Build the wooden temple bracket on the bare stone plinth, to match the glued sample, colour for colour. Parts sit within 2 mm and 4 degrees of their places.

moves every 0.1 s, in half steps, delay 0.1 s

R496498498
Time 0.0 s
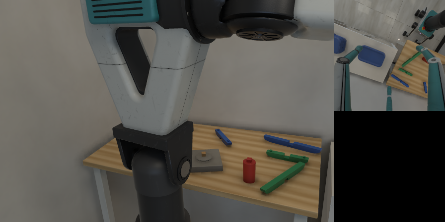C520 R636572435499600500418499557175t500404700i583548700m417548700e626514345

B500502504
B501507516
R495496502 B503515531
B504523546
B505530558
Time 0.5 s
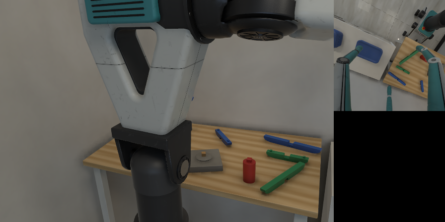C520 R629572449498600500414499551175t500404700i583548700m417548700e625514361

B505534567
B505536573
B505536575
B505534573
B505531567
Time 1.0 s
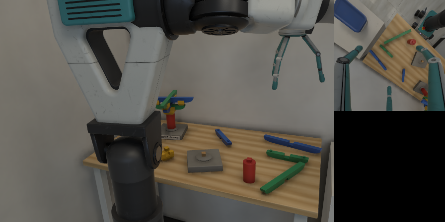C520 R590571496499600499404500527175t500404700i583548700m417548700e610514408

B504527558
B503522546
B502515531
B501507515
hold
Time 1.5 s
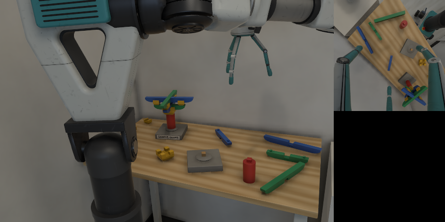C520 R564571516500600499401500513175t500404700i583548700m417548700e598514431

hold
hold
hold
hold
hold
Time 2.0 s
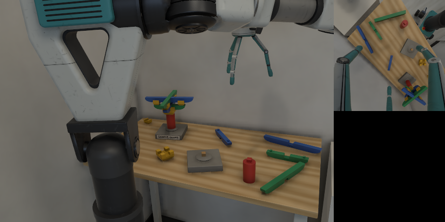C520 R566572516499600499401499513175t500404700i583548700m417548700e598514431

hold
hold
hold
hold
R496492485t500504500i496498500m504498500
R495492466500504500500t500510500i492495500m509495500
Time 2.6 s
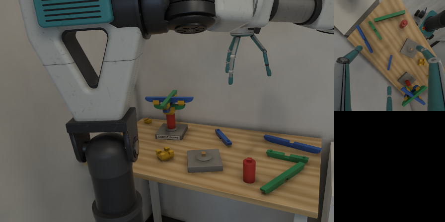C520 R565572516499600499401499513175t500405700i582547700m418547700e598514431

R490524435500520500500t500512500i490494500m510494500
R486564408500536500500t500511500i490495500m510494500
R484600389500552500500t500511500i490495500m510495500
R481616381500562500500t500511500i491495500m510495500
R480624383500566500500t500511500i491494500m509495500
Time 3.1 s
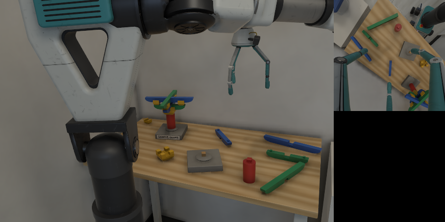C520 R563583500500600500406500535138t500425700i566538700m435538700e603514417

R481630386500568500500t500511500i491494500m509494500
R483632386500568500500t500511500i491494500m509494500
R485632387500568500500t500511500i490495500m510494500
R485632387502562501500t500511500i490495500m510494500
R486628390501554503500t500511500i490495500m510494500
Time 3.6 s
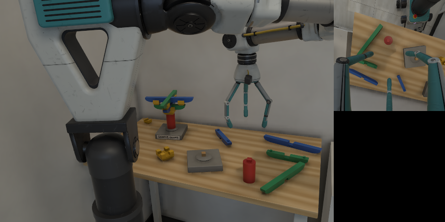C520 R561609478500600500431500572103t500443700i551530700m450529700e605514402

R487614409501536503500t500512500i490494500m510494500
R491592433t500512500i490494500m510494500
R493560461500508500500t500501500i497498500m503499500
Rt500508499i490494499m511494499
Rt500503500i498499500m502499500
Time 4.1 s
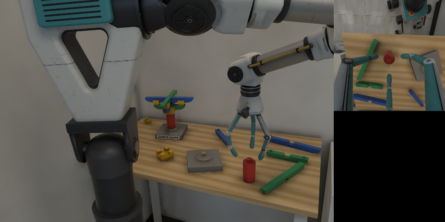C520 R559626466499600500444499583076t500455700i539523700m462522700e605515397

R497502496t500501500
Rt500500501i500500501m499501500
Rt500501500i499499500
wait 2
R496496498
R495496497
hold
R496496498
hold
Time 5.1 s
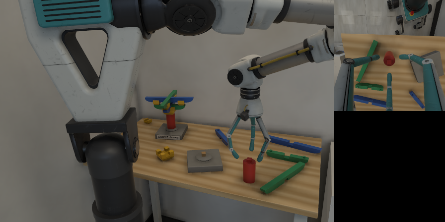C520 R559627465499600500444499583069t500460700i535520700m465521699e605515397

hold
R499518502
R501540503
R501560503
R501562503500498500500
R500546500
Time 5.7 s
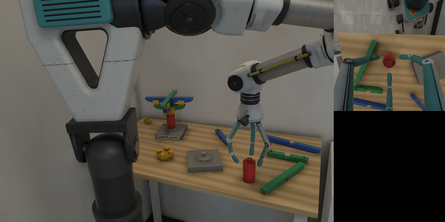C520 R559634466499600500443500582069t500460700i535520700m465521699e604519399

hold
hold
hold
hold
hold
Rt500512500i489493500m511494500
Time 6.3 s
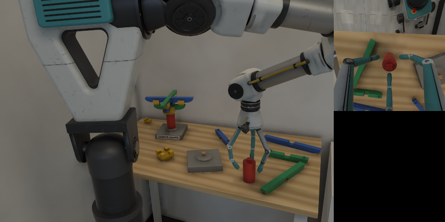C520 R559637466499600500443499582069t500460700i535520700m465521699e604521399

hold
Rt500512500i489494500m510494500
Rt500509500i492496500m508495500
Rt500506500
Rt500507499i492496499
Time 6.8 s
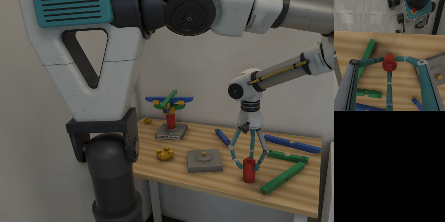C520 R559637466499600500443499582039t500475700i523514700m478513700e604521399

Rt500509499i489493498m505497500
Rt500512498i487491497m507495499
Rt500513497i486489495m510493498
Rt500514495i486488495m512491496
Ri487487495m515490495
hold
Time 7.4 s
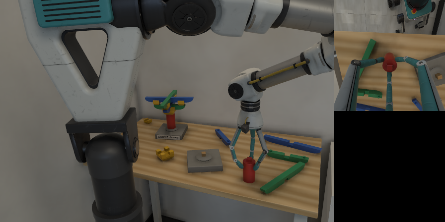C520 R559637466499600500443499582037t500477700i522514701m478513700e604521399

hold
hold
R490474506
R478452518500498500500
R449436548500486500500e498502535
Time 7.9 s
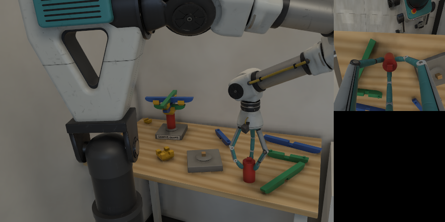C520 R559636467499600500443499582037t500476700i522513701m479512700e604521400

R419434573500472500500e489526566
R395440598502460501500e474552597
R383448609502454501500e463562614
R378454611502452501500
R382460607502454501500
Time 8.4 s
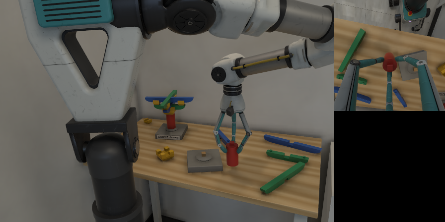C520 R543625482498600500427498569037t500476699i523513701m479512700e599530417

R395468593502466501500
R415480576
R442494549
R465504530
R482512513
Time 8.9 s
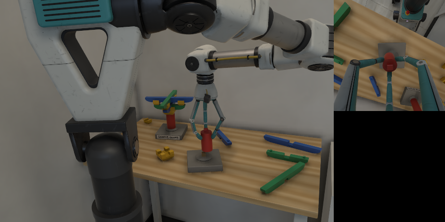C520 R526621498498600500416498555037t500476699i523513701m479512700e590537434

R493516505
hold
hold
hold
hold
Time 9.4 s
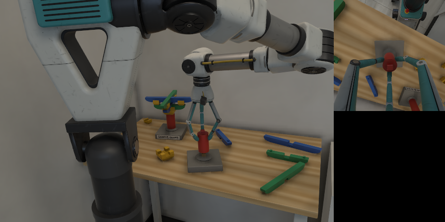C520 R525624500498600501416498555037t500476699i523513701m479512700e589539435

hold
R496500498
R497504496499502502500
R497508496
R497510496
R498510499
R496510498502500501500
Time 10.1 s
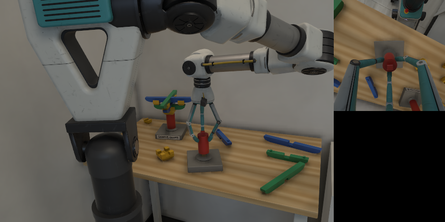C520 R525625500497600500417497555037t500476699i523513701m479512700e589539434

R498510499
R499510497
R499510497
R498510499
R496508498
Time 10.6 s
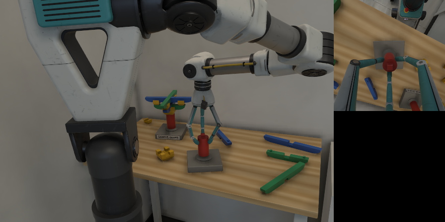C520 R525628500496600501417496555037t500476699i523513701m479512700e589540434

hold
hold
hold
hold
Rt500485501i514508501m487508501
Rt500482502i517510502m484509502
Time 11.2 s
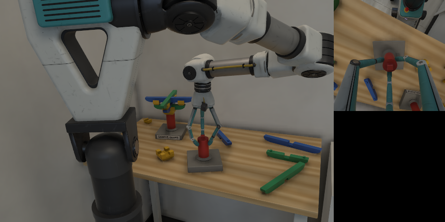C520 R525629500496600501417496555039t500475699i524513701m479513700e589541434

Rt500481502m484510502
Rt500484500i513508499m486508500
R498498499t500488499i509505498m490506499
Rt500491499i507504498m491505498
Rt500496499m495502498
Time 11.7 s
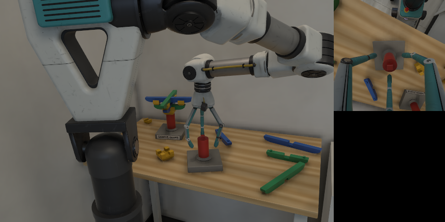C520 R525629500496600501417496555092t500448700i546526701m456526701e589541434

Ri501501499
hold
hold
R496472498
R491444500500504500500
R465414507501514498500
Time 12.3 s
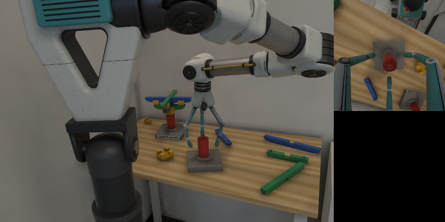C520 R524626500496600501417496556095t500446700i547527700m453527699e589540434

R434406516499528497500
R397430531497540496500e448512581
R374468542497548496500
R370520545497550496500
R377560541499550497500
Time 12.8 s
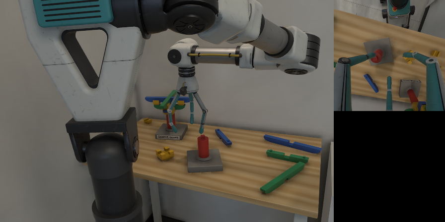C520 R507616506498600501433498574095t500446700i547527700m453527699e579543448

R390590532498546499500
R407604525500540500500
R431600517500528500500
R454586513
R475558505
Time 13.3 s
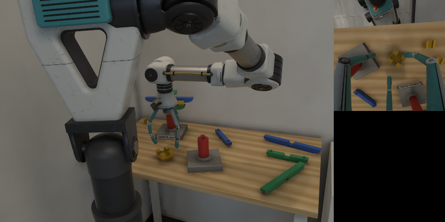C520 R491634511499600499453500588095t500446700i547527700m453527699e562556455

hold
hold
R496502498
hold
hold
R496516500
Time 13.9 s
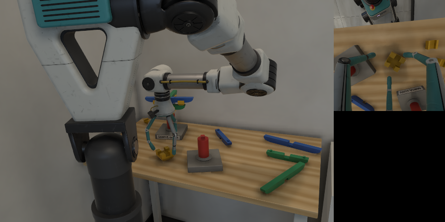C520 R489638511499600500454499589095t500446700i547527700m453527699e561557455

R493534501501498498500
R493552501e487512500
R493554501
R493540501
R496522500
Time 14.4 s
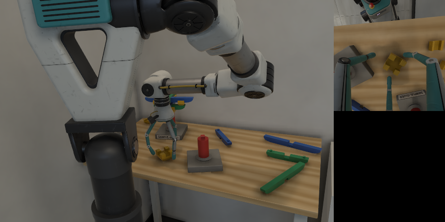C520 R488645512500600500453500588095t500446700i547527700m453527699e558560455

hold
hold
hold
hold
Ri485492500m514492500
hold
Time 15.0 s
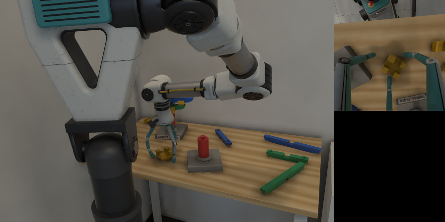C520 R488648512500600500453499588095t500446700i547527700m453527699e558560455

Ri487492500m513493500
hold
Ri497498500m504498500
Ri495498499m506497500
Ri493498499m508496500
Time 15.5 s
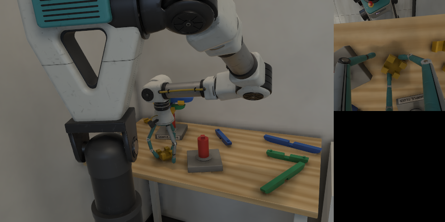C520 R488647512500600500453499588074t500446700i533518700m467519700e558560455

Ri491497498m509496499
Ri489498498m511497498
Ri487498497m511498497
Ri486499497m512500497
hold
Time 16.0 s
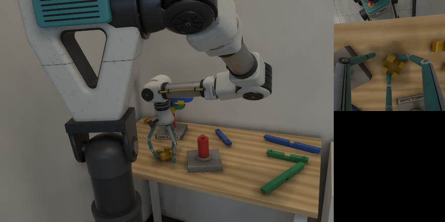C520 R488648512500600500453499588072t500446700i532517699m468517700e558560455

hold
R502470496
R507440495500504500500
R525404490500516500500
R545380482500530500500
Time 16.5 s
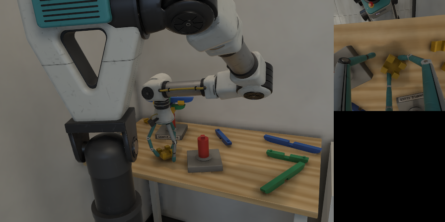C520 R489643512500600500454499589072t500446700i531518699m467518699e560558455

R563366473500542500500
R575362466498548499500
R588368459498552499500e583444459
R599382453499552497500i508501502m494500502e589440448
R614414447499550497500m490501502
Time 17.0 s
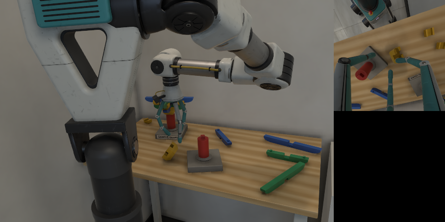C520 R502618506499600501480499598058t500446700i519517697m479517697e575549448

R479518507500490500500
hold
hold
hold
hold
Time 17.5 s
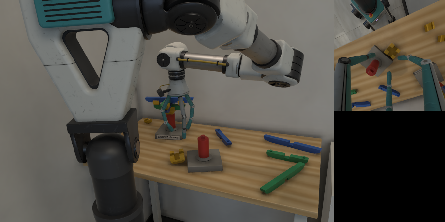C520 R502619507499600500481500598071t500446700i530518699m469518699e572550449

hold
hold
R494490499500506500500t500505500i512506500m489507500
R488482496500516500500t500502500i515508500m486508500
R484490496500544500500
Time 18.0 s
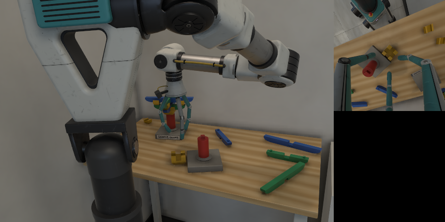C520 R501618507499600501481499598078t500449700i536521700m464521699e572550450

R484506496500570500500m494503500
R486522497500592500500t500499500
R486526497500602500500
R487528498502606501500
R487528500502606501500
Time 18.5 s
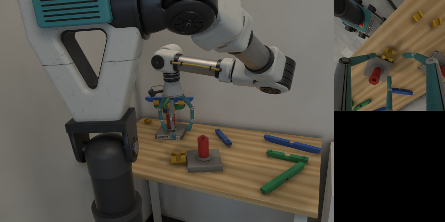C520 R499620507500600501530500595092t500448700i545526699m455526699e568557448

R487530498500606500500e475542479
R487530498500606500500e472542479
R487530498500608500500e470542479
R489530499501608498500
R487532498501608498500
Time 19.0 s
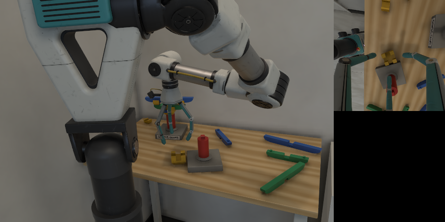C520 R497626507500600501585500553092t500448700i545526699m455526699e562566444

R487538498501600498500
R485550499503574499500
R487560500
R489548499
R494530499500506500500
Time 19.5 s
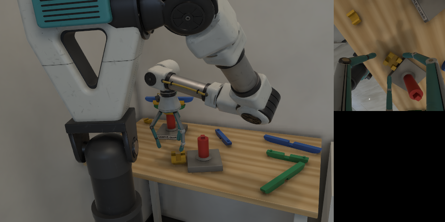C520 R495636507501600501600499503092t500448700i545526699m455526699e555574439

hold
hold
hold
hold
R499518493500502500500
R499536488e504504487
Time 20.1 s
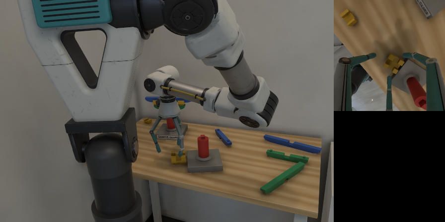C520 R494638507500600501600500501092t500448700i545526699m455526699e555574439

R499552488500504500500e501508485
R499552493
R500540496
hold
hold
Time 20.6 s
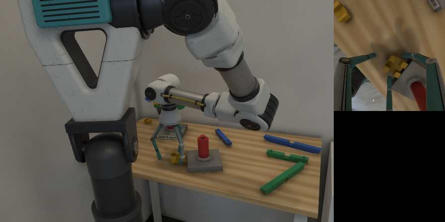C520 R495647506500600501600500499092t500448700i545526699m455526699e554576436

hold
hold
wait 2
Ri490494500m511494500
Ri487492500m514492500
Ri487493500
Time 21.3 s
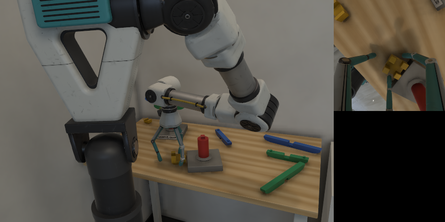C520 R495648506500600501600500499079t500448700i537521699m463521700e554576436

Rm506497500
Ri496498500
Ri494497500m505498500
R496498498i492497500m507497500
Ri491497500m509497499
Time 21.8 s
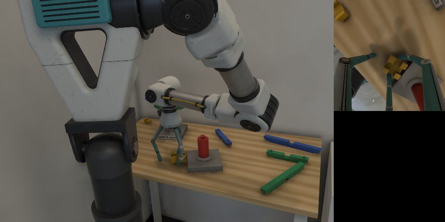C520 R495648506500600501600500499072t500448700i532517700m467518700e554576436

Ri490498499m511497498
Ri489498498m513497497
Ri489499497m514498497
hold
hold
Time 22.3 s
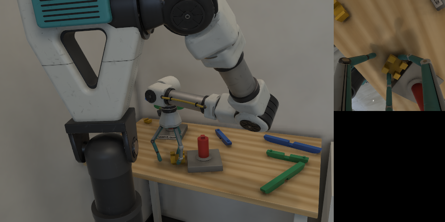C520 R494648506500600501600500499071t500448700i533518700m469517699e554576436

hold
hold
hold
R501498498
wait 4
R497466501
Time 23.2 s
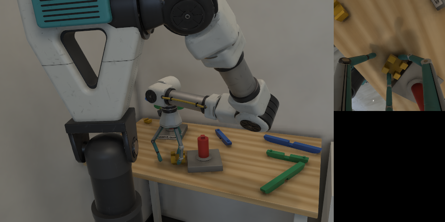C520 R495648506500600501600500499071t500448700i533518700m469517699e555576436

R499432502
R502384501e521474521
R508352493500502500500e528466525
R524334487e538460523
R545336482500504500500e559442521
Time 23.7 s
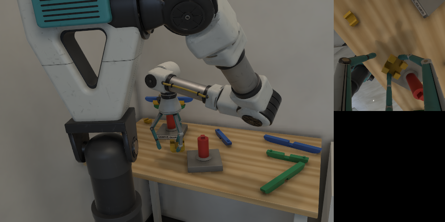C520 R496628506500600501600500498071t500448700i533518700m469517699e558572439

R582372478e589428500
R613416476e607426469
R622466476498502499500
R608500480
R574518486
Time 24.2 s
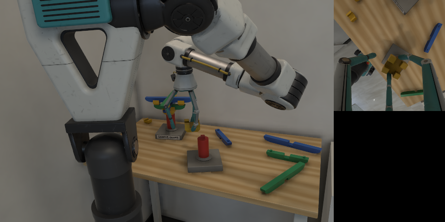C520 R515612502500600502600500497071t500448700i533518700m469517699e575560434

R542524492
R517522497
R503520499
R496514498
hold
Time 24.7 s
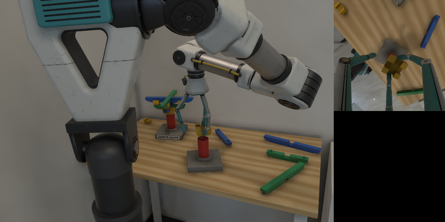C520 R520617501500600501600500497071t500448700i533518700m469517699e577560430

hold
hold
R498498499
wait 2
R496496494
R494496490503502499500
hold
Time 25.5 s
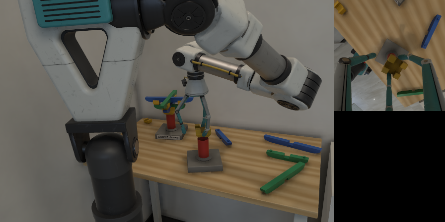C520 R520617501500600501600500497071t500448700i533518700m469517699e577560430

R495496493
hold
hold
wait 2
R499498497497502501500
R498500499
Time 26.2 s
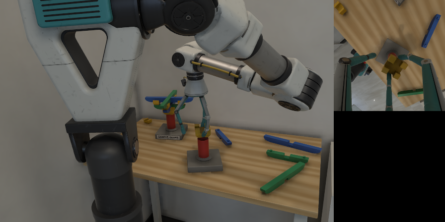C520 R520617500500600502600500496071t500448700i533518700m469517699e578560429

R498504499
R498508499
R498510499
R496512498
R496512498
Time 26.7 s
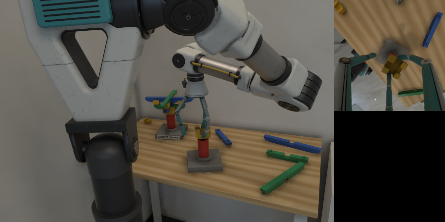C520 R520619500500600501600500495071t500448700i533518700m469517699e577561429

R496510498
hold
hold
hold
hold
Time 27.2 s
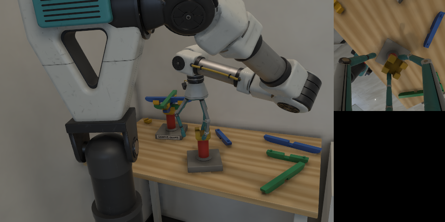C520 R520621500500600501600500495071t500448700i533518700m469517699e577561429

Rt500499500i517510501m483510501
hold
Ri517509501m483509501
Rt500499500i517509499m483509499
Ri517510498m483510498
Ri516510498m483510498
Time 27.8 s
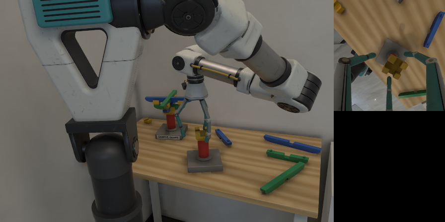C520 R520621500500600501600500495107t500447700i556531700m446530700e577561429

Ri512508499m488508499
Ri508505499m492505499
Ri507504500m493504500
Ri507504500m493504500
Ri506504500m494504500
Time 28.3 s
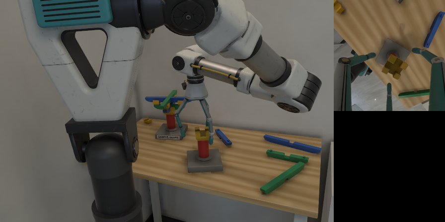C520 R520621500500600501600500495136t500446700i574543699m427542699e577561429

Ri507504499m494504499
Ri507504498m494504499
Ri507504498m494503499
R499492497500498500500i506504499m495503499
R501466498i505503499m495503499
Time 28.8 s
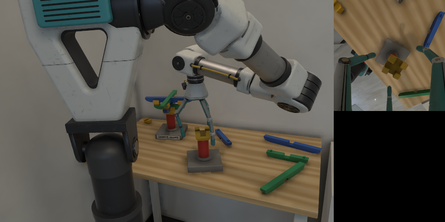C520 R520621500500600501600500495152t500446700i585549697m418548698e577561429

R511436496500494500500i505503499m495503499
R540412491500482500500i506503498m495503499
R577406485500464500500i506503498m495503499e576410478
R619438477501448498500m495503499e600382447
R645482469500438500500m495503498e601380419
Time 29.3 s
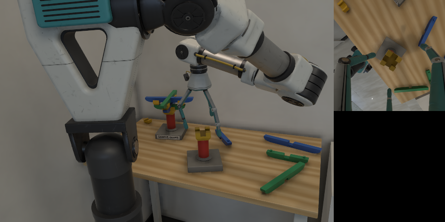C520 R527608499500600501600500506166t500446700i594554695m409553696e586551427

R657524467498432499500
R661550469500430500500
R660564470501430498500
R660574470501430498500
R659578472501430498500
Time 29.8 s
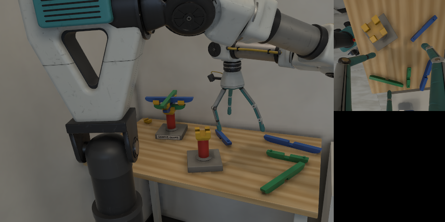C520 R557614493500600501587500549169t500446700i595555694m405555694e599534410

R659578472501430498500
R656580475501436498500
R648582476501446498500
R621578478501464498500
R589566482
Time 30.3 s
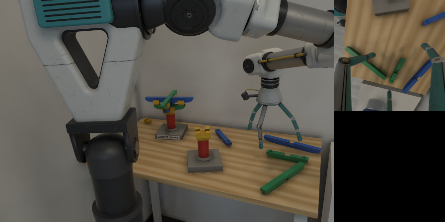C520 R587631488499600501560500580169t500446700i595555694m405555694e602528402

R551544487
hold
hold
R501500498
hold
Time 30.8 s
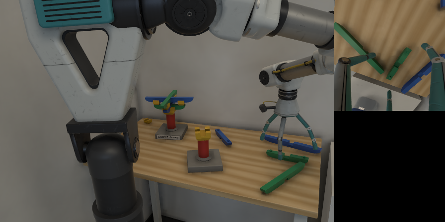C520 R596638487500600501555499584169t500446700i595555694m405555694e602529402

hold
R499516493
R500534487
R498552486
R498556490
R498542495
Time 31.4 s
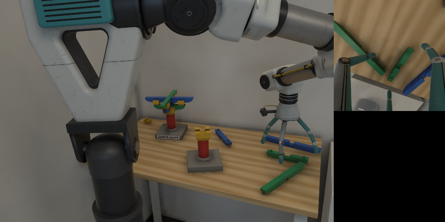C520 R596643485500600501555499583169t500446700i595555694m405555694e601532402

R499524497
hold
hold
hold
hold
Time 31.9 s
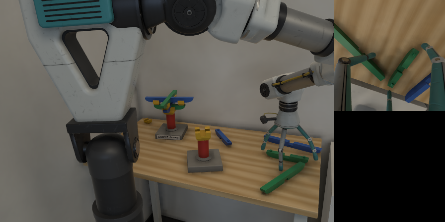C520 R597648485500600501555499584169t500446700i595555694m405555694e600534402

Ri491495504m511494505
Rm510494504
Ri492496503m509495503
Ri494497501m506497501
Ri495497501m506496501
Ri495497501m506496501
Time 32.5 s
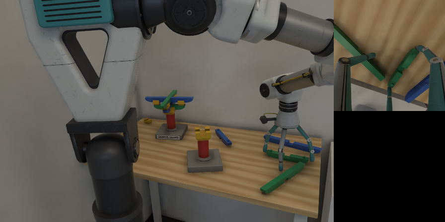C520 R597648485500600501555499584149t500446700i583548699m419547699e600534402

Ri494496501m505497501
Ri494497501m506497501
Ri492497501m509496501
Ri490497502m511497502
Ri487497503m513497503
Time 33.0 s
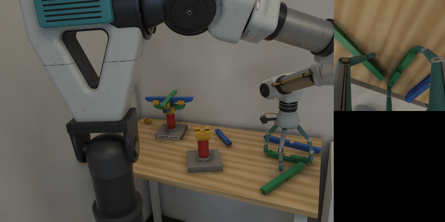C520 R597648485500600501555499584144t500446700i581545698m422543698e600534402

Ri483497504m515499504
Ri479497504m517500504
hold
R496492498
R489466499500498500500
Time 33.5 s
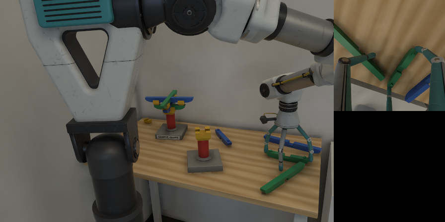C520 R597648485500600501555499584144t500446700i579544698m421545699e600534402

R479436503500490500500
R460410509500464500500
R439398514500434500500
R426398519499410497500
R419402520499396497500
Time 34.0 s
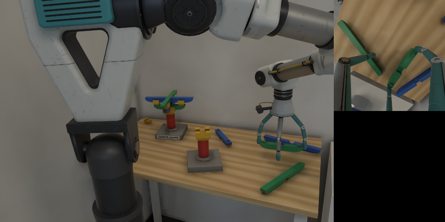C520 R589633487500600501531499595144t500446700i579544698m421545699e602528402

R418408517499392497500
R419414515500390500500
R414418515500390500500
R411424516500388500500
R406432518500388500500
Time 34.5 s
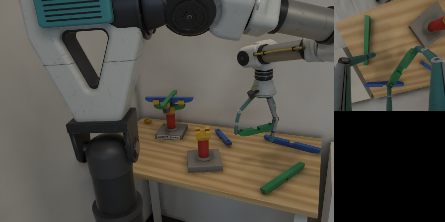C520 R574617491500600502460499591144t500446700i579544698m421545699e602526405

R403438519498388499500
R396448520498390499500
R391458522498390499500
R383470524500390500500
R379480527500396500500
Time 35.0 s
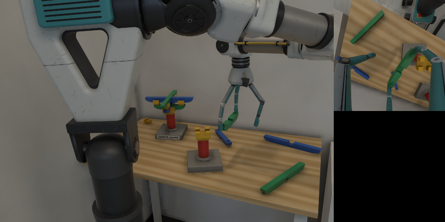C520 R554608495500600501408499540144t500446700i579544698m421545699e599532415

R382490526500420500500
R394498525500448500500e464538567
R422508517
R451514509
R477518502
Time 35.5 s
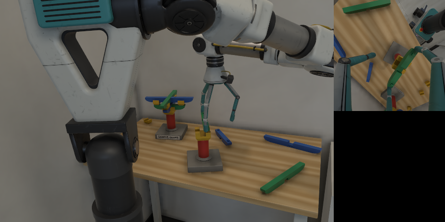C520 R536608500500600500400499504144t500446700i579544698m421545699e592539427

R489518499
hold
R496506498
hold
hold
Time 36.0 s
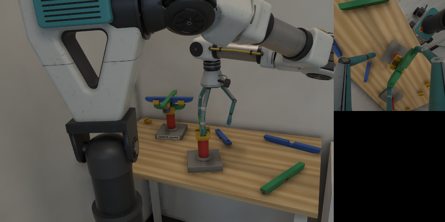C520 R535611500499600500400499504144t500446700i579544698m421545699e592541427

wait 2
R497502496
R498504495499502502500
R499506493
R498504495
R497504496500502500500
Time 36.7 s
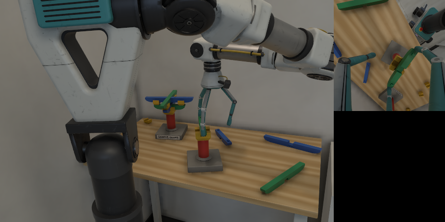C520 R535612499499600500400499505144t500446700i579544698m421545699e592541427

hold
R496504498
R497504496
R497508496
R497510496
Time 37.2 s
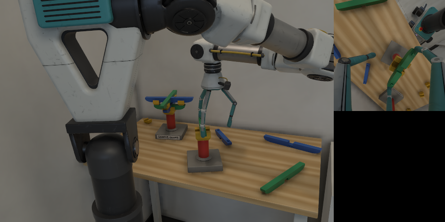C520 R535613499499600500400499506144t500446700i579544698m421545699e592541426

R496510498
R496510500
R496508500
R496508500
hold
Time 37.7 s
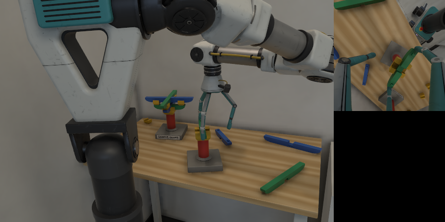C520 R535615499499600500400499506144t500446700i579544698m421545699e591542426

hold
R498498499
hold
hold
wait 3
Ri506504499m494504499
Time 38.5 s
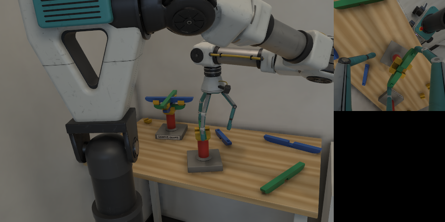C520 R535616499498600500400498506144t500446700i579544698m421545699e591542426

Ri513507495m487508495
Ri517509493m483509493
Ri513507495m486507494
Ri503503500m495503499
Ri499501502
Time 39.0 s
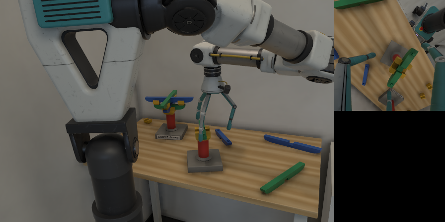C520 R535616499499600500400499506172t500446700i596555693m403556692e591542426

Ri499500502
hold
hold
R502472505
R509452518500498500500
R529442555500494500500
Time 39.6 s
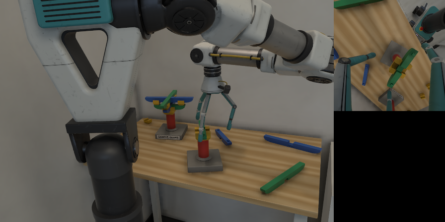C520 R535614499499600500400499506170t500446700i595555694m404555694e591542427

R547452589500488500500
R563474616501484498500
R568498628501480498500
R570528629501478498500
R567554625501478498500
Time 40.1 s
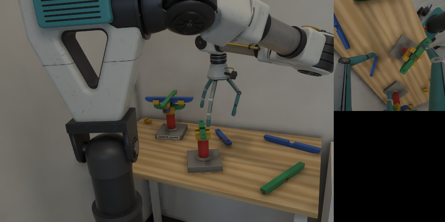C520 R545609518499600500400499497170t500446700i595555694m404555694e587540438

R562578618501478498500
R557594609501480498500
R554606603502482496500
R551608595504484497500
R541598574
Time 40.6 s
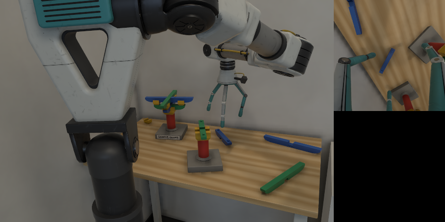C520 R557625540498600498401498483170t500446700i595555694m404555694e574544452

R530580551
R516554526
hold
hold
hold
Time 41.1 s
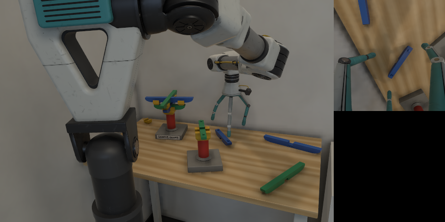C520 R562637549499600499402499480170t500446700i595555694m404555694e567547458

R499498497501500498500
hold
R499500497
R500518496
R504538493498500499500
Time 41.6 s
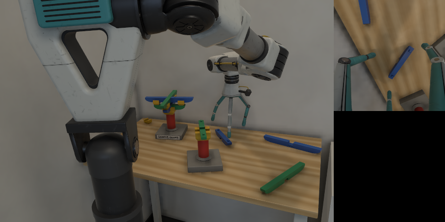C520 R562638549500600500402500480170t500446700i595555694m404555694e567547458

R504552493
R503554495
R500540496
R500522496501500498500
hold
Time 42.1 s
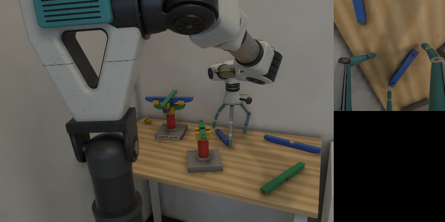C520 R564648548500600499402500480170t500446700i595555694m404555694e563550459

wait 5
R496496498
hold
hold
R497496496i491495504m511494505
R497496496i492496503m510494504
Rm509495504
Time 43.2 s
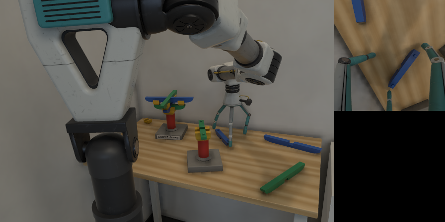C520 R563648548500600499402500480162t500446700i591552697m410552696e563550459

Ri495497501m506496502
Ri495497501m506497501
Ri494497501
Ri494497501m505497500
Ri494497501m505497501
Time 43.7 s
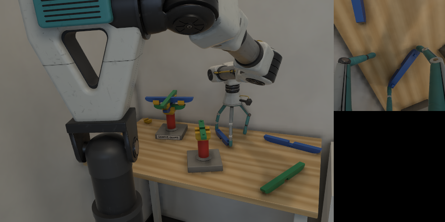C520 R563648548500600499402500480148t500446700i582547699m420546699e563550459

Ri493496501m507496501
Ri491496502m510496502
Ri489496502m512497502
Ri485497503m515498503
Ri482497504m517499504
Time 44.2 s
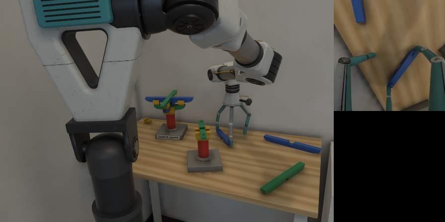C520 R563648548500600499402500480144t500446700i580544698m422543699e563550459

Ri479498504m520499504
R496490498
R496464498
R495428497500494500500
R487386491500472500500e550456485
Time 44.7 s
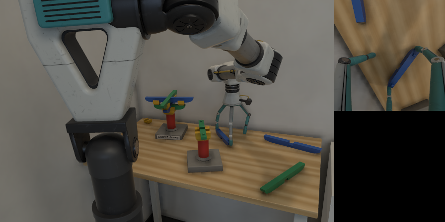C520 R563646548500600499402500480144t500446700i579544698m422545699e565549458

R476354481500444500500e564442478
R462340465500422500500
R448338447499408502500i495499501m504499501
R432348430497400501500i492499503m506498502
R417364416497398501500i489498504m509497503
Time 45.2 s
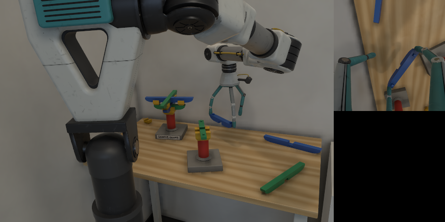C520 R557619544501600500418501443145t500446700i580544698m421545699e578538452

R401386403497396501500i485498504m513497503
R389412395497396501500i482497504m517496504
R377448387497398501500i483499503m519497504
R375480384497406501500
R387512395497430501500
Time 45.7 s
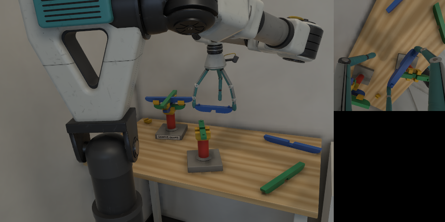C520 R538601525501600501473501404144t500446700i579545699m421544699e585534446

R410530415497458501500
R441536444
R467534468
R486528484
R495522493
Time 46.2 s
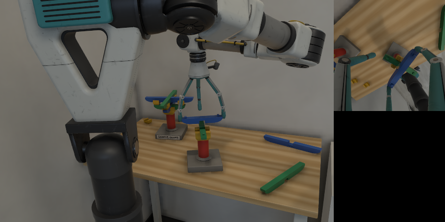C520 R524606512501600500497500400144t500446700i579545699m421544699e585537444

R497514496
hold
hold
hold
hold
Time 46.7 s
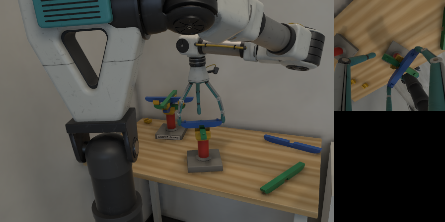C520 R524609512501600500497500400144t500446700i579545699m421544699e585538443

R499500497
R502504496498500499500
R502508496
R502510496
R499510497
R499510497
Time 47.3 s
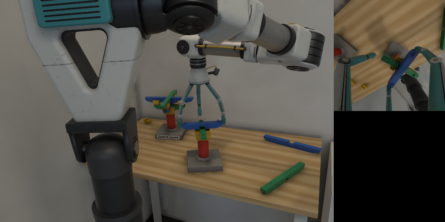C520 R525611511501600499497499400144t500446700i579545699m421544699e585539443

R499508497
R499508497
R498506499
R498504499
R496504498
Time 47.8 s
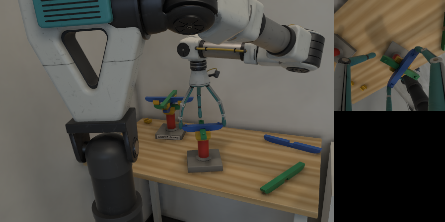C520 R525612511501600499497499400144t500446700i579545699m421544699e584539443

R499504497
R499504497
R499504497
R499506497
R498506499
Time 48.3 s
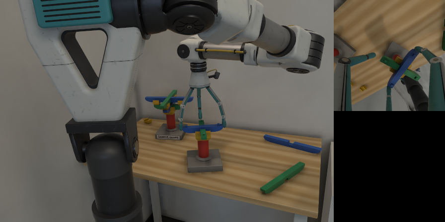C520 R525614511501600499497499400144t500446700i579545699m421544699e584540442

R498506499
R496506498
R496506498
hold
hold
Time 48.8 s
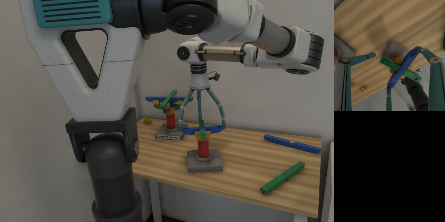C520 R525616511501600499497499400144t500446700i579545699m421544699e584540442

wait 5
R498500499
hold
hold
R498498499
R499496497
hold
hold
hold
hold
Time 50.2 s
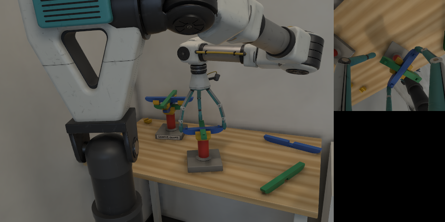C520 R525615511501600499497499400144t500446700i579546699m421544699e584540442

Ri507504498m493504498
Ri517510493m484510493
Rm484510493
Ri516509492m484510492
Ri509505496m493505497
Rm496503499
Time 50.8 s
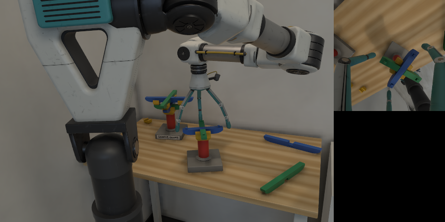C520 R525615511501600499497499400174t500446700i598557691m402556691e584540442

Ri504502499m498502500
Rm497502499
Rm497502499
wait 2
R487474500t500505500i475485510m525486510
R469450504t500511500i470482510m530483510
R427436513501506498500t500512500i475485508
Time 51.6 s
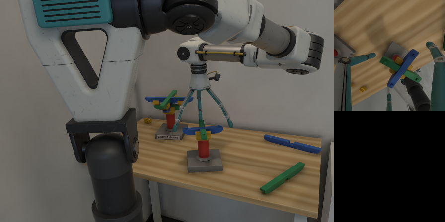C520 R524614511501600499497499400160t500449700i590552696m410552696e584540443

R386438519501514498500t500505500i487493502m513492502
R350456523500522500500t500505500i489494501m511494501
R334472524500526500500i490494500m511494500
R330496523500528500500i490494500m510494500
R330516523502530501500i491495500m510494500
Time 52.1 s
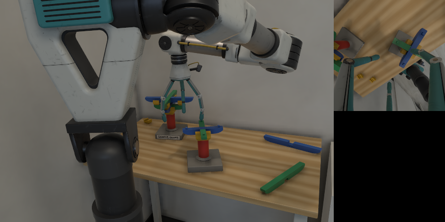C520 R502605516501600499486499401112t500461700i564537700m436537700e568544459

R332540523502530501500i490495500m510494500
R333558522502530501500i490494500m510494500
R340578521502530501500i490494500m510494500
R350592519503530499500i490494500m510494500
R368608514503526499500i490494500m510494500
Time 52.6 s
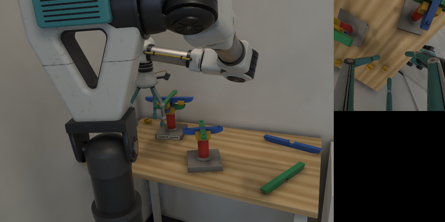C520 R470615520501600499467499406088t500461700i549528700m452528700e542553470

R386616513504522502500i490494500m510494500
R422610508504514502500i490494500m510494500
R455596505t500504499i496498499m504498499
R482566500t500513497i486492497m514492497
Rt500499500i497499500m502499500
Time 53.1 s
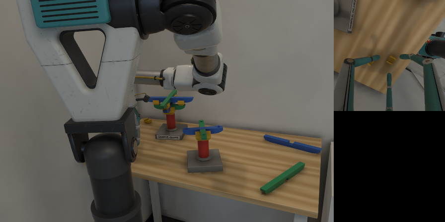C520 R452635523501600499456499410066t500464699i536521699m465520699e527560470

Rt500495501
hold
hold
Ri501500500
R498502499
R496518500500502500500
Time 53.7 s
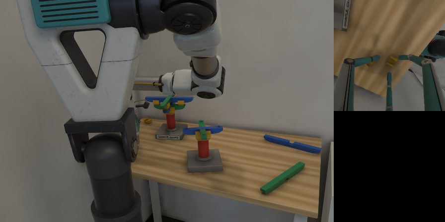C520 R452639523500600500456500410064t500462699i533519699m467519699e527561469

R495536502
R493550501498502499500
R494550499
R496538500
hold
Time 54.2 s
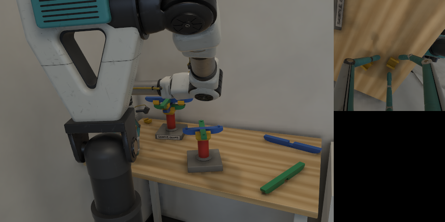C520 R452646523500600499455499411064t500462699i533519699m467519699e524563468

hold
hold
hold
hold
Ri489494500m511494500
hold
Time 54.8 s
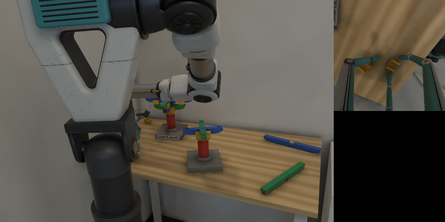C520 R452648523500600499455499411061t500462699i531518700m469518699e523564468

Ri489494500m511494500
Ri494496500m506497500
hold
Ri495497500m505498500
Ri492497499m507497499
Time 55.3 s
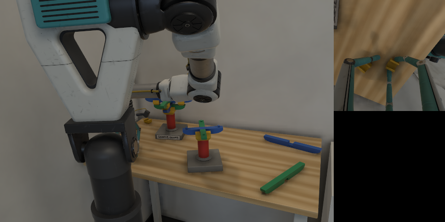C520 R452648523500600499455499411046t500462699i522511700m479512700e524564468

Ri490497499m509496499
Ri489498497m511496498
Ri488499496m512497497
Ri488500496m514498496
hold
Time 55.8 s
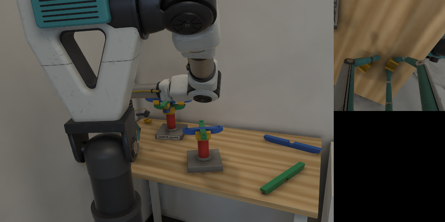C520 R452648523500600499455499411043t500462699i520511700m479510700e524564468

hold
R503468495
R512434490500498500500
R535396479502492501500
R562376466500486500500
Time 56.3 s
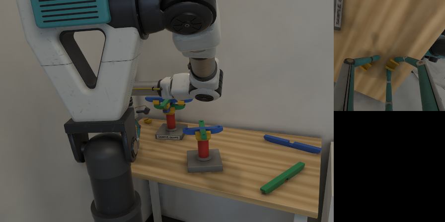C520 R453641522500600499456500410044t500462699i521512700m480509700e528562468

R590368453500478500500
R610372445500474500500
R624382439500472500500
R631392434500472500500
R639404428498472499500
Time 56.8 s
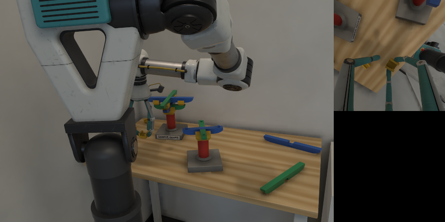C520 R474618513499600501470501405044t500462699i521512700m480509700e552554464

R643414424498470499500
R650428418498470499500
R654440416498470499500
R656460417498472499500
R651476421498474499500
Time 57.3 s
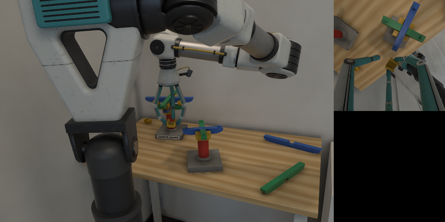C520 R503604498499600501489501401044t500462699i521512700m480509700e580542447

R633492430498482499500
R608502440
R572510458
R542516474498498499500
R519520489
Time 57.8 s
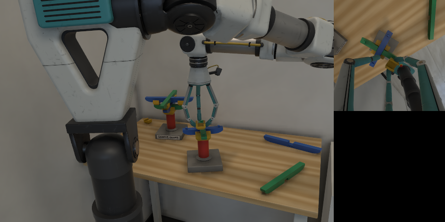C520 R523605487499600501497501400044t500462699i521512700m480509700e594534428

R506522496
hold
hold
hold
hold
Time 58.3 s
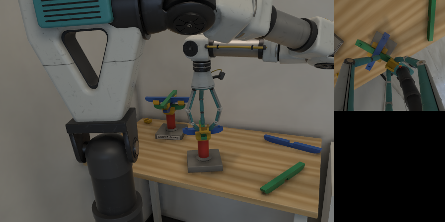C520 R524608487499600500497500400044t500462699i521512700m480509700e594534427

hold
R494500499500496500500
R494500499500492500500
R494500499
hold
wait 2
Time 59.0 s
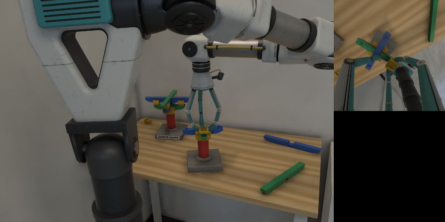C520 R524608487499600500501500400044t500462699i521512700m480509700e594534428

R496498498
R496502498
R496508498498500499500
R498512499
R498512499
hold
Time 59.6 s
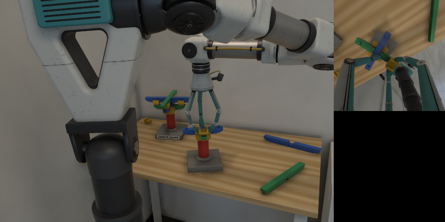C520 R524610487499600499501499400044t500462699i521512700m480509700e594535428

hold
hold
hold
Rt500498500i511506500m489506500
hold
Ri512506500m488506500
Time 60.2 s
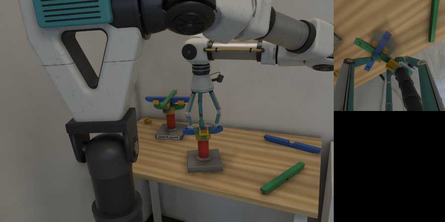C520 R524610487499600499501499400055t500460699i528516700m473514700e594535428

Ri511506500m488507500
Ri505503500m494505500
Ri501501500m498503500
hold
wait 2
R493472501
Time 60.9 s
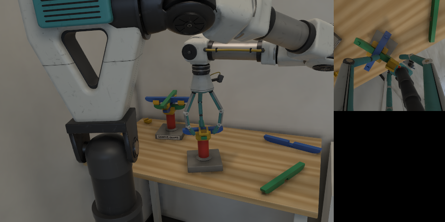C520 R524610487499600499501499400068t500460699i535520700m465520700e594535428

R479448510
R445440538501508498500
R409452566501516498500
R381474590501526498500
R369492602500532500500
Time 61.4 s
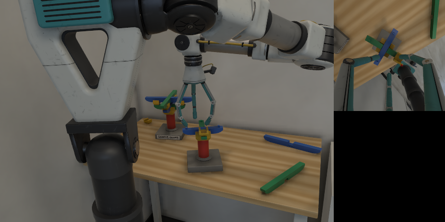C520 R513602495500600499494499400068t500460699i535520700m465520700e586538441

R364504602500536500500
R366514599501538498500
R369520598503540499500
R369526596503540499500
R369528598503540499500
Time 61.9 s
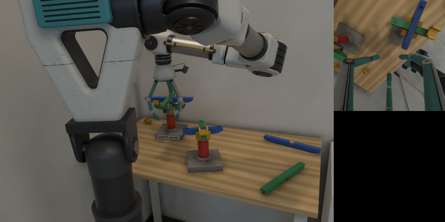C520 R488605515500600499470499405068t500460699i535520700m465520700e562546463

R367530597503540499500
R369536596503540499500
R373546593503540499500
R382562589503540499500
R393578581503538499500
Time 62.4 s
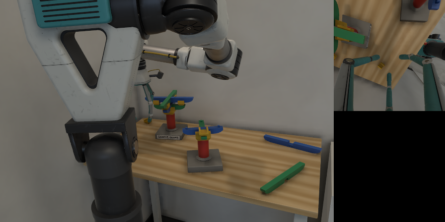C520 R464613534500600498445499416068t500460699i535520700m465520700e534549476

R411600567504532500500
R430616550504526502500
R455614531
R476598517
R490566506
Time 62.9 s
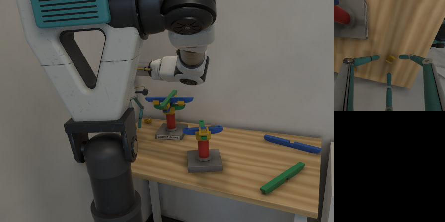C520 R451634544500600498432499426068t500460699i535520700m465520700e513553477

hold
R498514499503500499500
hold
hold
hold
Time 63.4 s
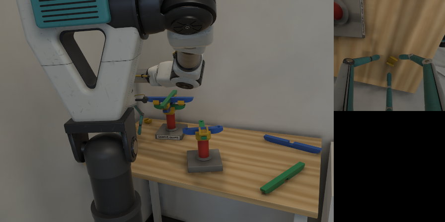C520 R451638545500600500432500426068t500460699i535520700m465520700e512554476

R498518499500502500500
R496536503
R496554503
R496556504
R499542502500500500500
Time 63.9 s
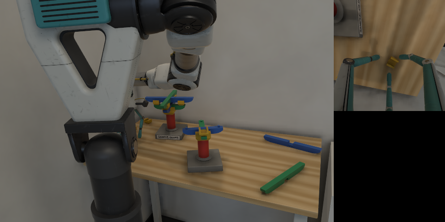C520 R450645545500600499432500427068t500460699i535520700m465520700e508556475

hold
hold
R499502497
hold
hold
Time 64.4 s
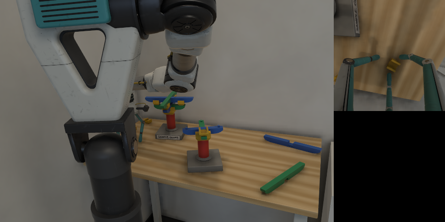C520 R450648545500600499432499427068t500460699i535520700m465520700e507556475

Ri490494500m510495500
Ri489494500m512494500
Ri489494500m512494500
Ri492495500m509495500
hold
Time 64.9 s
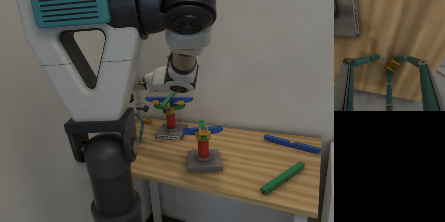C520 R450648545500600499432499427049t500460699i523513700m478513700e507556475

Ri496498500
Ri494498499m505498499
Ri491497498m506497498
Ri489497498m508497497
Ri488497497m510498497
Ri487498497m512499497
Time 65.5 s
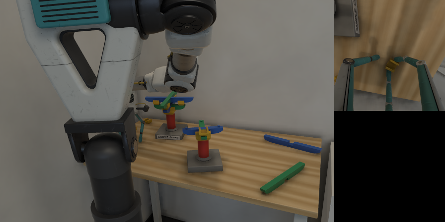C520 R450648545500600499432499427045t500460699i520510700m478510700e507556475

Ri487499496m514500496
hold
hold
R499470497
R501438498500502500500
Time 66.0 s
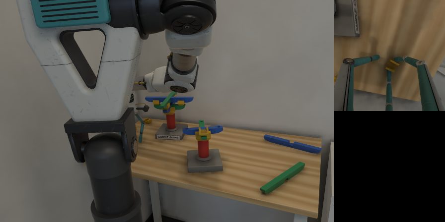C520 R450648545500600499432499427045t500460699i520511699m479511699e507556475

R505394494500512500500
R514364489500524500500
R529348477500534500500
R546346462498542499500e582478505
R567362442498546499500e597488493
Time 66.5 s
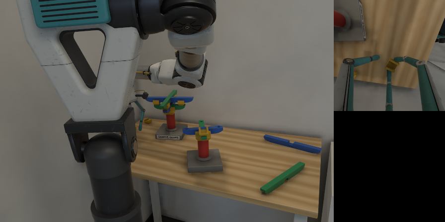C520 R453627544500600500423500436045t500460699i520511699m479511699e519553477

R585380428498550499500e617484485
R605408416498550499500e640476476
R618434407498550499500e655462468
R628456401496550500500e665452457
R631470398496550500500e657462440
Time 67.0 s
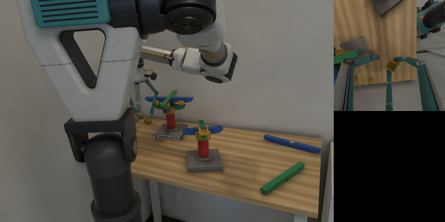C520 R471607530500600501407500464045t500460699i520511699m479511699e546548472

R634480397496550500500e647476421
R634488397496550500500
R632492401496546500500
R625496406496538500500
R607500419498526499500
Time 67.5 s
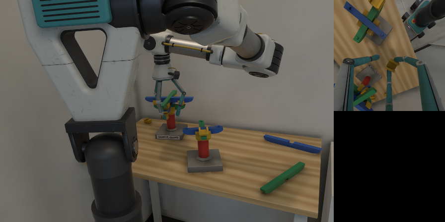C520 R497604511499600500400499495045t500460699i520511699m479511699e572545454

R584502435498514499500
R555506453
R529512472
R512516486
R504518493498500499500
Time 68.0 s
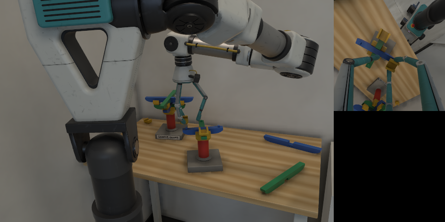C520 R511605500499600499400499504045t500460699i520511699m479511699e582543443

hold
R499506497
hold
hold
hold
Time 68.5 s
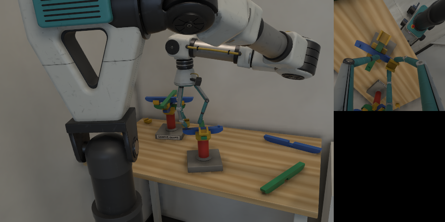C520 R512608500499600498400499504045t500460699i520511699m479511699e582544443

R500500500500504500500
R502502501500506500500
hold
R500500500500504500500
hold
hold
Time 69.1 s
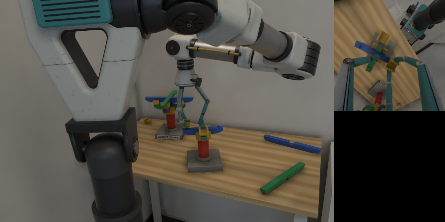C520 R512608500499600498400499507045t500460699i520511699m479511699e582544442

hold
R496500498
R496506498
R496510498
R498512499
R499510497
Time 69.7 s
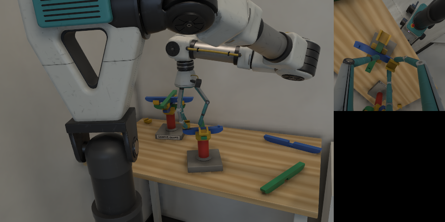C520 R512610500499600498400499507045t500460699i520511699m479511699e582545442

hold
hold
hold
hold
Rt500502500i511506500m489506500
hold
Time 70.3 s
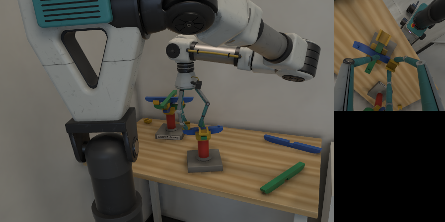C520 R512611500499600498400499507045t500460699i520511699m479511699e582545442

Ri512506500m488506500
Ri510506500m491505500
Ri504503500m497503500
Ri500501500m500501500
Rm502499501
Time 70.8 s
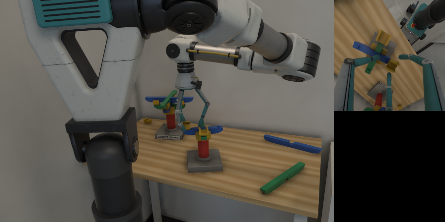C520 R512611500499600498400499507065t500462699i534519699m466520699e582545442

hold
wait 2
R496470503500502500500
R494440513500504500500
R483410543502518501500
R471396575502534501500e472454573
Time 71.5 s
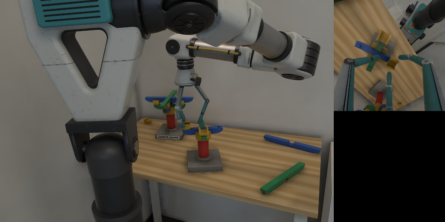C520 R512604502498600499400499510064t500462699i533519699m467519700e581543444

R459396605500550500500e457434599
R451398625501560498500e446418612
R446404636501564498500e434412615
R443406641501566498500e426410608
R444410644503566499500e414420600
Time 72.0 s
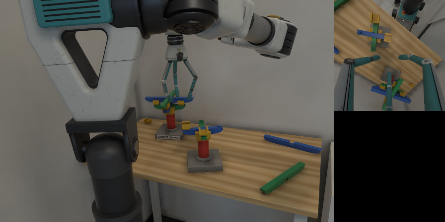C520 R503586525499600499411499545064t500462699i533519699m467519700e570529465

R446414645503566499500
R446420643503562499500e397426585
R447426637503558499500e391422580
R454434620503542499500e398428565
R462446595503526499500e414442547
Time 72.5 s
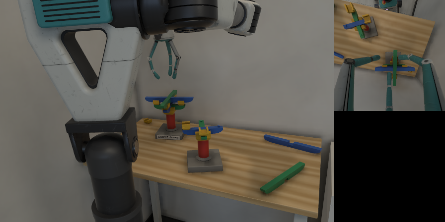C520 R493571553499600499436500577064t500462699i533519699m467519700e550514482

R475466559e444464528
Re471484513
hold
hold
R498496499
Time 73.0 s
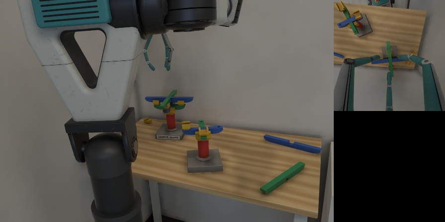C520 R491567560499600500440499580064t500462699i533519699m467519700e543510486

hold
B501500500
B508500504
B521500512
B536499521
B549499527
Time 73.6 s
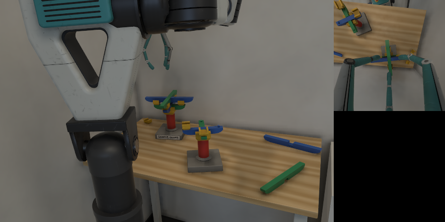C520 R488566566499600501438499578064t500462699i533519699m467519700e541510496

B557500532
B561500534
B559500533
B552500529
B541500524
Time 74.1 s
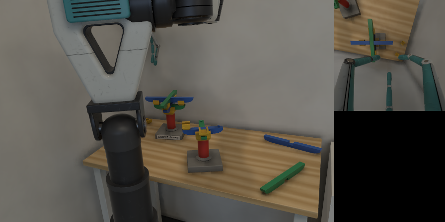C520 R471567598499600500429499571064t500462699i533519699m467519700e532510534

B528499516
hold
hold
hold
hold
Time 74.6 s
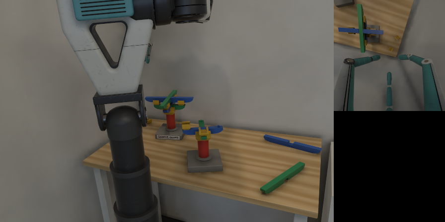C520 R465567607499600501427499568064t500462699i533519699m467519700e530510543

hold
hold
hold
hold
hold
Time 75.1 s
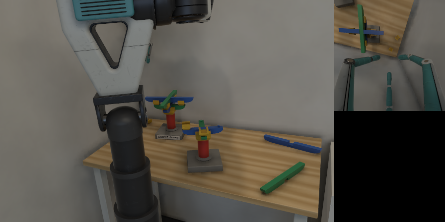C520 R465567607499600501427499568064t500462699i533519699m467519700e530510543

hold
R493524492
R488556487
R482596482
R481624479
R480644481
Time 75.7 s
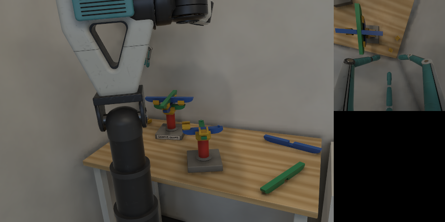C520 R464576606499600500427499568064t500462699i533519699m467519700e529516542

R481654484e488572487
R487660491500502500500
R489662499
R495660511
R498658521
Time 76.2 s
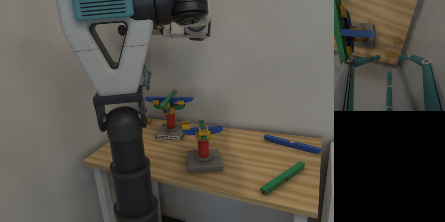C520 R461606605499600500427500569064t500462699i533519699m467519700e525530540

R506652528
R513642529
R521618520
R525590508
R520554501
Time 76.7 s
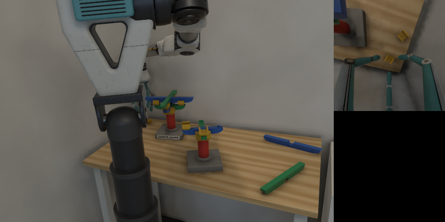C520 R463634610499600499427500569064t500462699i533519699m467519700e515541536

R511528496
hold
hold
hold
hold
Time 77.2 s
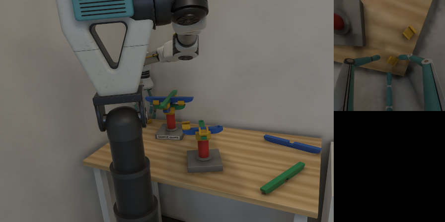C520 R465639610499600500427499569064t500462699i533519699m467519700e515543536

R497516496e484500501
R497534496
R497550496
R497552496500502500500
R498540495
R498522495
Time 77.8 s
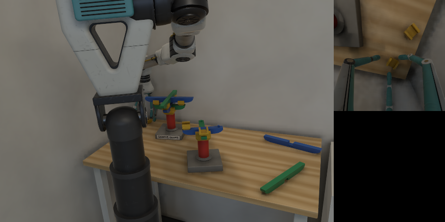C520 R465647610499600500427499569064t500462699i533519699m467519700e509545534

hold
hold
hold
Ri490494500m512494500
Ri490494501m511494500
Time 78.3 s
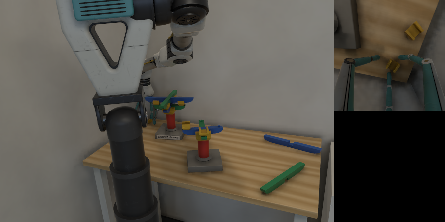C520 R465649610499600500428499569060t500462699i531518699m469517700e509546534

Ri490494500m511494500
Ri491495500m507496500
hold
hold
Ri493497499m506497499
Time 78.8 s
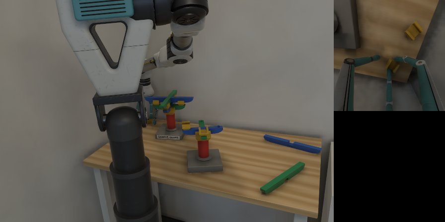C520 R465649610499600500428499569043t500462699i520511700m480511700e509546534

Ri491497498m508497498
Ri489497498m511497497
Ri487498497m513497496
Ri486499496m514498495
Ri485500495m516499495
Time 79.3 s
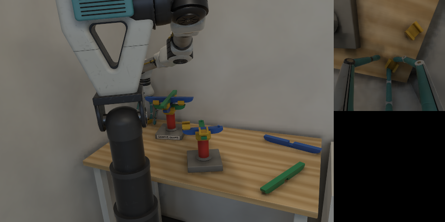C520 R465649610499600500428499569041t500462699i519509700m481509700e509546534

hold
hold
hold
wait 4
R500462496
R504426493500496500500
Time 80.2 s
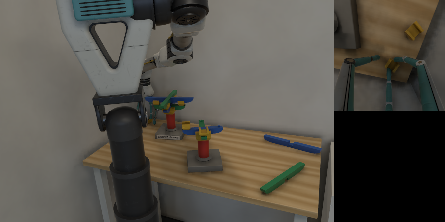C520 R465649609499600500428499569042t500462699i519511700m481510699e509545534

R511380483500480500500
R519354471500458500500e606442520
R521338462498432499500e607428518
R525332454498412499500e602420515
R531336446497398501500e601418508
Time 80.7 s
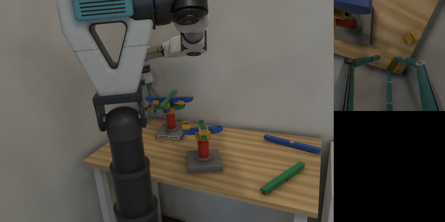C520 R467626606499600501414499551042t500462699i519511700m481510699e529535537

R544344439497392501500
R563362427496390498500
R583384414496390498500
R602416403496388498500
R615444394496388498500
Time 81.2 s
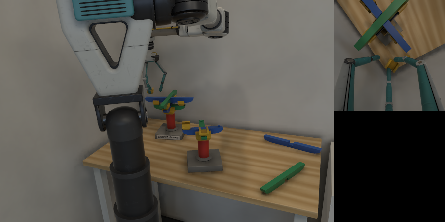C520 R478599594500600500401500483042t500462699i519511700m481510699e552522534

R624466385496388498500
R625482379496390498500e639470410
R622496376496390498500
R618506376496390498500
R614516374496390498500
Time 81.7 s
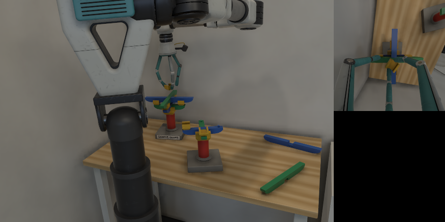C520 R502594572501600499438500421042t500462699i519511700m481510699e578517517

R614520374496390498500
R615524372496396498500
R620526372498406499500
R619528374498432499500
R616526379498456499500
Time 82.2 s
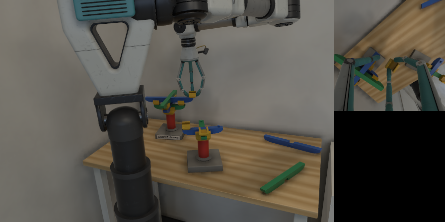C520 R525598549502600499503499400042t500462699i519511700m481510699e598513491

R602522394
R583516419
R555510449
R528504471
R510500489
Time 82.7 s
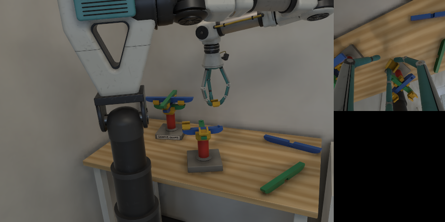C520 R543602532503600499516499401042t500462699i519511700m481510699e606508470

hold
R499498497
hold
B499501499
B494507489
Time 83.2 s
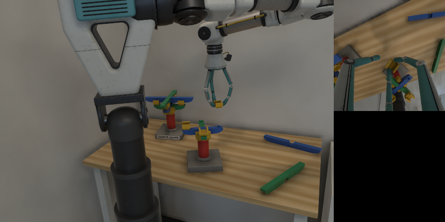C520 R544603531503600499516498401042t500462699i519511700m481510699e606508469

B485519473
B477532457
B473538450
B474536452
B480526464
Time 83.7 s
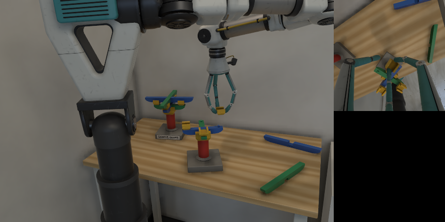C520 R540602507503600499502499400042t500462699i519511700m481510699e594508439

B490511482
hold
hold
hold
hold
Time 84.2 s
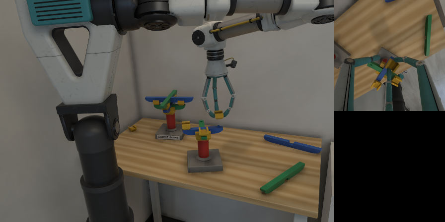C520 R542603502502600498499498400042t500462699i519511700m481510699e592508430

hold
hold
hold
hold
hold
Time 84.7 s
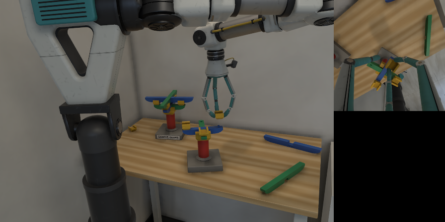C520 R540602502503600498499498400042t500462699i519511700m481510699e591508432

hold
R500508496
R501516494
R499522493
R498522495
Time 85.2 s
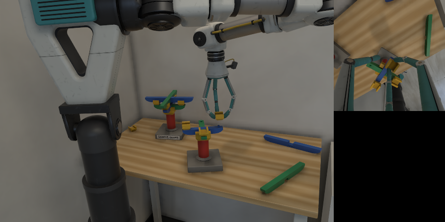C520 R540605502503600498499498400042t500462699i519511700m481510699e591509431

R497520496
R499516497502500501500
R499510497
R497506496
hold
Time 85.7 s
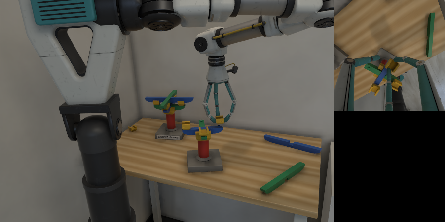C520 R541608502502600499499499400042t500462699i519511700m481510699e591509431

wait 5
R496496500
hold
hold
hold
hold
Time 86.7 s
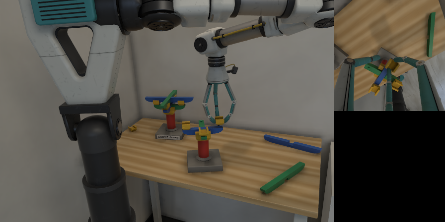C520 R540608502502600499499499400042t500462699i519511700m481510699e591509431

R492500498
R489502499501498498500
R487502498
R491502500
R494500499
hold
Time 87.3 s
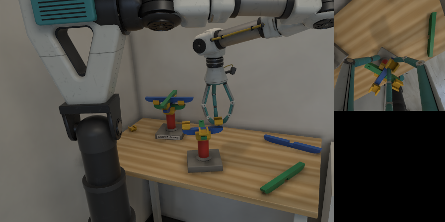C520 R539609502503600499500499400042t500462699i519511700m481510699e591510433

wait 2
R498502499
R498506499
R498510499498498499500
R496510498
hold
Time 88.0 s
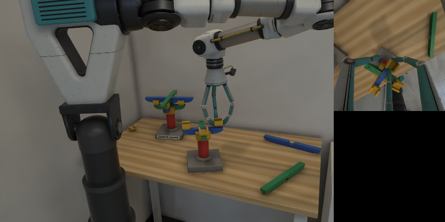C520 R539610502503600499500499400042t500462699i519511700m482510699e591511433

R496504498500500500500
R496496498i496498500m501500501
Ri494497500m501501502
Ri491496499m502501502
Ri488496498m505500500
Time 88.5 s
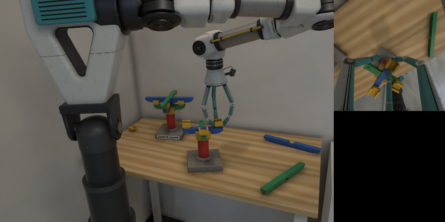C520 R539610502503600499500499400043t500462699i519510700m479511701e591511434

Ri487496497m508499498
Ri488498497m511498496
hold
hold
R496494498
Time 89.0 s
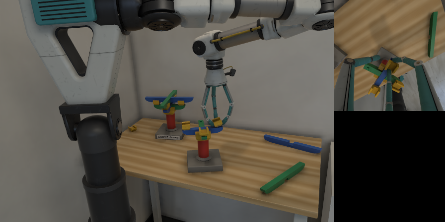C520 R539610502503600499500499400041t500462699i516508700m479511701e591511434

R496490498
R496488498
R497488496
hold
hold
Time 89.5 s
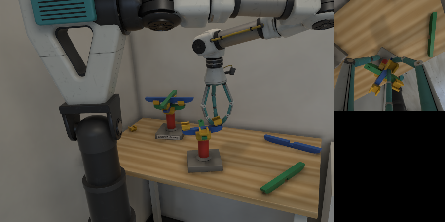C520 R539609502503600499500499400041t500462699i516508700m479511701e591510433

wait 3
R498496499
hold
hold
R499494497
R501490498499500502500
R505490498499504511500
R508494497499510524500
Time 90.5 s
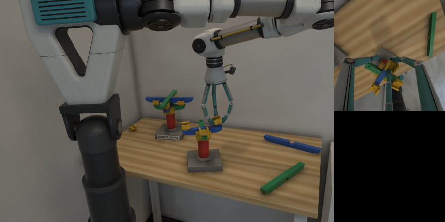C520 R539608502502600499500499400041t500462699i516508700m479511700e591510432

R513498496499514533500
R515498496501514538500
R511500496501510530500
R505502498
hold
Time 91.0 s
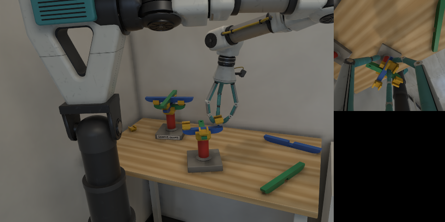C520 R541608501483598499493497400041t500462699i516508700m479511700e591506424

R498502499501502503500
hold
hold
R496498498
hold
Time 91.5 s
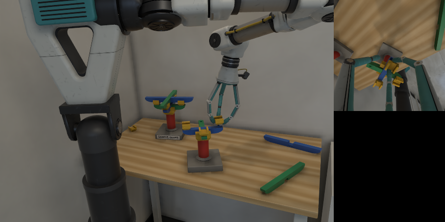C520 R541609502480598499492498400041t500462699i516508700m479511700e591505424

hold
hold
R497502501498502504500
R496506503498504508500
hold
R497502501500504504500
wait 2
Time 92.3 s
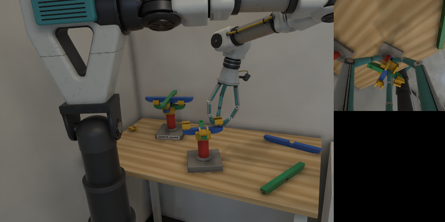C520 R540610502477597499490497401041t500462699i516508700m479511700e591506424

R496498498
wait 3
R496498498
hold
hold
R496500498
R497504496499500502500
R497506496
R499508497
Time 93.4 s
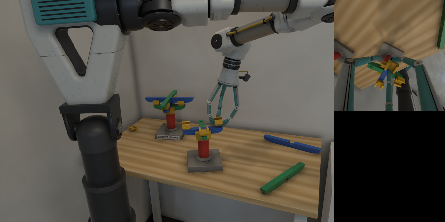C520 R540610502477597499490497401041t500462699i516508700m479511700e591506424

R498508499
R498508499
R498508499
hold
hold
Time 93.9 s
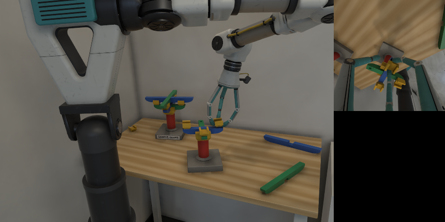C520 R540612502476597499490496401040t500462699i515507700m480512700e591506425

hold
R497494496i504505500m506497499
R497488496i506507500m508496498
R496484498i507509500m511494497
R496484498m511495496
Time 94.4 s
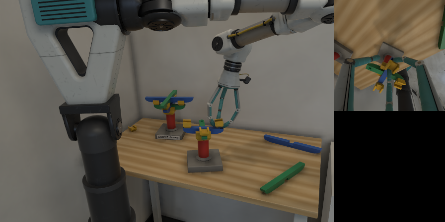C520 R540612502476597499490496401042t500462699i521513700m483510700e591506424

R498486499i497500499
Ri490493499m501502500
Rm492504503
R496496498m491504503
hold
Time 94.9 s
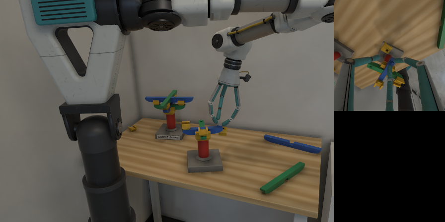C520 R540610502476597499490496401035t500462699i515510699m487508699e591506424

hold
hold
hold
hold
hold
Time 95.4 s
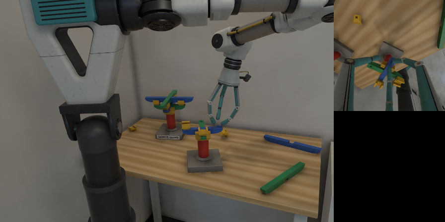C520 R540610502476597499490496401037t500462699i514510699m483510699e591506424

hold
hold
hold
R498498499
hold
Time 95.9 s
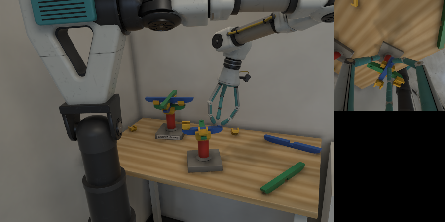C520 R540610502476597499490496401037t500462699i514510699m483510699e591506424

hold
hold
R504484513500504500500
R512472530501514498500
R521478548499540497500
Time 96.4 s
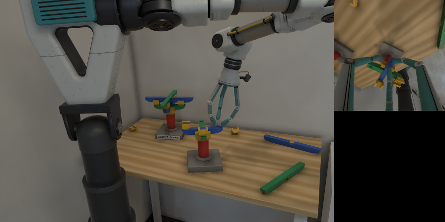C520 R541609503476597499489496401037t500462699i514510699m483510699e591506424

R524494559496570494500
R525512562495594493500
R525520562495606493500
R524520559495610493500
R522520560494610495500
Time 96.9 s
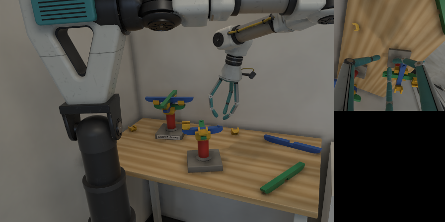C520 R546610515481598507443495418037t500462699i514510699m483510699e591508429

R522522558491610496500
R521524557492610498500
R522526558492612498500
R522526558492612498500e491524554
R522526560491612500500
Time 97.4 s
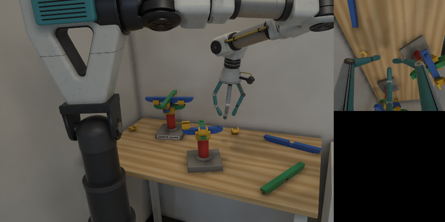C520 R552615526490599511403493478037t500462699i514510699m483510699e590513438

R522526560490612502500
R522526558492612503500
R524526559494612504500
R527526558496612504500
R528526561495610506500
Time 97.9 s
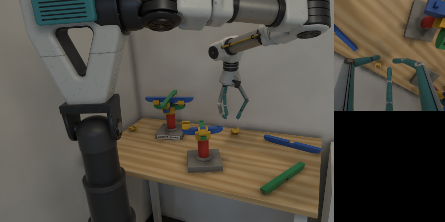C520 R557620538497599510414492550037t500462699i514510699m483510699e587519450

R526528560496610507500
R526530560496610507500e476528553
R528534565498608508500e472532555
R530538573501600507500e468534560
R530546571502572505500e465536561
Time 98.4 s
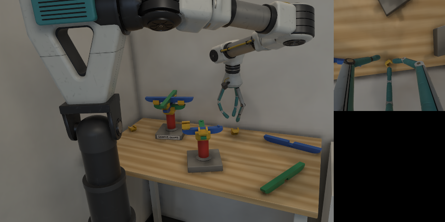C520 R563627550498600508470492595037t500462699i514510699m483510699e582525460

R525550557501542503500
R515538537
hold
hold
R498500499
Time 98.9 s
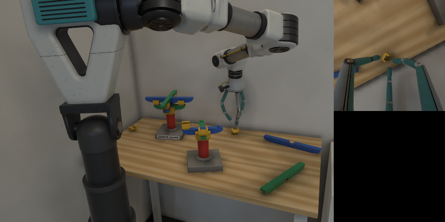C520 R567634559498600509494491599037t500462699i514510699m483510699e578529467

hold
hold
R496510498
R496524498501502498500
R496538498
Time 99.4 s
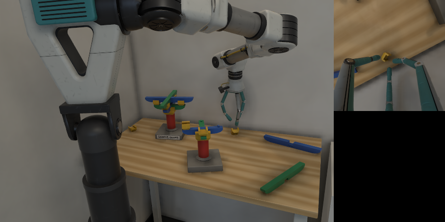C520 R567636559499600509494491599037t500462699i514510699m483510699e577530468

R496546498
R496546498
R497542496
R496528496
R497514496
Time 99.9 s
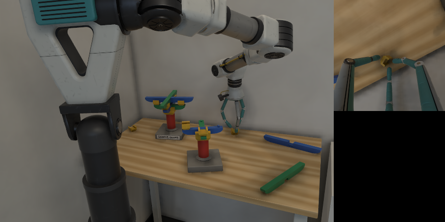C520 R566645559499600509495491599037t500462699i514510699m483510699e575534469

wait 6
R498496499
hold
hold
R498494495
R498492490
R499492484
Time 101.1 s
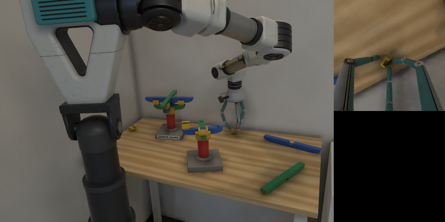C520 R566645559499600509495491599037t500462699i514510699m483510699e575535469

R498492481
R498490481
R497490483
R499490484
R500490482
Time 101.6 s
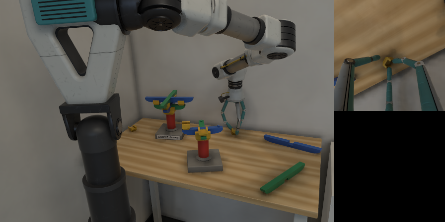C520 R566644556499600509495491599037t500462699i514510699m483510699e577533466

R500492482
R498492481
R498494481
R500494482
R500492482
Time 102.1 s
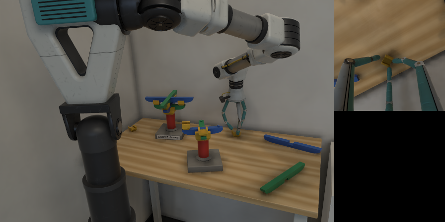C520 R567643553499600509495491599037t500462699i514510699m483510699e579532463

R500490482
R500476487491500500500
R503464490482500500500
R502464496482500500500
R499476497
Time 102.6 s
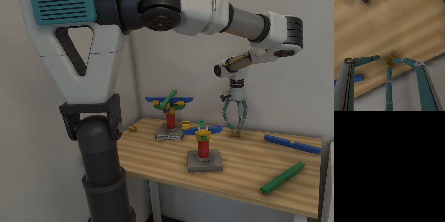C520 R568640550499600505495495600037t500462699i514510699m483510699e579531464

hold
hold
hold
hold
R500498496500496500500t500507500i513506501m490506500
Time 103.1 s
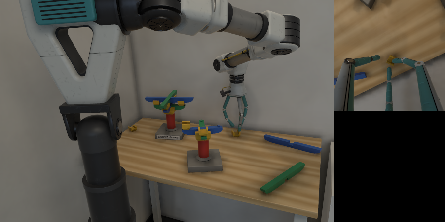C520 R568638550499600501495499600037t500462699i514510699m483510699e579530465

R502498492500494500500t500501500i518509501m485509500
Rt500498500i517508500m486508500
R501498494
hold
Ri501501500
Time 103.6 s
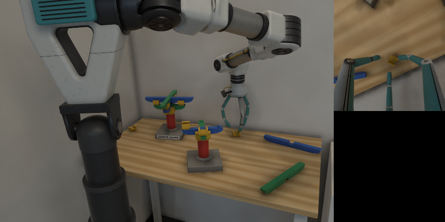C520 R568638549499600501492499600064t500462699i533519699m467519699e579530464

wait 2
R496516500e494504513
R493534501
R492550503
R495552502
R497538501
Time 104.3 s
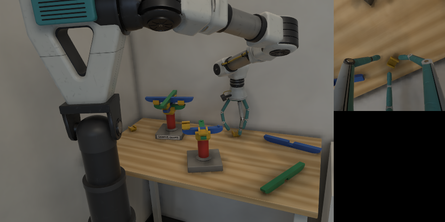C520 R568645550499600500493500600064t500462699i533519699m467519699e577532467

hold
R498506499
hold
hold
hold
Ri490494500m511494500
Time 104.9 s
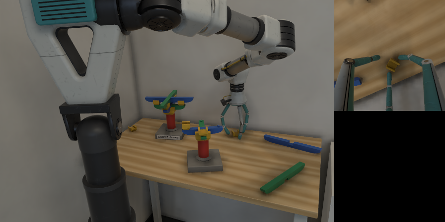C520 R568648550499600501492499600064t500462699i533519699m467519699e576534467

hold
Ri490494500m511494500
Ri494496500m505497500
Rm503498500
Ri494497500m504498500
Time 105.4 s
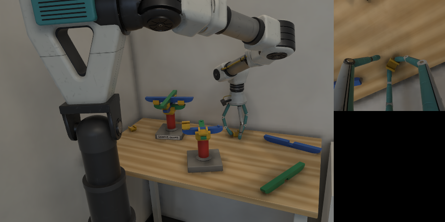C520 R567648550499600501492499600046t500462699i522512700m478512700e576534467

Ri492497500m506497499
Ri490497499m508497499
Ri488497498m510497498
Ri488498497m512498497
Ri487499496m514499496
hold
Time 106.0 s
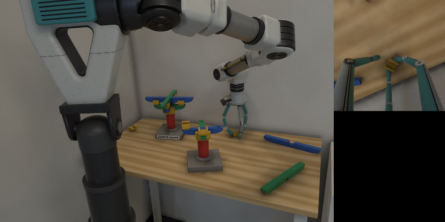C520 R568648550499600501493499600044t500462699i520510700m479510700e576534467

hold
R495468497
R490436493
R476396481500502500500
R460370464500504500500
R441360448498506499500
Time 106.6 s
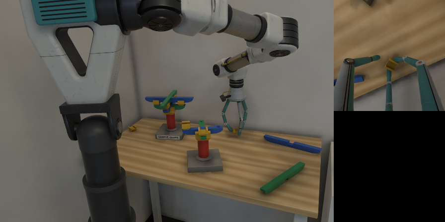C520 R566638549499600501493499600044t500462699i520511700m479511700e580529463

R427358437498508499500
R412366425498508499500e532442449
R402378415499508502500
R393396406499508502500
R385414398499508502500
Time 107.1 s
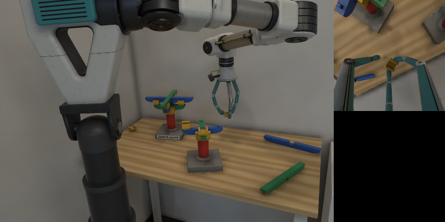C520 R551613536500600501498499600044t500462699i520511700m479511700e587518452

R378438395497508501500
R376458394497508501500
R390482407
R410498424
R440510450
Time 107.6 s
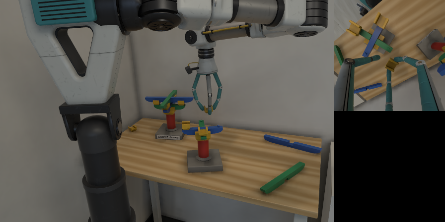C520 R529603517500600501503499600044t500462699i520511700m479511700e588517448

R465514471
R483518485499500502500
R493516492
R497512496
hold
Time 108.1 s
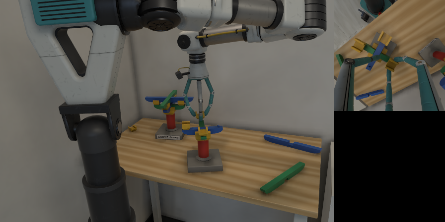C520 R524607512499600500503500600044t500462699i520511700m479511700e587519448

hold
hold
hold
R501500498501504498500
R503500499501508498500
hold
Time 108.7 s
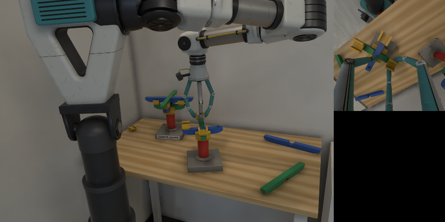C520 R524607512499600501504499600044t500462699i520511700m479511700e587519448

hold
hold
hold
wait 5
R498502499
R498506499
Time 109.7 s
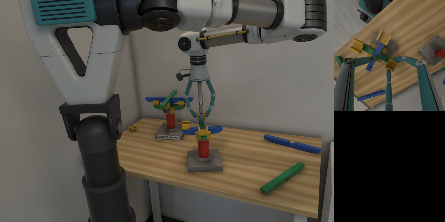C520 R524608512499600501507499600044t500462699i520511700m479511700e587519448

R498510499
R498512499
hold
hold
hold
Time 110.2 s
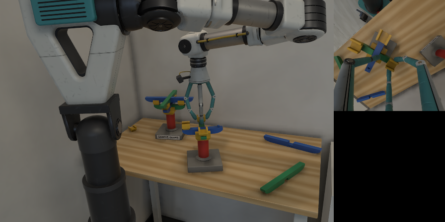C520 R524610512499600501507499600044t500462699i520511700m479511700e587520448

hold
Rt500498500i511506500m489506500
hold
Ri512507500m488506500
Ri512507500m488507500
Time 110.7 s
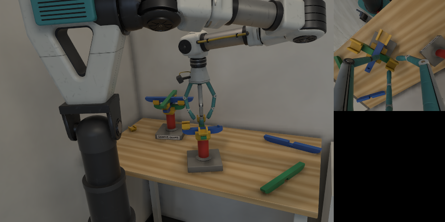C520 R524610512499600501507499600060t500460699i530516700m469516700e587520448

Ri506504500m495504500
Ri502502500m499502500
hold
Ri498500500
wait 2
R496470500
R487444507
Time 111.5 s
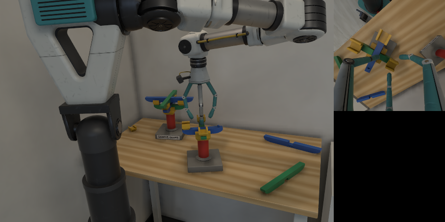C520 R524610512499600501507499600068t500460699i535521700m465520700e587520448

R458436539501498498500e489492548
R425448574500492500500
R400462607500486500500
R387470623500480500500
R381470626500476500500
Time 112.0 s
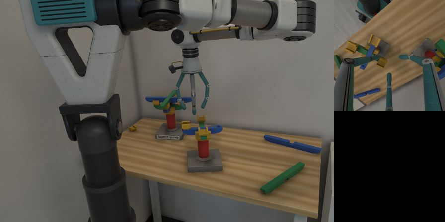C520 R514601524499600501502499600068t500460699i535520700m465520700e580522466

R378470627500474500500
R377472626501474498500e400506638
R378474624501474498500
R376476624503474499500
R372476622502474501500
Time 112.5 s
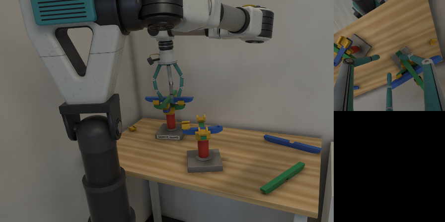C520 R492596549500600500485500599068t500460699i535520700m465520700e560524494

R370478621502472501500
R370484618502472501500
R370498616502474501500
R372518608502474501500e350494573
R383552596502474501500
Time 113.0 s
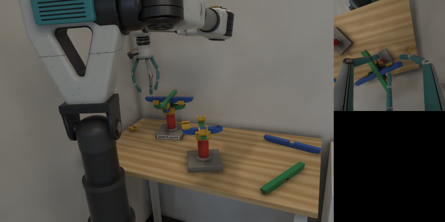C520 R467594572499600499468500595068t500460699i535520700m465520700e532523513

R397588581503474499500
R420624561503474499500
R441646542504474500500
R459658529504478500500
R469660518504482500500e412566488
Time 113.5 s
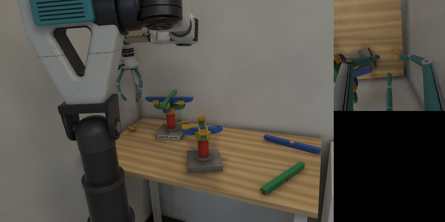C520 R450613586499600499452501588068t500460699i535521700m465520700e508531518

R478640509
R485612504
R493570501
R496536498502498501500
hold
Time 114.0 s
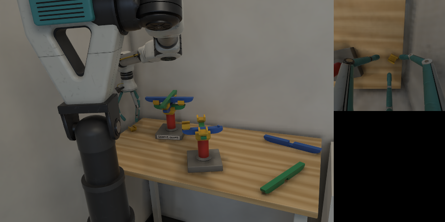C520 R446636589499600500447500585068t500460699i535521700m465520700e497539515

hold
hold
R499498497
hold
hold
R499498497
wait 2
R497520496
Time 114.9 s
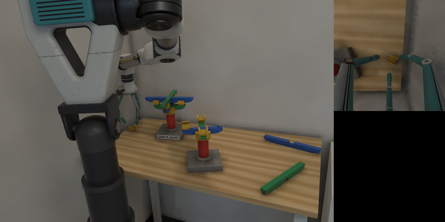C520 R447637589499600500446499584068t500460699i535521700m465520700e497540515

R496542496501500498500
R494562495
R496564496
R496548496
hold
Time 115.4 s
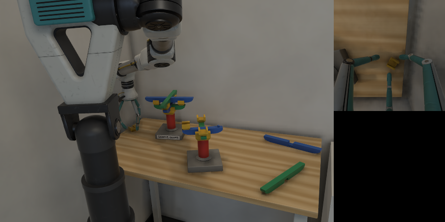C520 R446647588499600500446500584068t500460699i535521700m465520700e490544513

R499510497
hold
hold
hold
Ri490494500m510494500
Ri488493500m511494500
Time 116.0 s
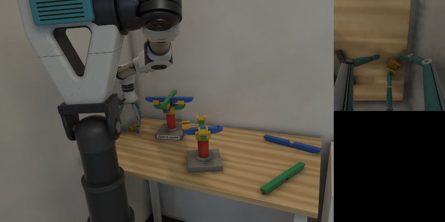C520 R446649588500600500446500584068t500460699i535520700m465520700e489545513

Ri488493500m511494500
Ri492495500m508495500
hold
Ri497498499m504498499
Ri495498498m507498499
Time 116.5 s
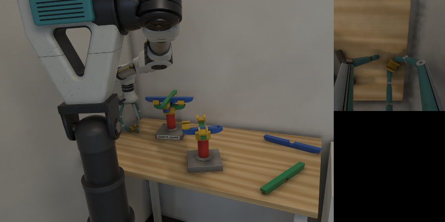C520 R446649588500600500446499584047t500460699i521512700m478512700e489545513

Ri493498498m509498498
Ri492498498m511498498
Ri490498497m512498497
Ri488498497m513498497
Ri486499497m514499496
hold
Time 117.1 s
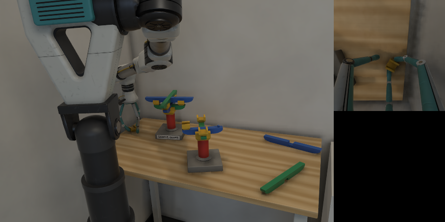C520 R446649588500600500446500584045t500460699i521511699m480511700e489545513

hold
R499466493
R500434487e560474514
R508392470500498500500e603458518
R517364453500494500500e623448517
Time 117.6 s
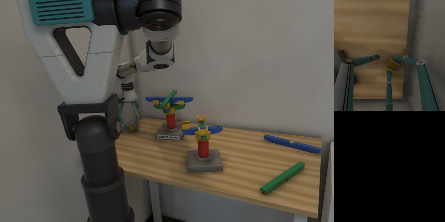C520 R446644588500600501446499584045t500460699i521511700m480511700e497542514

R522346437500484500500e631440512
R527338428500474500500e627434505
R535340421498464499500
R548348417498460499500
R571368410498456499500
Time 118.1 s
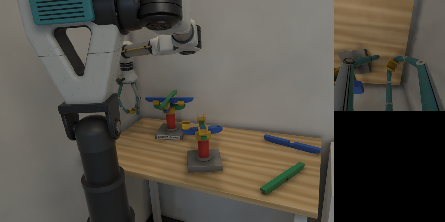C520 R451615576499600502435498576045t500460699i521511700m480511700e522530515

R596390407498456499500
R617422404498454499500
R632450401498454499500e644466427
R643472401498456499500e645470411
R647484401498456499500
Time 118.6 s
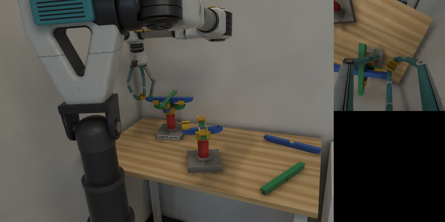C520 R471598559499600502416498554045t500460699i521511700m480511700e550522503

R649492402498456499500
R650496401498456499500
R650500401498456499500
R652500401498456499500
R647498401498458499500
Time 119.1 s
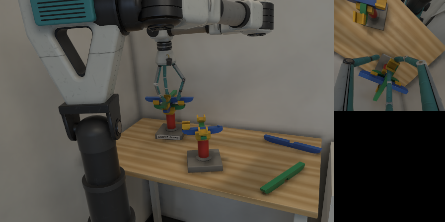C520 R501597540499600502404498527045t500460699i521511700m480511700e575518479

R644500400498462499500e587460340
R638502394499474497500
R628506387499484497500
R614516374
R598526366
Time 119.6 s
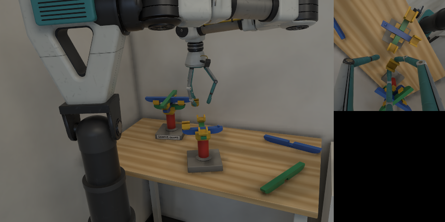C520 R528598520499600502400499508045t500460699i521511700m480511700e589511447

R577534373
R555536394
R533532429
R518528460
R506524483
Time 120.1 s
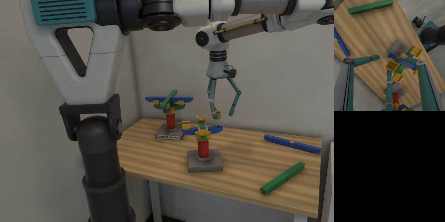C520 R542604500499600501400499507045t500460699i521511700m480511699e591507426

R502522492
R499514497
hold
hold
hold
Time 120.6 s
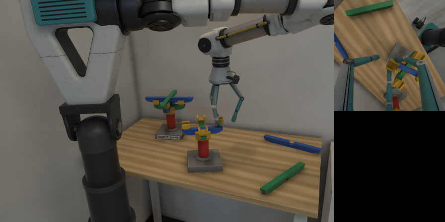C520 R543608499499600501400499507045t500460699i521511700m480511699e591507426

hold
hold
R496498498
hold
R496498500
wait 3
R496500500499498502500
R495500502497496501500
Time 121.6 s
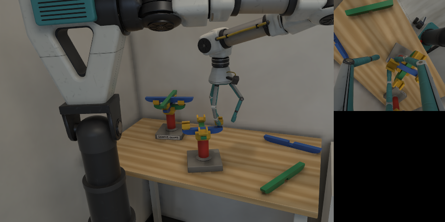C520 R542608499499600501400499507045t500460699i521511700m480511699e591507426

R495500502
hold
R496498500500498500500
R496498498
hold
hold
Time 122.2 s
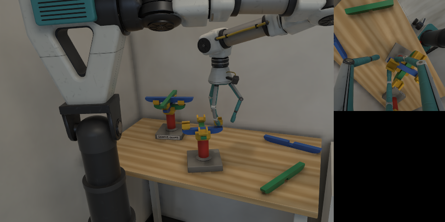C520 R542608499499600500400499505045t500460699i521511700m480511699e591508427

hold
R498502499
R499506497498500499500
R498510499
R496512498
R496508498
hold
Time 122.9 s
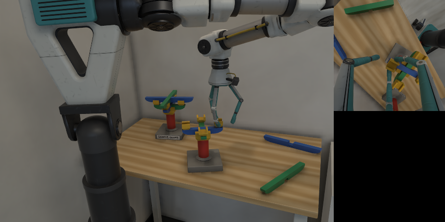C520 R542610499499600499400499505045t500460699i521511700m480511699e591508428

hold
hold
Rt500512500i511506500m489506500
Rt500510502i516509503m484509503
Rt500509501i517509502m483509502
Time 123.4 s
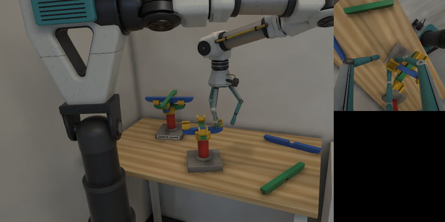C520 R542611499499600499400499505047t500466700i525514700m477513699e591509428

Rt500510500i517510501m483509501
Rt500512499i517510500m483510500
Rt500512499i516511500m484510500
Rt500509499i517510499m483510499
Ri516510498m483510498
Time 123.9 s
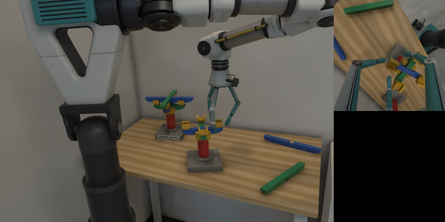C520 R542611499499600499400499505079t500483700i553530702m448529702e591509428

Ri512507498m486509498
Rm492505499
hold
hold
R510482503
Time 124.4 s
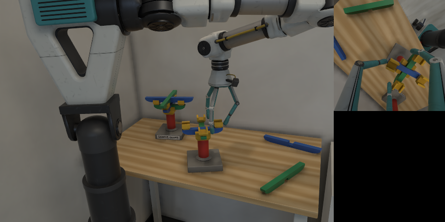C520 R542611499499600499400499505100t500487699i567539700m432539700e591509428

R529470510500496500500
R565480526501484498500
R598504540500472500500
R623530553500458500500
R637546557500448500500
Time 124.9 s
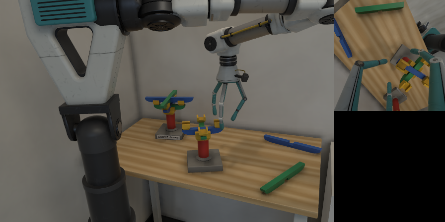C520 R555610504499600499400499493100t500487699i567539700m432539700e591507427

R643554558501442498500
R645556559503440499500
R644558556503440499500
R642558555503440499500e496518549
R639560554501438498500
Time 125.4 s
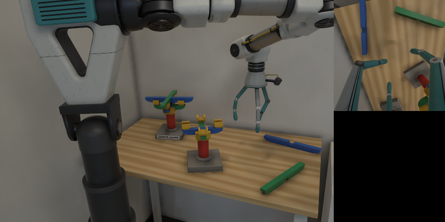C520 R583621516498600498410498456100t500487699i567539700m432539700e591510433

R639560554502440496500
R637560553502446496500
R631560547502458496500
R605558537504472497500
R572550525
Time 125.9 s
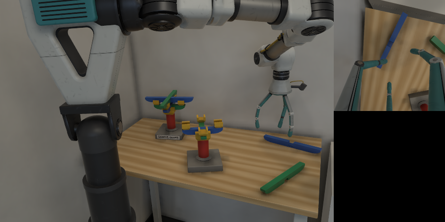C520 R609634526499600498429498429100t500487699i567539700m432539700e588517447

R540534513
R518518504501498498500
hold
hold
hold
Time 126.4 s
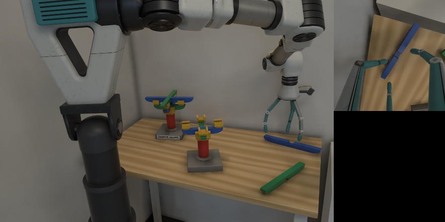C520 R614639528500600499431499427100t500487699i567539700m432539700e586520451

hold
R493514496
R491534496499500497500
R491550496
R494552495
R495538497
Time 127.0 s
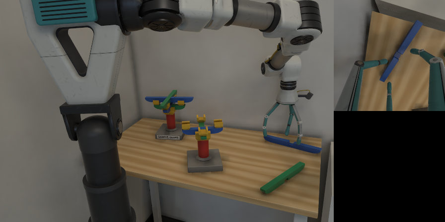C520 R613645528500600499431499427100t500487699i567539700m432539700e585523454

hold
hold
hold
hold
Rt500512498i492495500m509495500
Rt500513497i489494501m512493501
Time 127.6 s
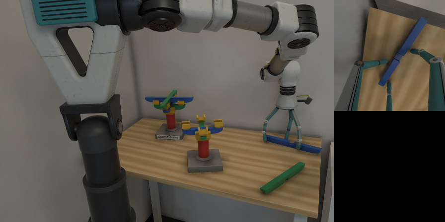C520 R613648528501600499431500427100t500487699i567539700m433539700e584524455

Rt500513497i489494501m511494501
Rt500507498i491495500m509495500
Ri493496499m507496499
Rt500505499i494496499m506496499
Rt500506498i495495499m506495499
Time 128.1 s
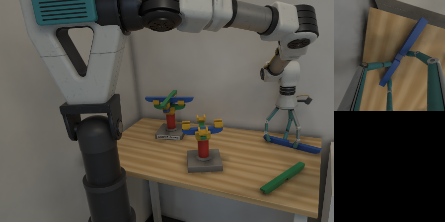C520 R613648528501600499431500427069t500501696i552531700m448531700e584524455

Rt500508497i495494499m506493499
Rt500509495i495493498m505492498
Rt500511494i495492499m504491499
Rt500512494i495491500m503490500
hold
hold
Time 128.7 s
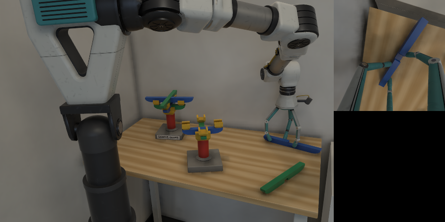C520 R613648528501600499431500427066t500502696i550530699m450530699e584524455

hold
hold
R497494496
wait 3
R492466498
R484434496500502500500e513466482
R462398492500512500500
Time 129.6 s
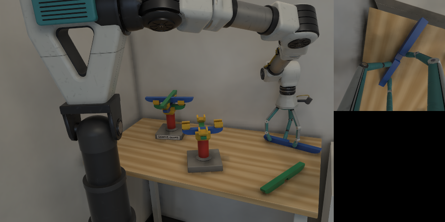C520 R613646527501600499431500427066t500502696i550530699m450530699e586522453

R435376483499522502500
R407372476498534504500
R389374471496542504500
R375380469496546504500
R365384466495548506500
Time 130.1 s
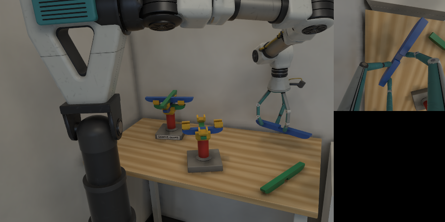C520 R599624524499600498420498441066t500502696i550530699m450530699e590511440

R358392463495548506500
R354402461496550507500
R350414461496550507500
R347424462496550507500
R341438461496548507500
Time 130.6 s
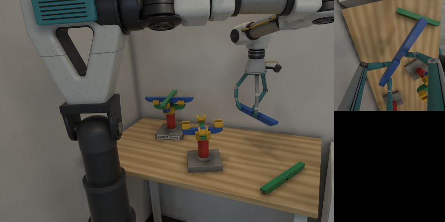C520 R572605518495600498405495470066t500502696i550530699m450530699e591507432

R337452459496548507500
R335468458497544505500
R341482456497540505500
R359498461497528505500e498510526
R385510470e497512528
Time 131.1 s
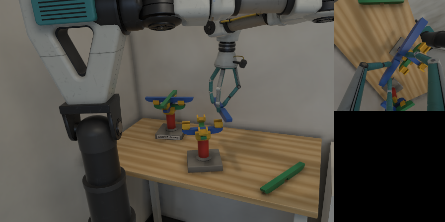C520 R541598510492600498400492499066t500502696i549530699m450530699e591508434

R422518481e498510521
R456522489e499504515
R480522495e501502503
R493518496
R496512498
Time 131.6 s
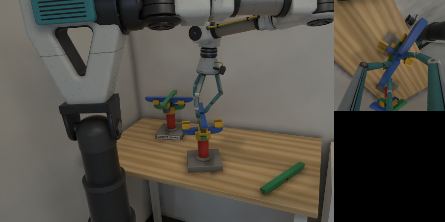C520 R529602507490599498401490504066t500502696i549530699m450530699e591509438

hold
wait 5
R498498499
hold
hold
R496500498501502498500
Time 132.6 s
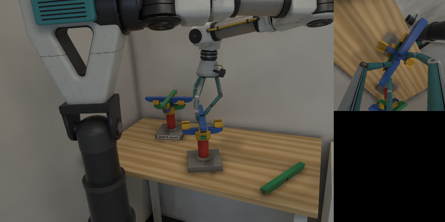C520 R529603507490599498401490504066t500502696i549530699m450530699e590510439

R496502500501502494500
R494506499
R496510500
R496510498
R496510498
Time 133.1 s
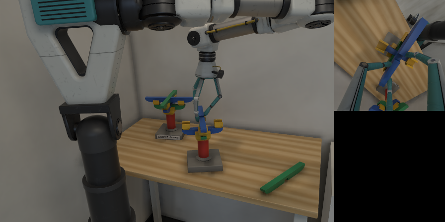C520 R529605508492600499400492504066t500502696i549530699m450530699e590511440

R497510496
R496512498
hold
R498504499
hold
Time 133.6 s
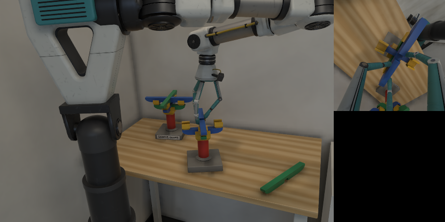C520 R529607508492600498400492504066t500502696i549530699m451530699e590511441

hold
Rt500486504i514508499m486508499
Rt500484505i517510498m483510498
Rt500482506i517510498m483510498
Rt500489502i510505499m491506499
R496498498t500498499i504501501m497501501
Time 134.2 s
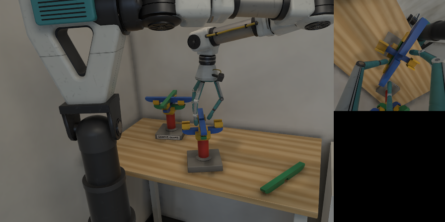C520 R529607508492600498400492505100t500485701i566540697m434539697e590511441

Rt500503498i501499502m499500502
hold
Rm501499501
Rt500501500
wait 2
R497470496
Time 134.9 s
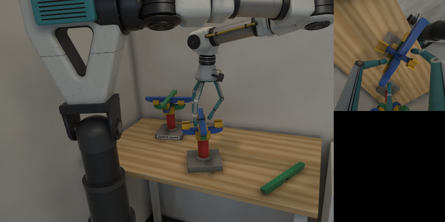C520 R529607508492600498400492505101t500487699i568539699m432539699e590511441

R504446493501502498500
R533428479501512498500
R568436462499524497500
R600472447499536497500
R621514437499544497500
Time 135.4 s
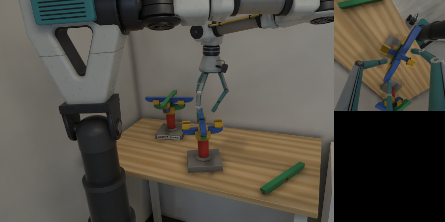C520 R537598504493600500401493514101t500487699i568539699m432539699e591506430

R624548430500550496500
R624566426500552496500
R617574418498554495500
R609580407498554495500e487472411
R600582398498554495500
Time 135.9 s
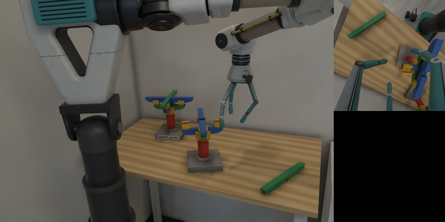C520 R560610489495600500412496547101t500487699i568539699m432539699e590500410

R590584391498552495500
R580584384498552495500
R574584378498552495500
R568582377500544496500
R561580383499536497500
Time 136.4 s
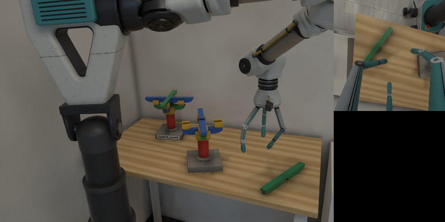C520 R577626468498600500433499574101t500487699i568539699m432539699e587495398

R548572403e494494481
R535564430e500506500
R520542461e502508501
R507524481
hold
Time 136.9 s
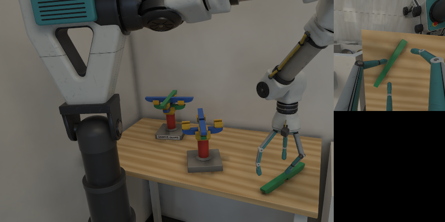C520 R584638455499600500440499580101t500487699i568539699m432539699e586494396

hold
hold
hold
R496516500500502500500
R496534500
R494550499
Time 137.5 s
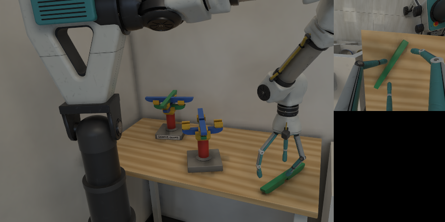C520 R584640454499600500440499580101t500487699i568539699m432539699e587495398

R496554498
R496540498
R496522498501500498500
hold
hold
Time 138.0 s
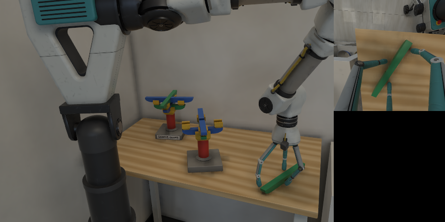C520 R584648454499600500440499580101t500487699i568539699m432539699e589499403

hold
hold
Rt500513497i491495500m509495500
Ri487493502m513492502
Rt500513497i487493501m513492501
Rt500506498i490494500m510494500
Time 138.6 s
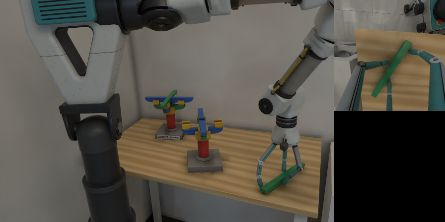C520 R584648454499600500440499580078t500499697i558534700m442534700e589499403

hold
Rt500504499i494495499m505497499
Rt500507498i494494499m505495499
Rt500509497i493493499m506494499
Rt500511496i494493499m505493499
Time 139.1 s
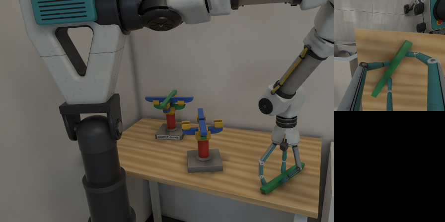C520 R584648454499600500440499580065t500501697i549530699m451530699e589499403

Rt500512495i495492500m504492500
Rt500514493i497492500m502491500
hold
hold
hold
R497470501
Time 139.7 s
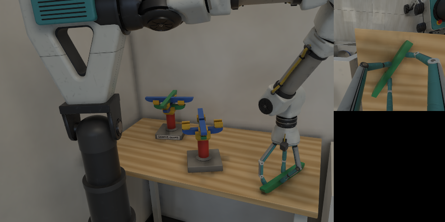C520 R584648454499600500440499580067t500503696i549531699m450530699e589499403

R497436501500494500500
R494396504500474500500e478452433
R492370507502448501500
R490360515501422503500
R487362522501406503500
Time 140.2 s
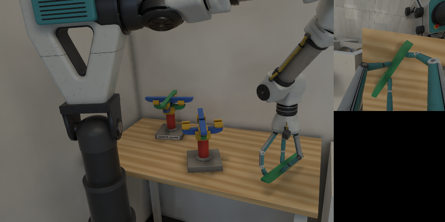C520 R583633455499600501429499570067t500503696i549531699m450530699e585490392

R480366535501398503500e477448466
R473374549500394504500e485466477
R464388567500392504500e498488504
R456406583500392504500e512508526
R445428598500392504500e526528551
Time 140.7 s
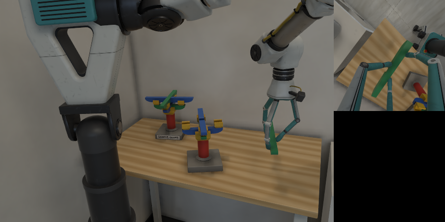C520 R579609464497600500401497511067t500503696i549531699m450530699e582484389

R437444605499394506500
R425452606497394505500
R418456602498394504500
R406458594498394504500
R397458585498394504500
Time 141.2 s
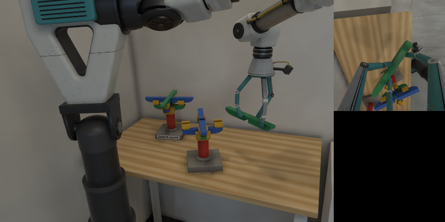C520 R567598483495600496418493443067t500503696i549531699m450530699e589493404

R386462575496394503500
R379466567496394503500
R371474565496400503500
R370486563497412501500
R389508552497438501500
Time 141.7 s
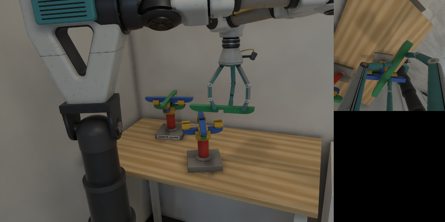C520 R545592498498600491474490404067t500503696i549531699m450530699e591506429

R416528539500464500500
R450536520500484500500
R472532506
R488526501
R494522499
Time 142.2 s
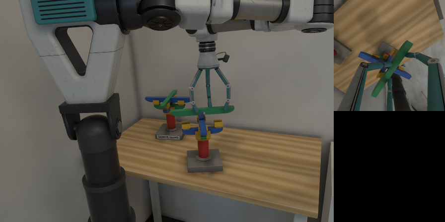C520 R532597504500599489495490401067t500503696i549531699m450530699e590514441

hold
hold
hold
hold
R499498497
R499500497502500501500
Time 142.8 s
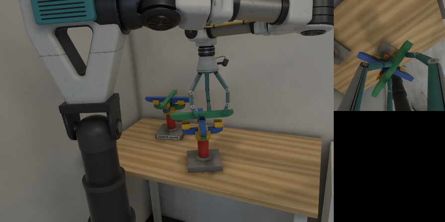C520 R532600504500599490495490401067t500503696i549531699m450530699e589515441

R500504496504498502500
R499508497
R496510498504500500500
R496512498
R498512499
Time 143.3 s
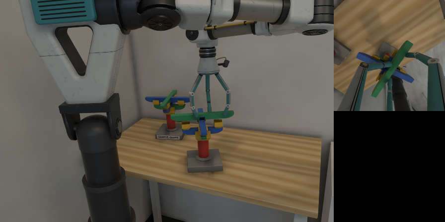C520 R532602504499600492496492400067t500503696i549531699m450530699e590515439

R498512499
R498512499
R496512498
R496514498
R496514498500498500500
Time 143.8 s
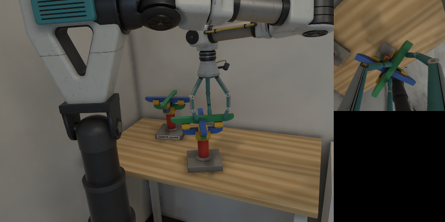C520 R532604504500600492495492400067t500503695i549531699m450531699e589516440

R498514499
R498510499
hold
hold
hold
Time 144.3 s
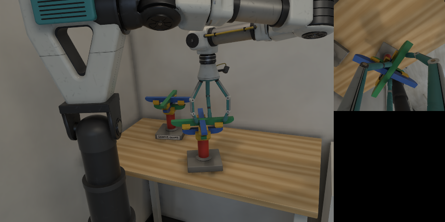C520 R532607504499600492496492400067t500503695i549531699m450531699e589517440

Rt500488502i514508499m488507499
Ri517510498m483510498
Rt500487503i517510498m483510498
Rt500487502i510506499m490506499
Rt500487502i504501501m497501501
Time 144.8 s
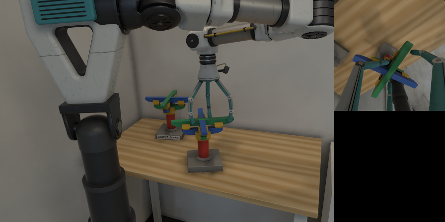C520 R532607504500600492496492400100t500488698i567542697m433541697e589517440

Rt500489501i502499502m499499502
Rt500495501i501498502m499499502
hold
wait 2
R496478498t500466500i479488500m521488500
R499458497t500460500i484491500m516491500
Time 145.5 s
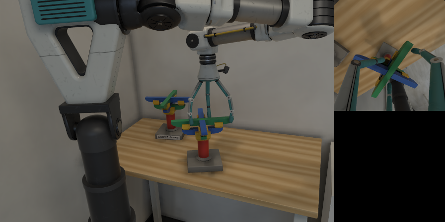C520 R532607504500600492496492400110t500477700i569540700m431540699e589517440

R510432498t500462499i493496500m506496500
R524418496503500499500t500478499i509505500m491505500
R549414495504500500500t500482500i514508500m486508500
R572422494504500500500t500483500i515508500m485509500
R589432493504500500500t500483500i515508500m485509500
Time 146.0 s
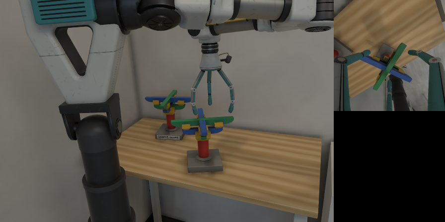C520 R537594504500600494496494400140t500423700i566538700m434538700e591509433

R597442493505500498500t500484500i515508500m485508500
R602450493505500498500t500489500i510506500m490505500
R604456494505500498500
R602460493505500498500i501501500
R600462492505500498500e495470437
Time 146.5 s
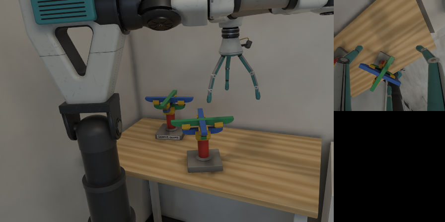C520 R556584503500600497496497400175t500404700i584548700m416548700e591500420

R586468494e496480449
R570478495
R545486495
hold
hold
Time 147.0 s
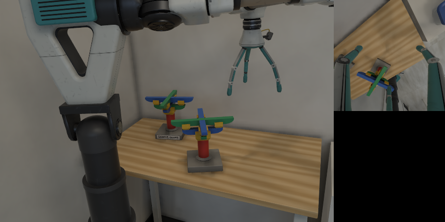C520 R571580503500600499496499400175t500404700i584548700m416548700e591498413

hold
hold
hold
hold
hold
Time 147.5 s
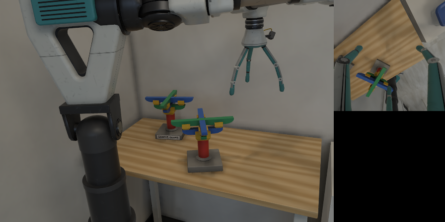C520 R572580503501600499496499400175t500404700i584548700m416548700e591497413

hold
hold
hold
hold
hold
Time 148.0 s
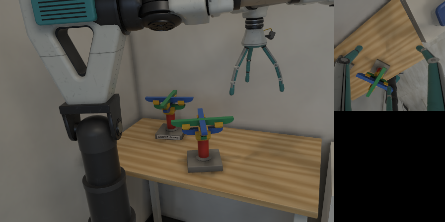C520 R572580503501600499496499400175t500404700i584548700m416548700e591497413

done
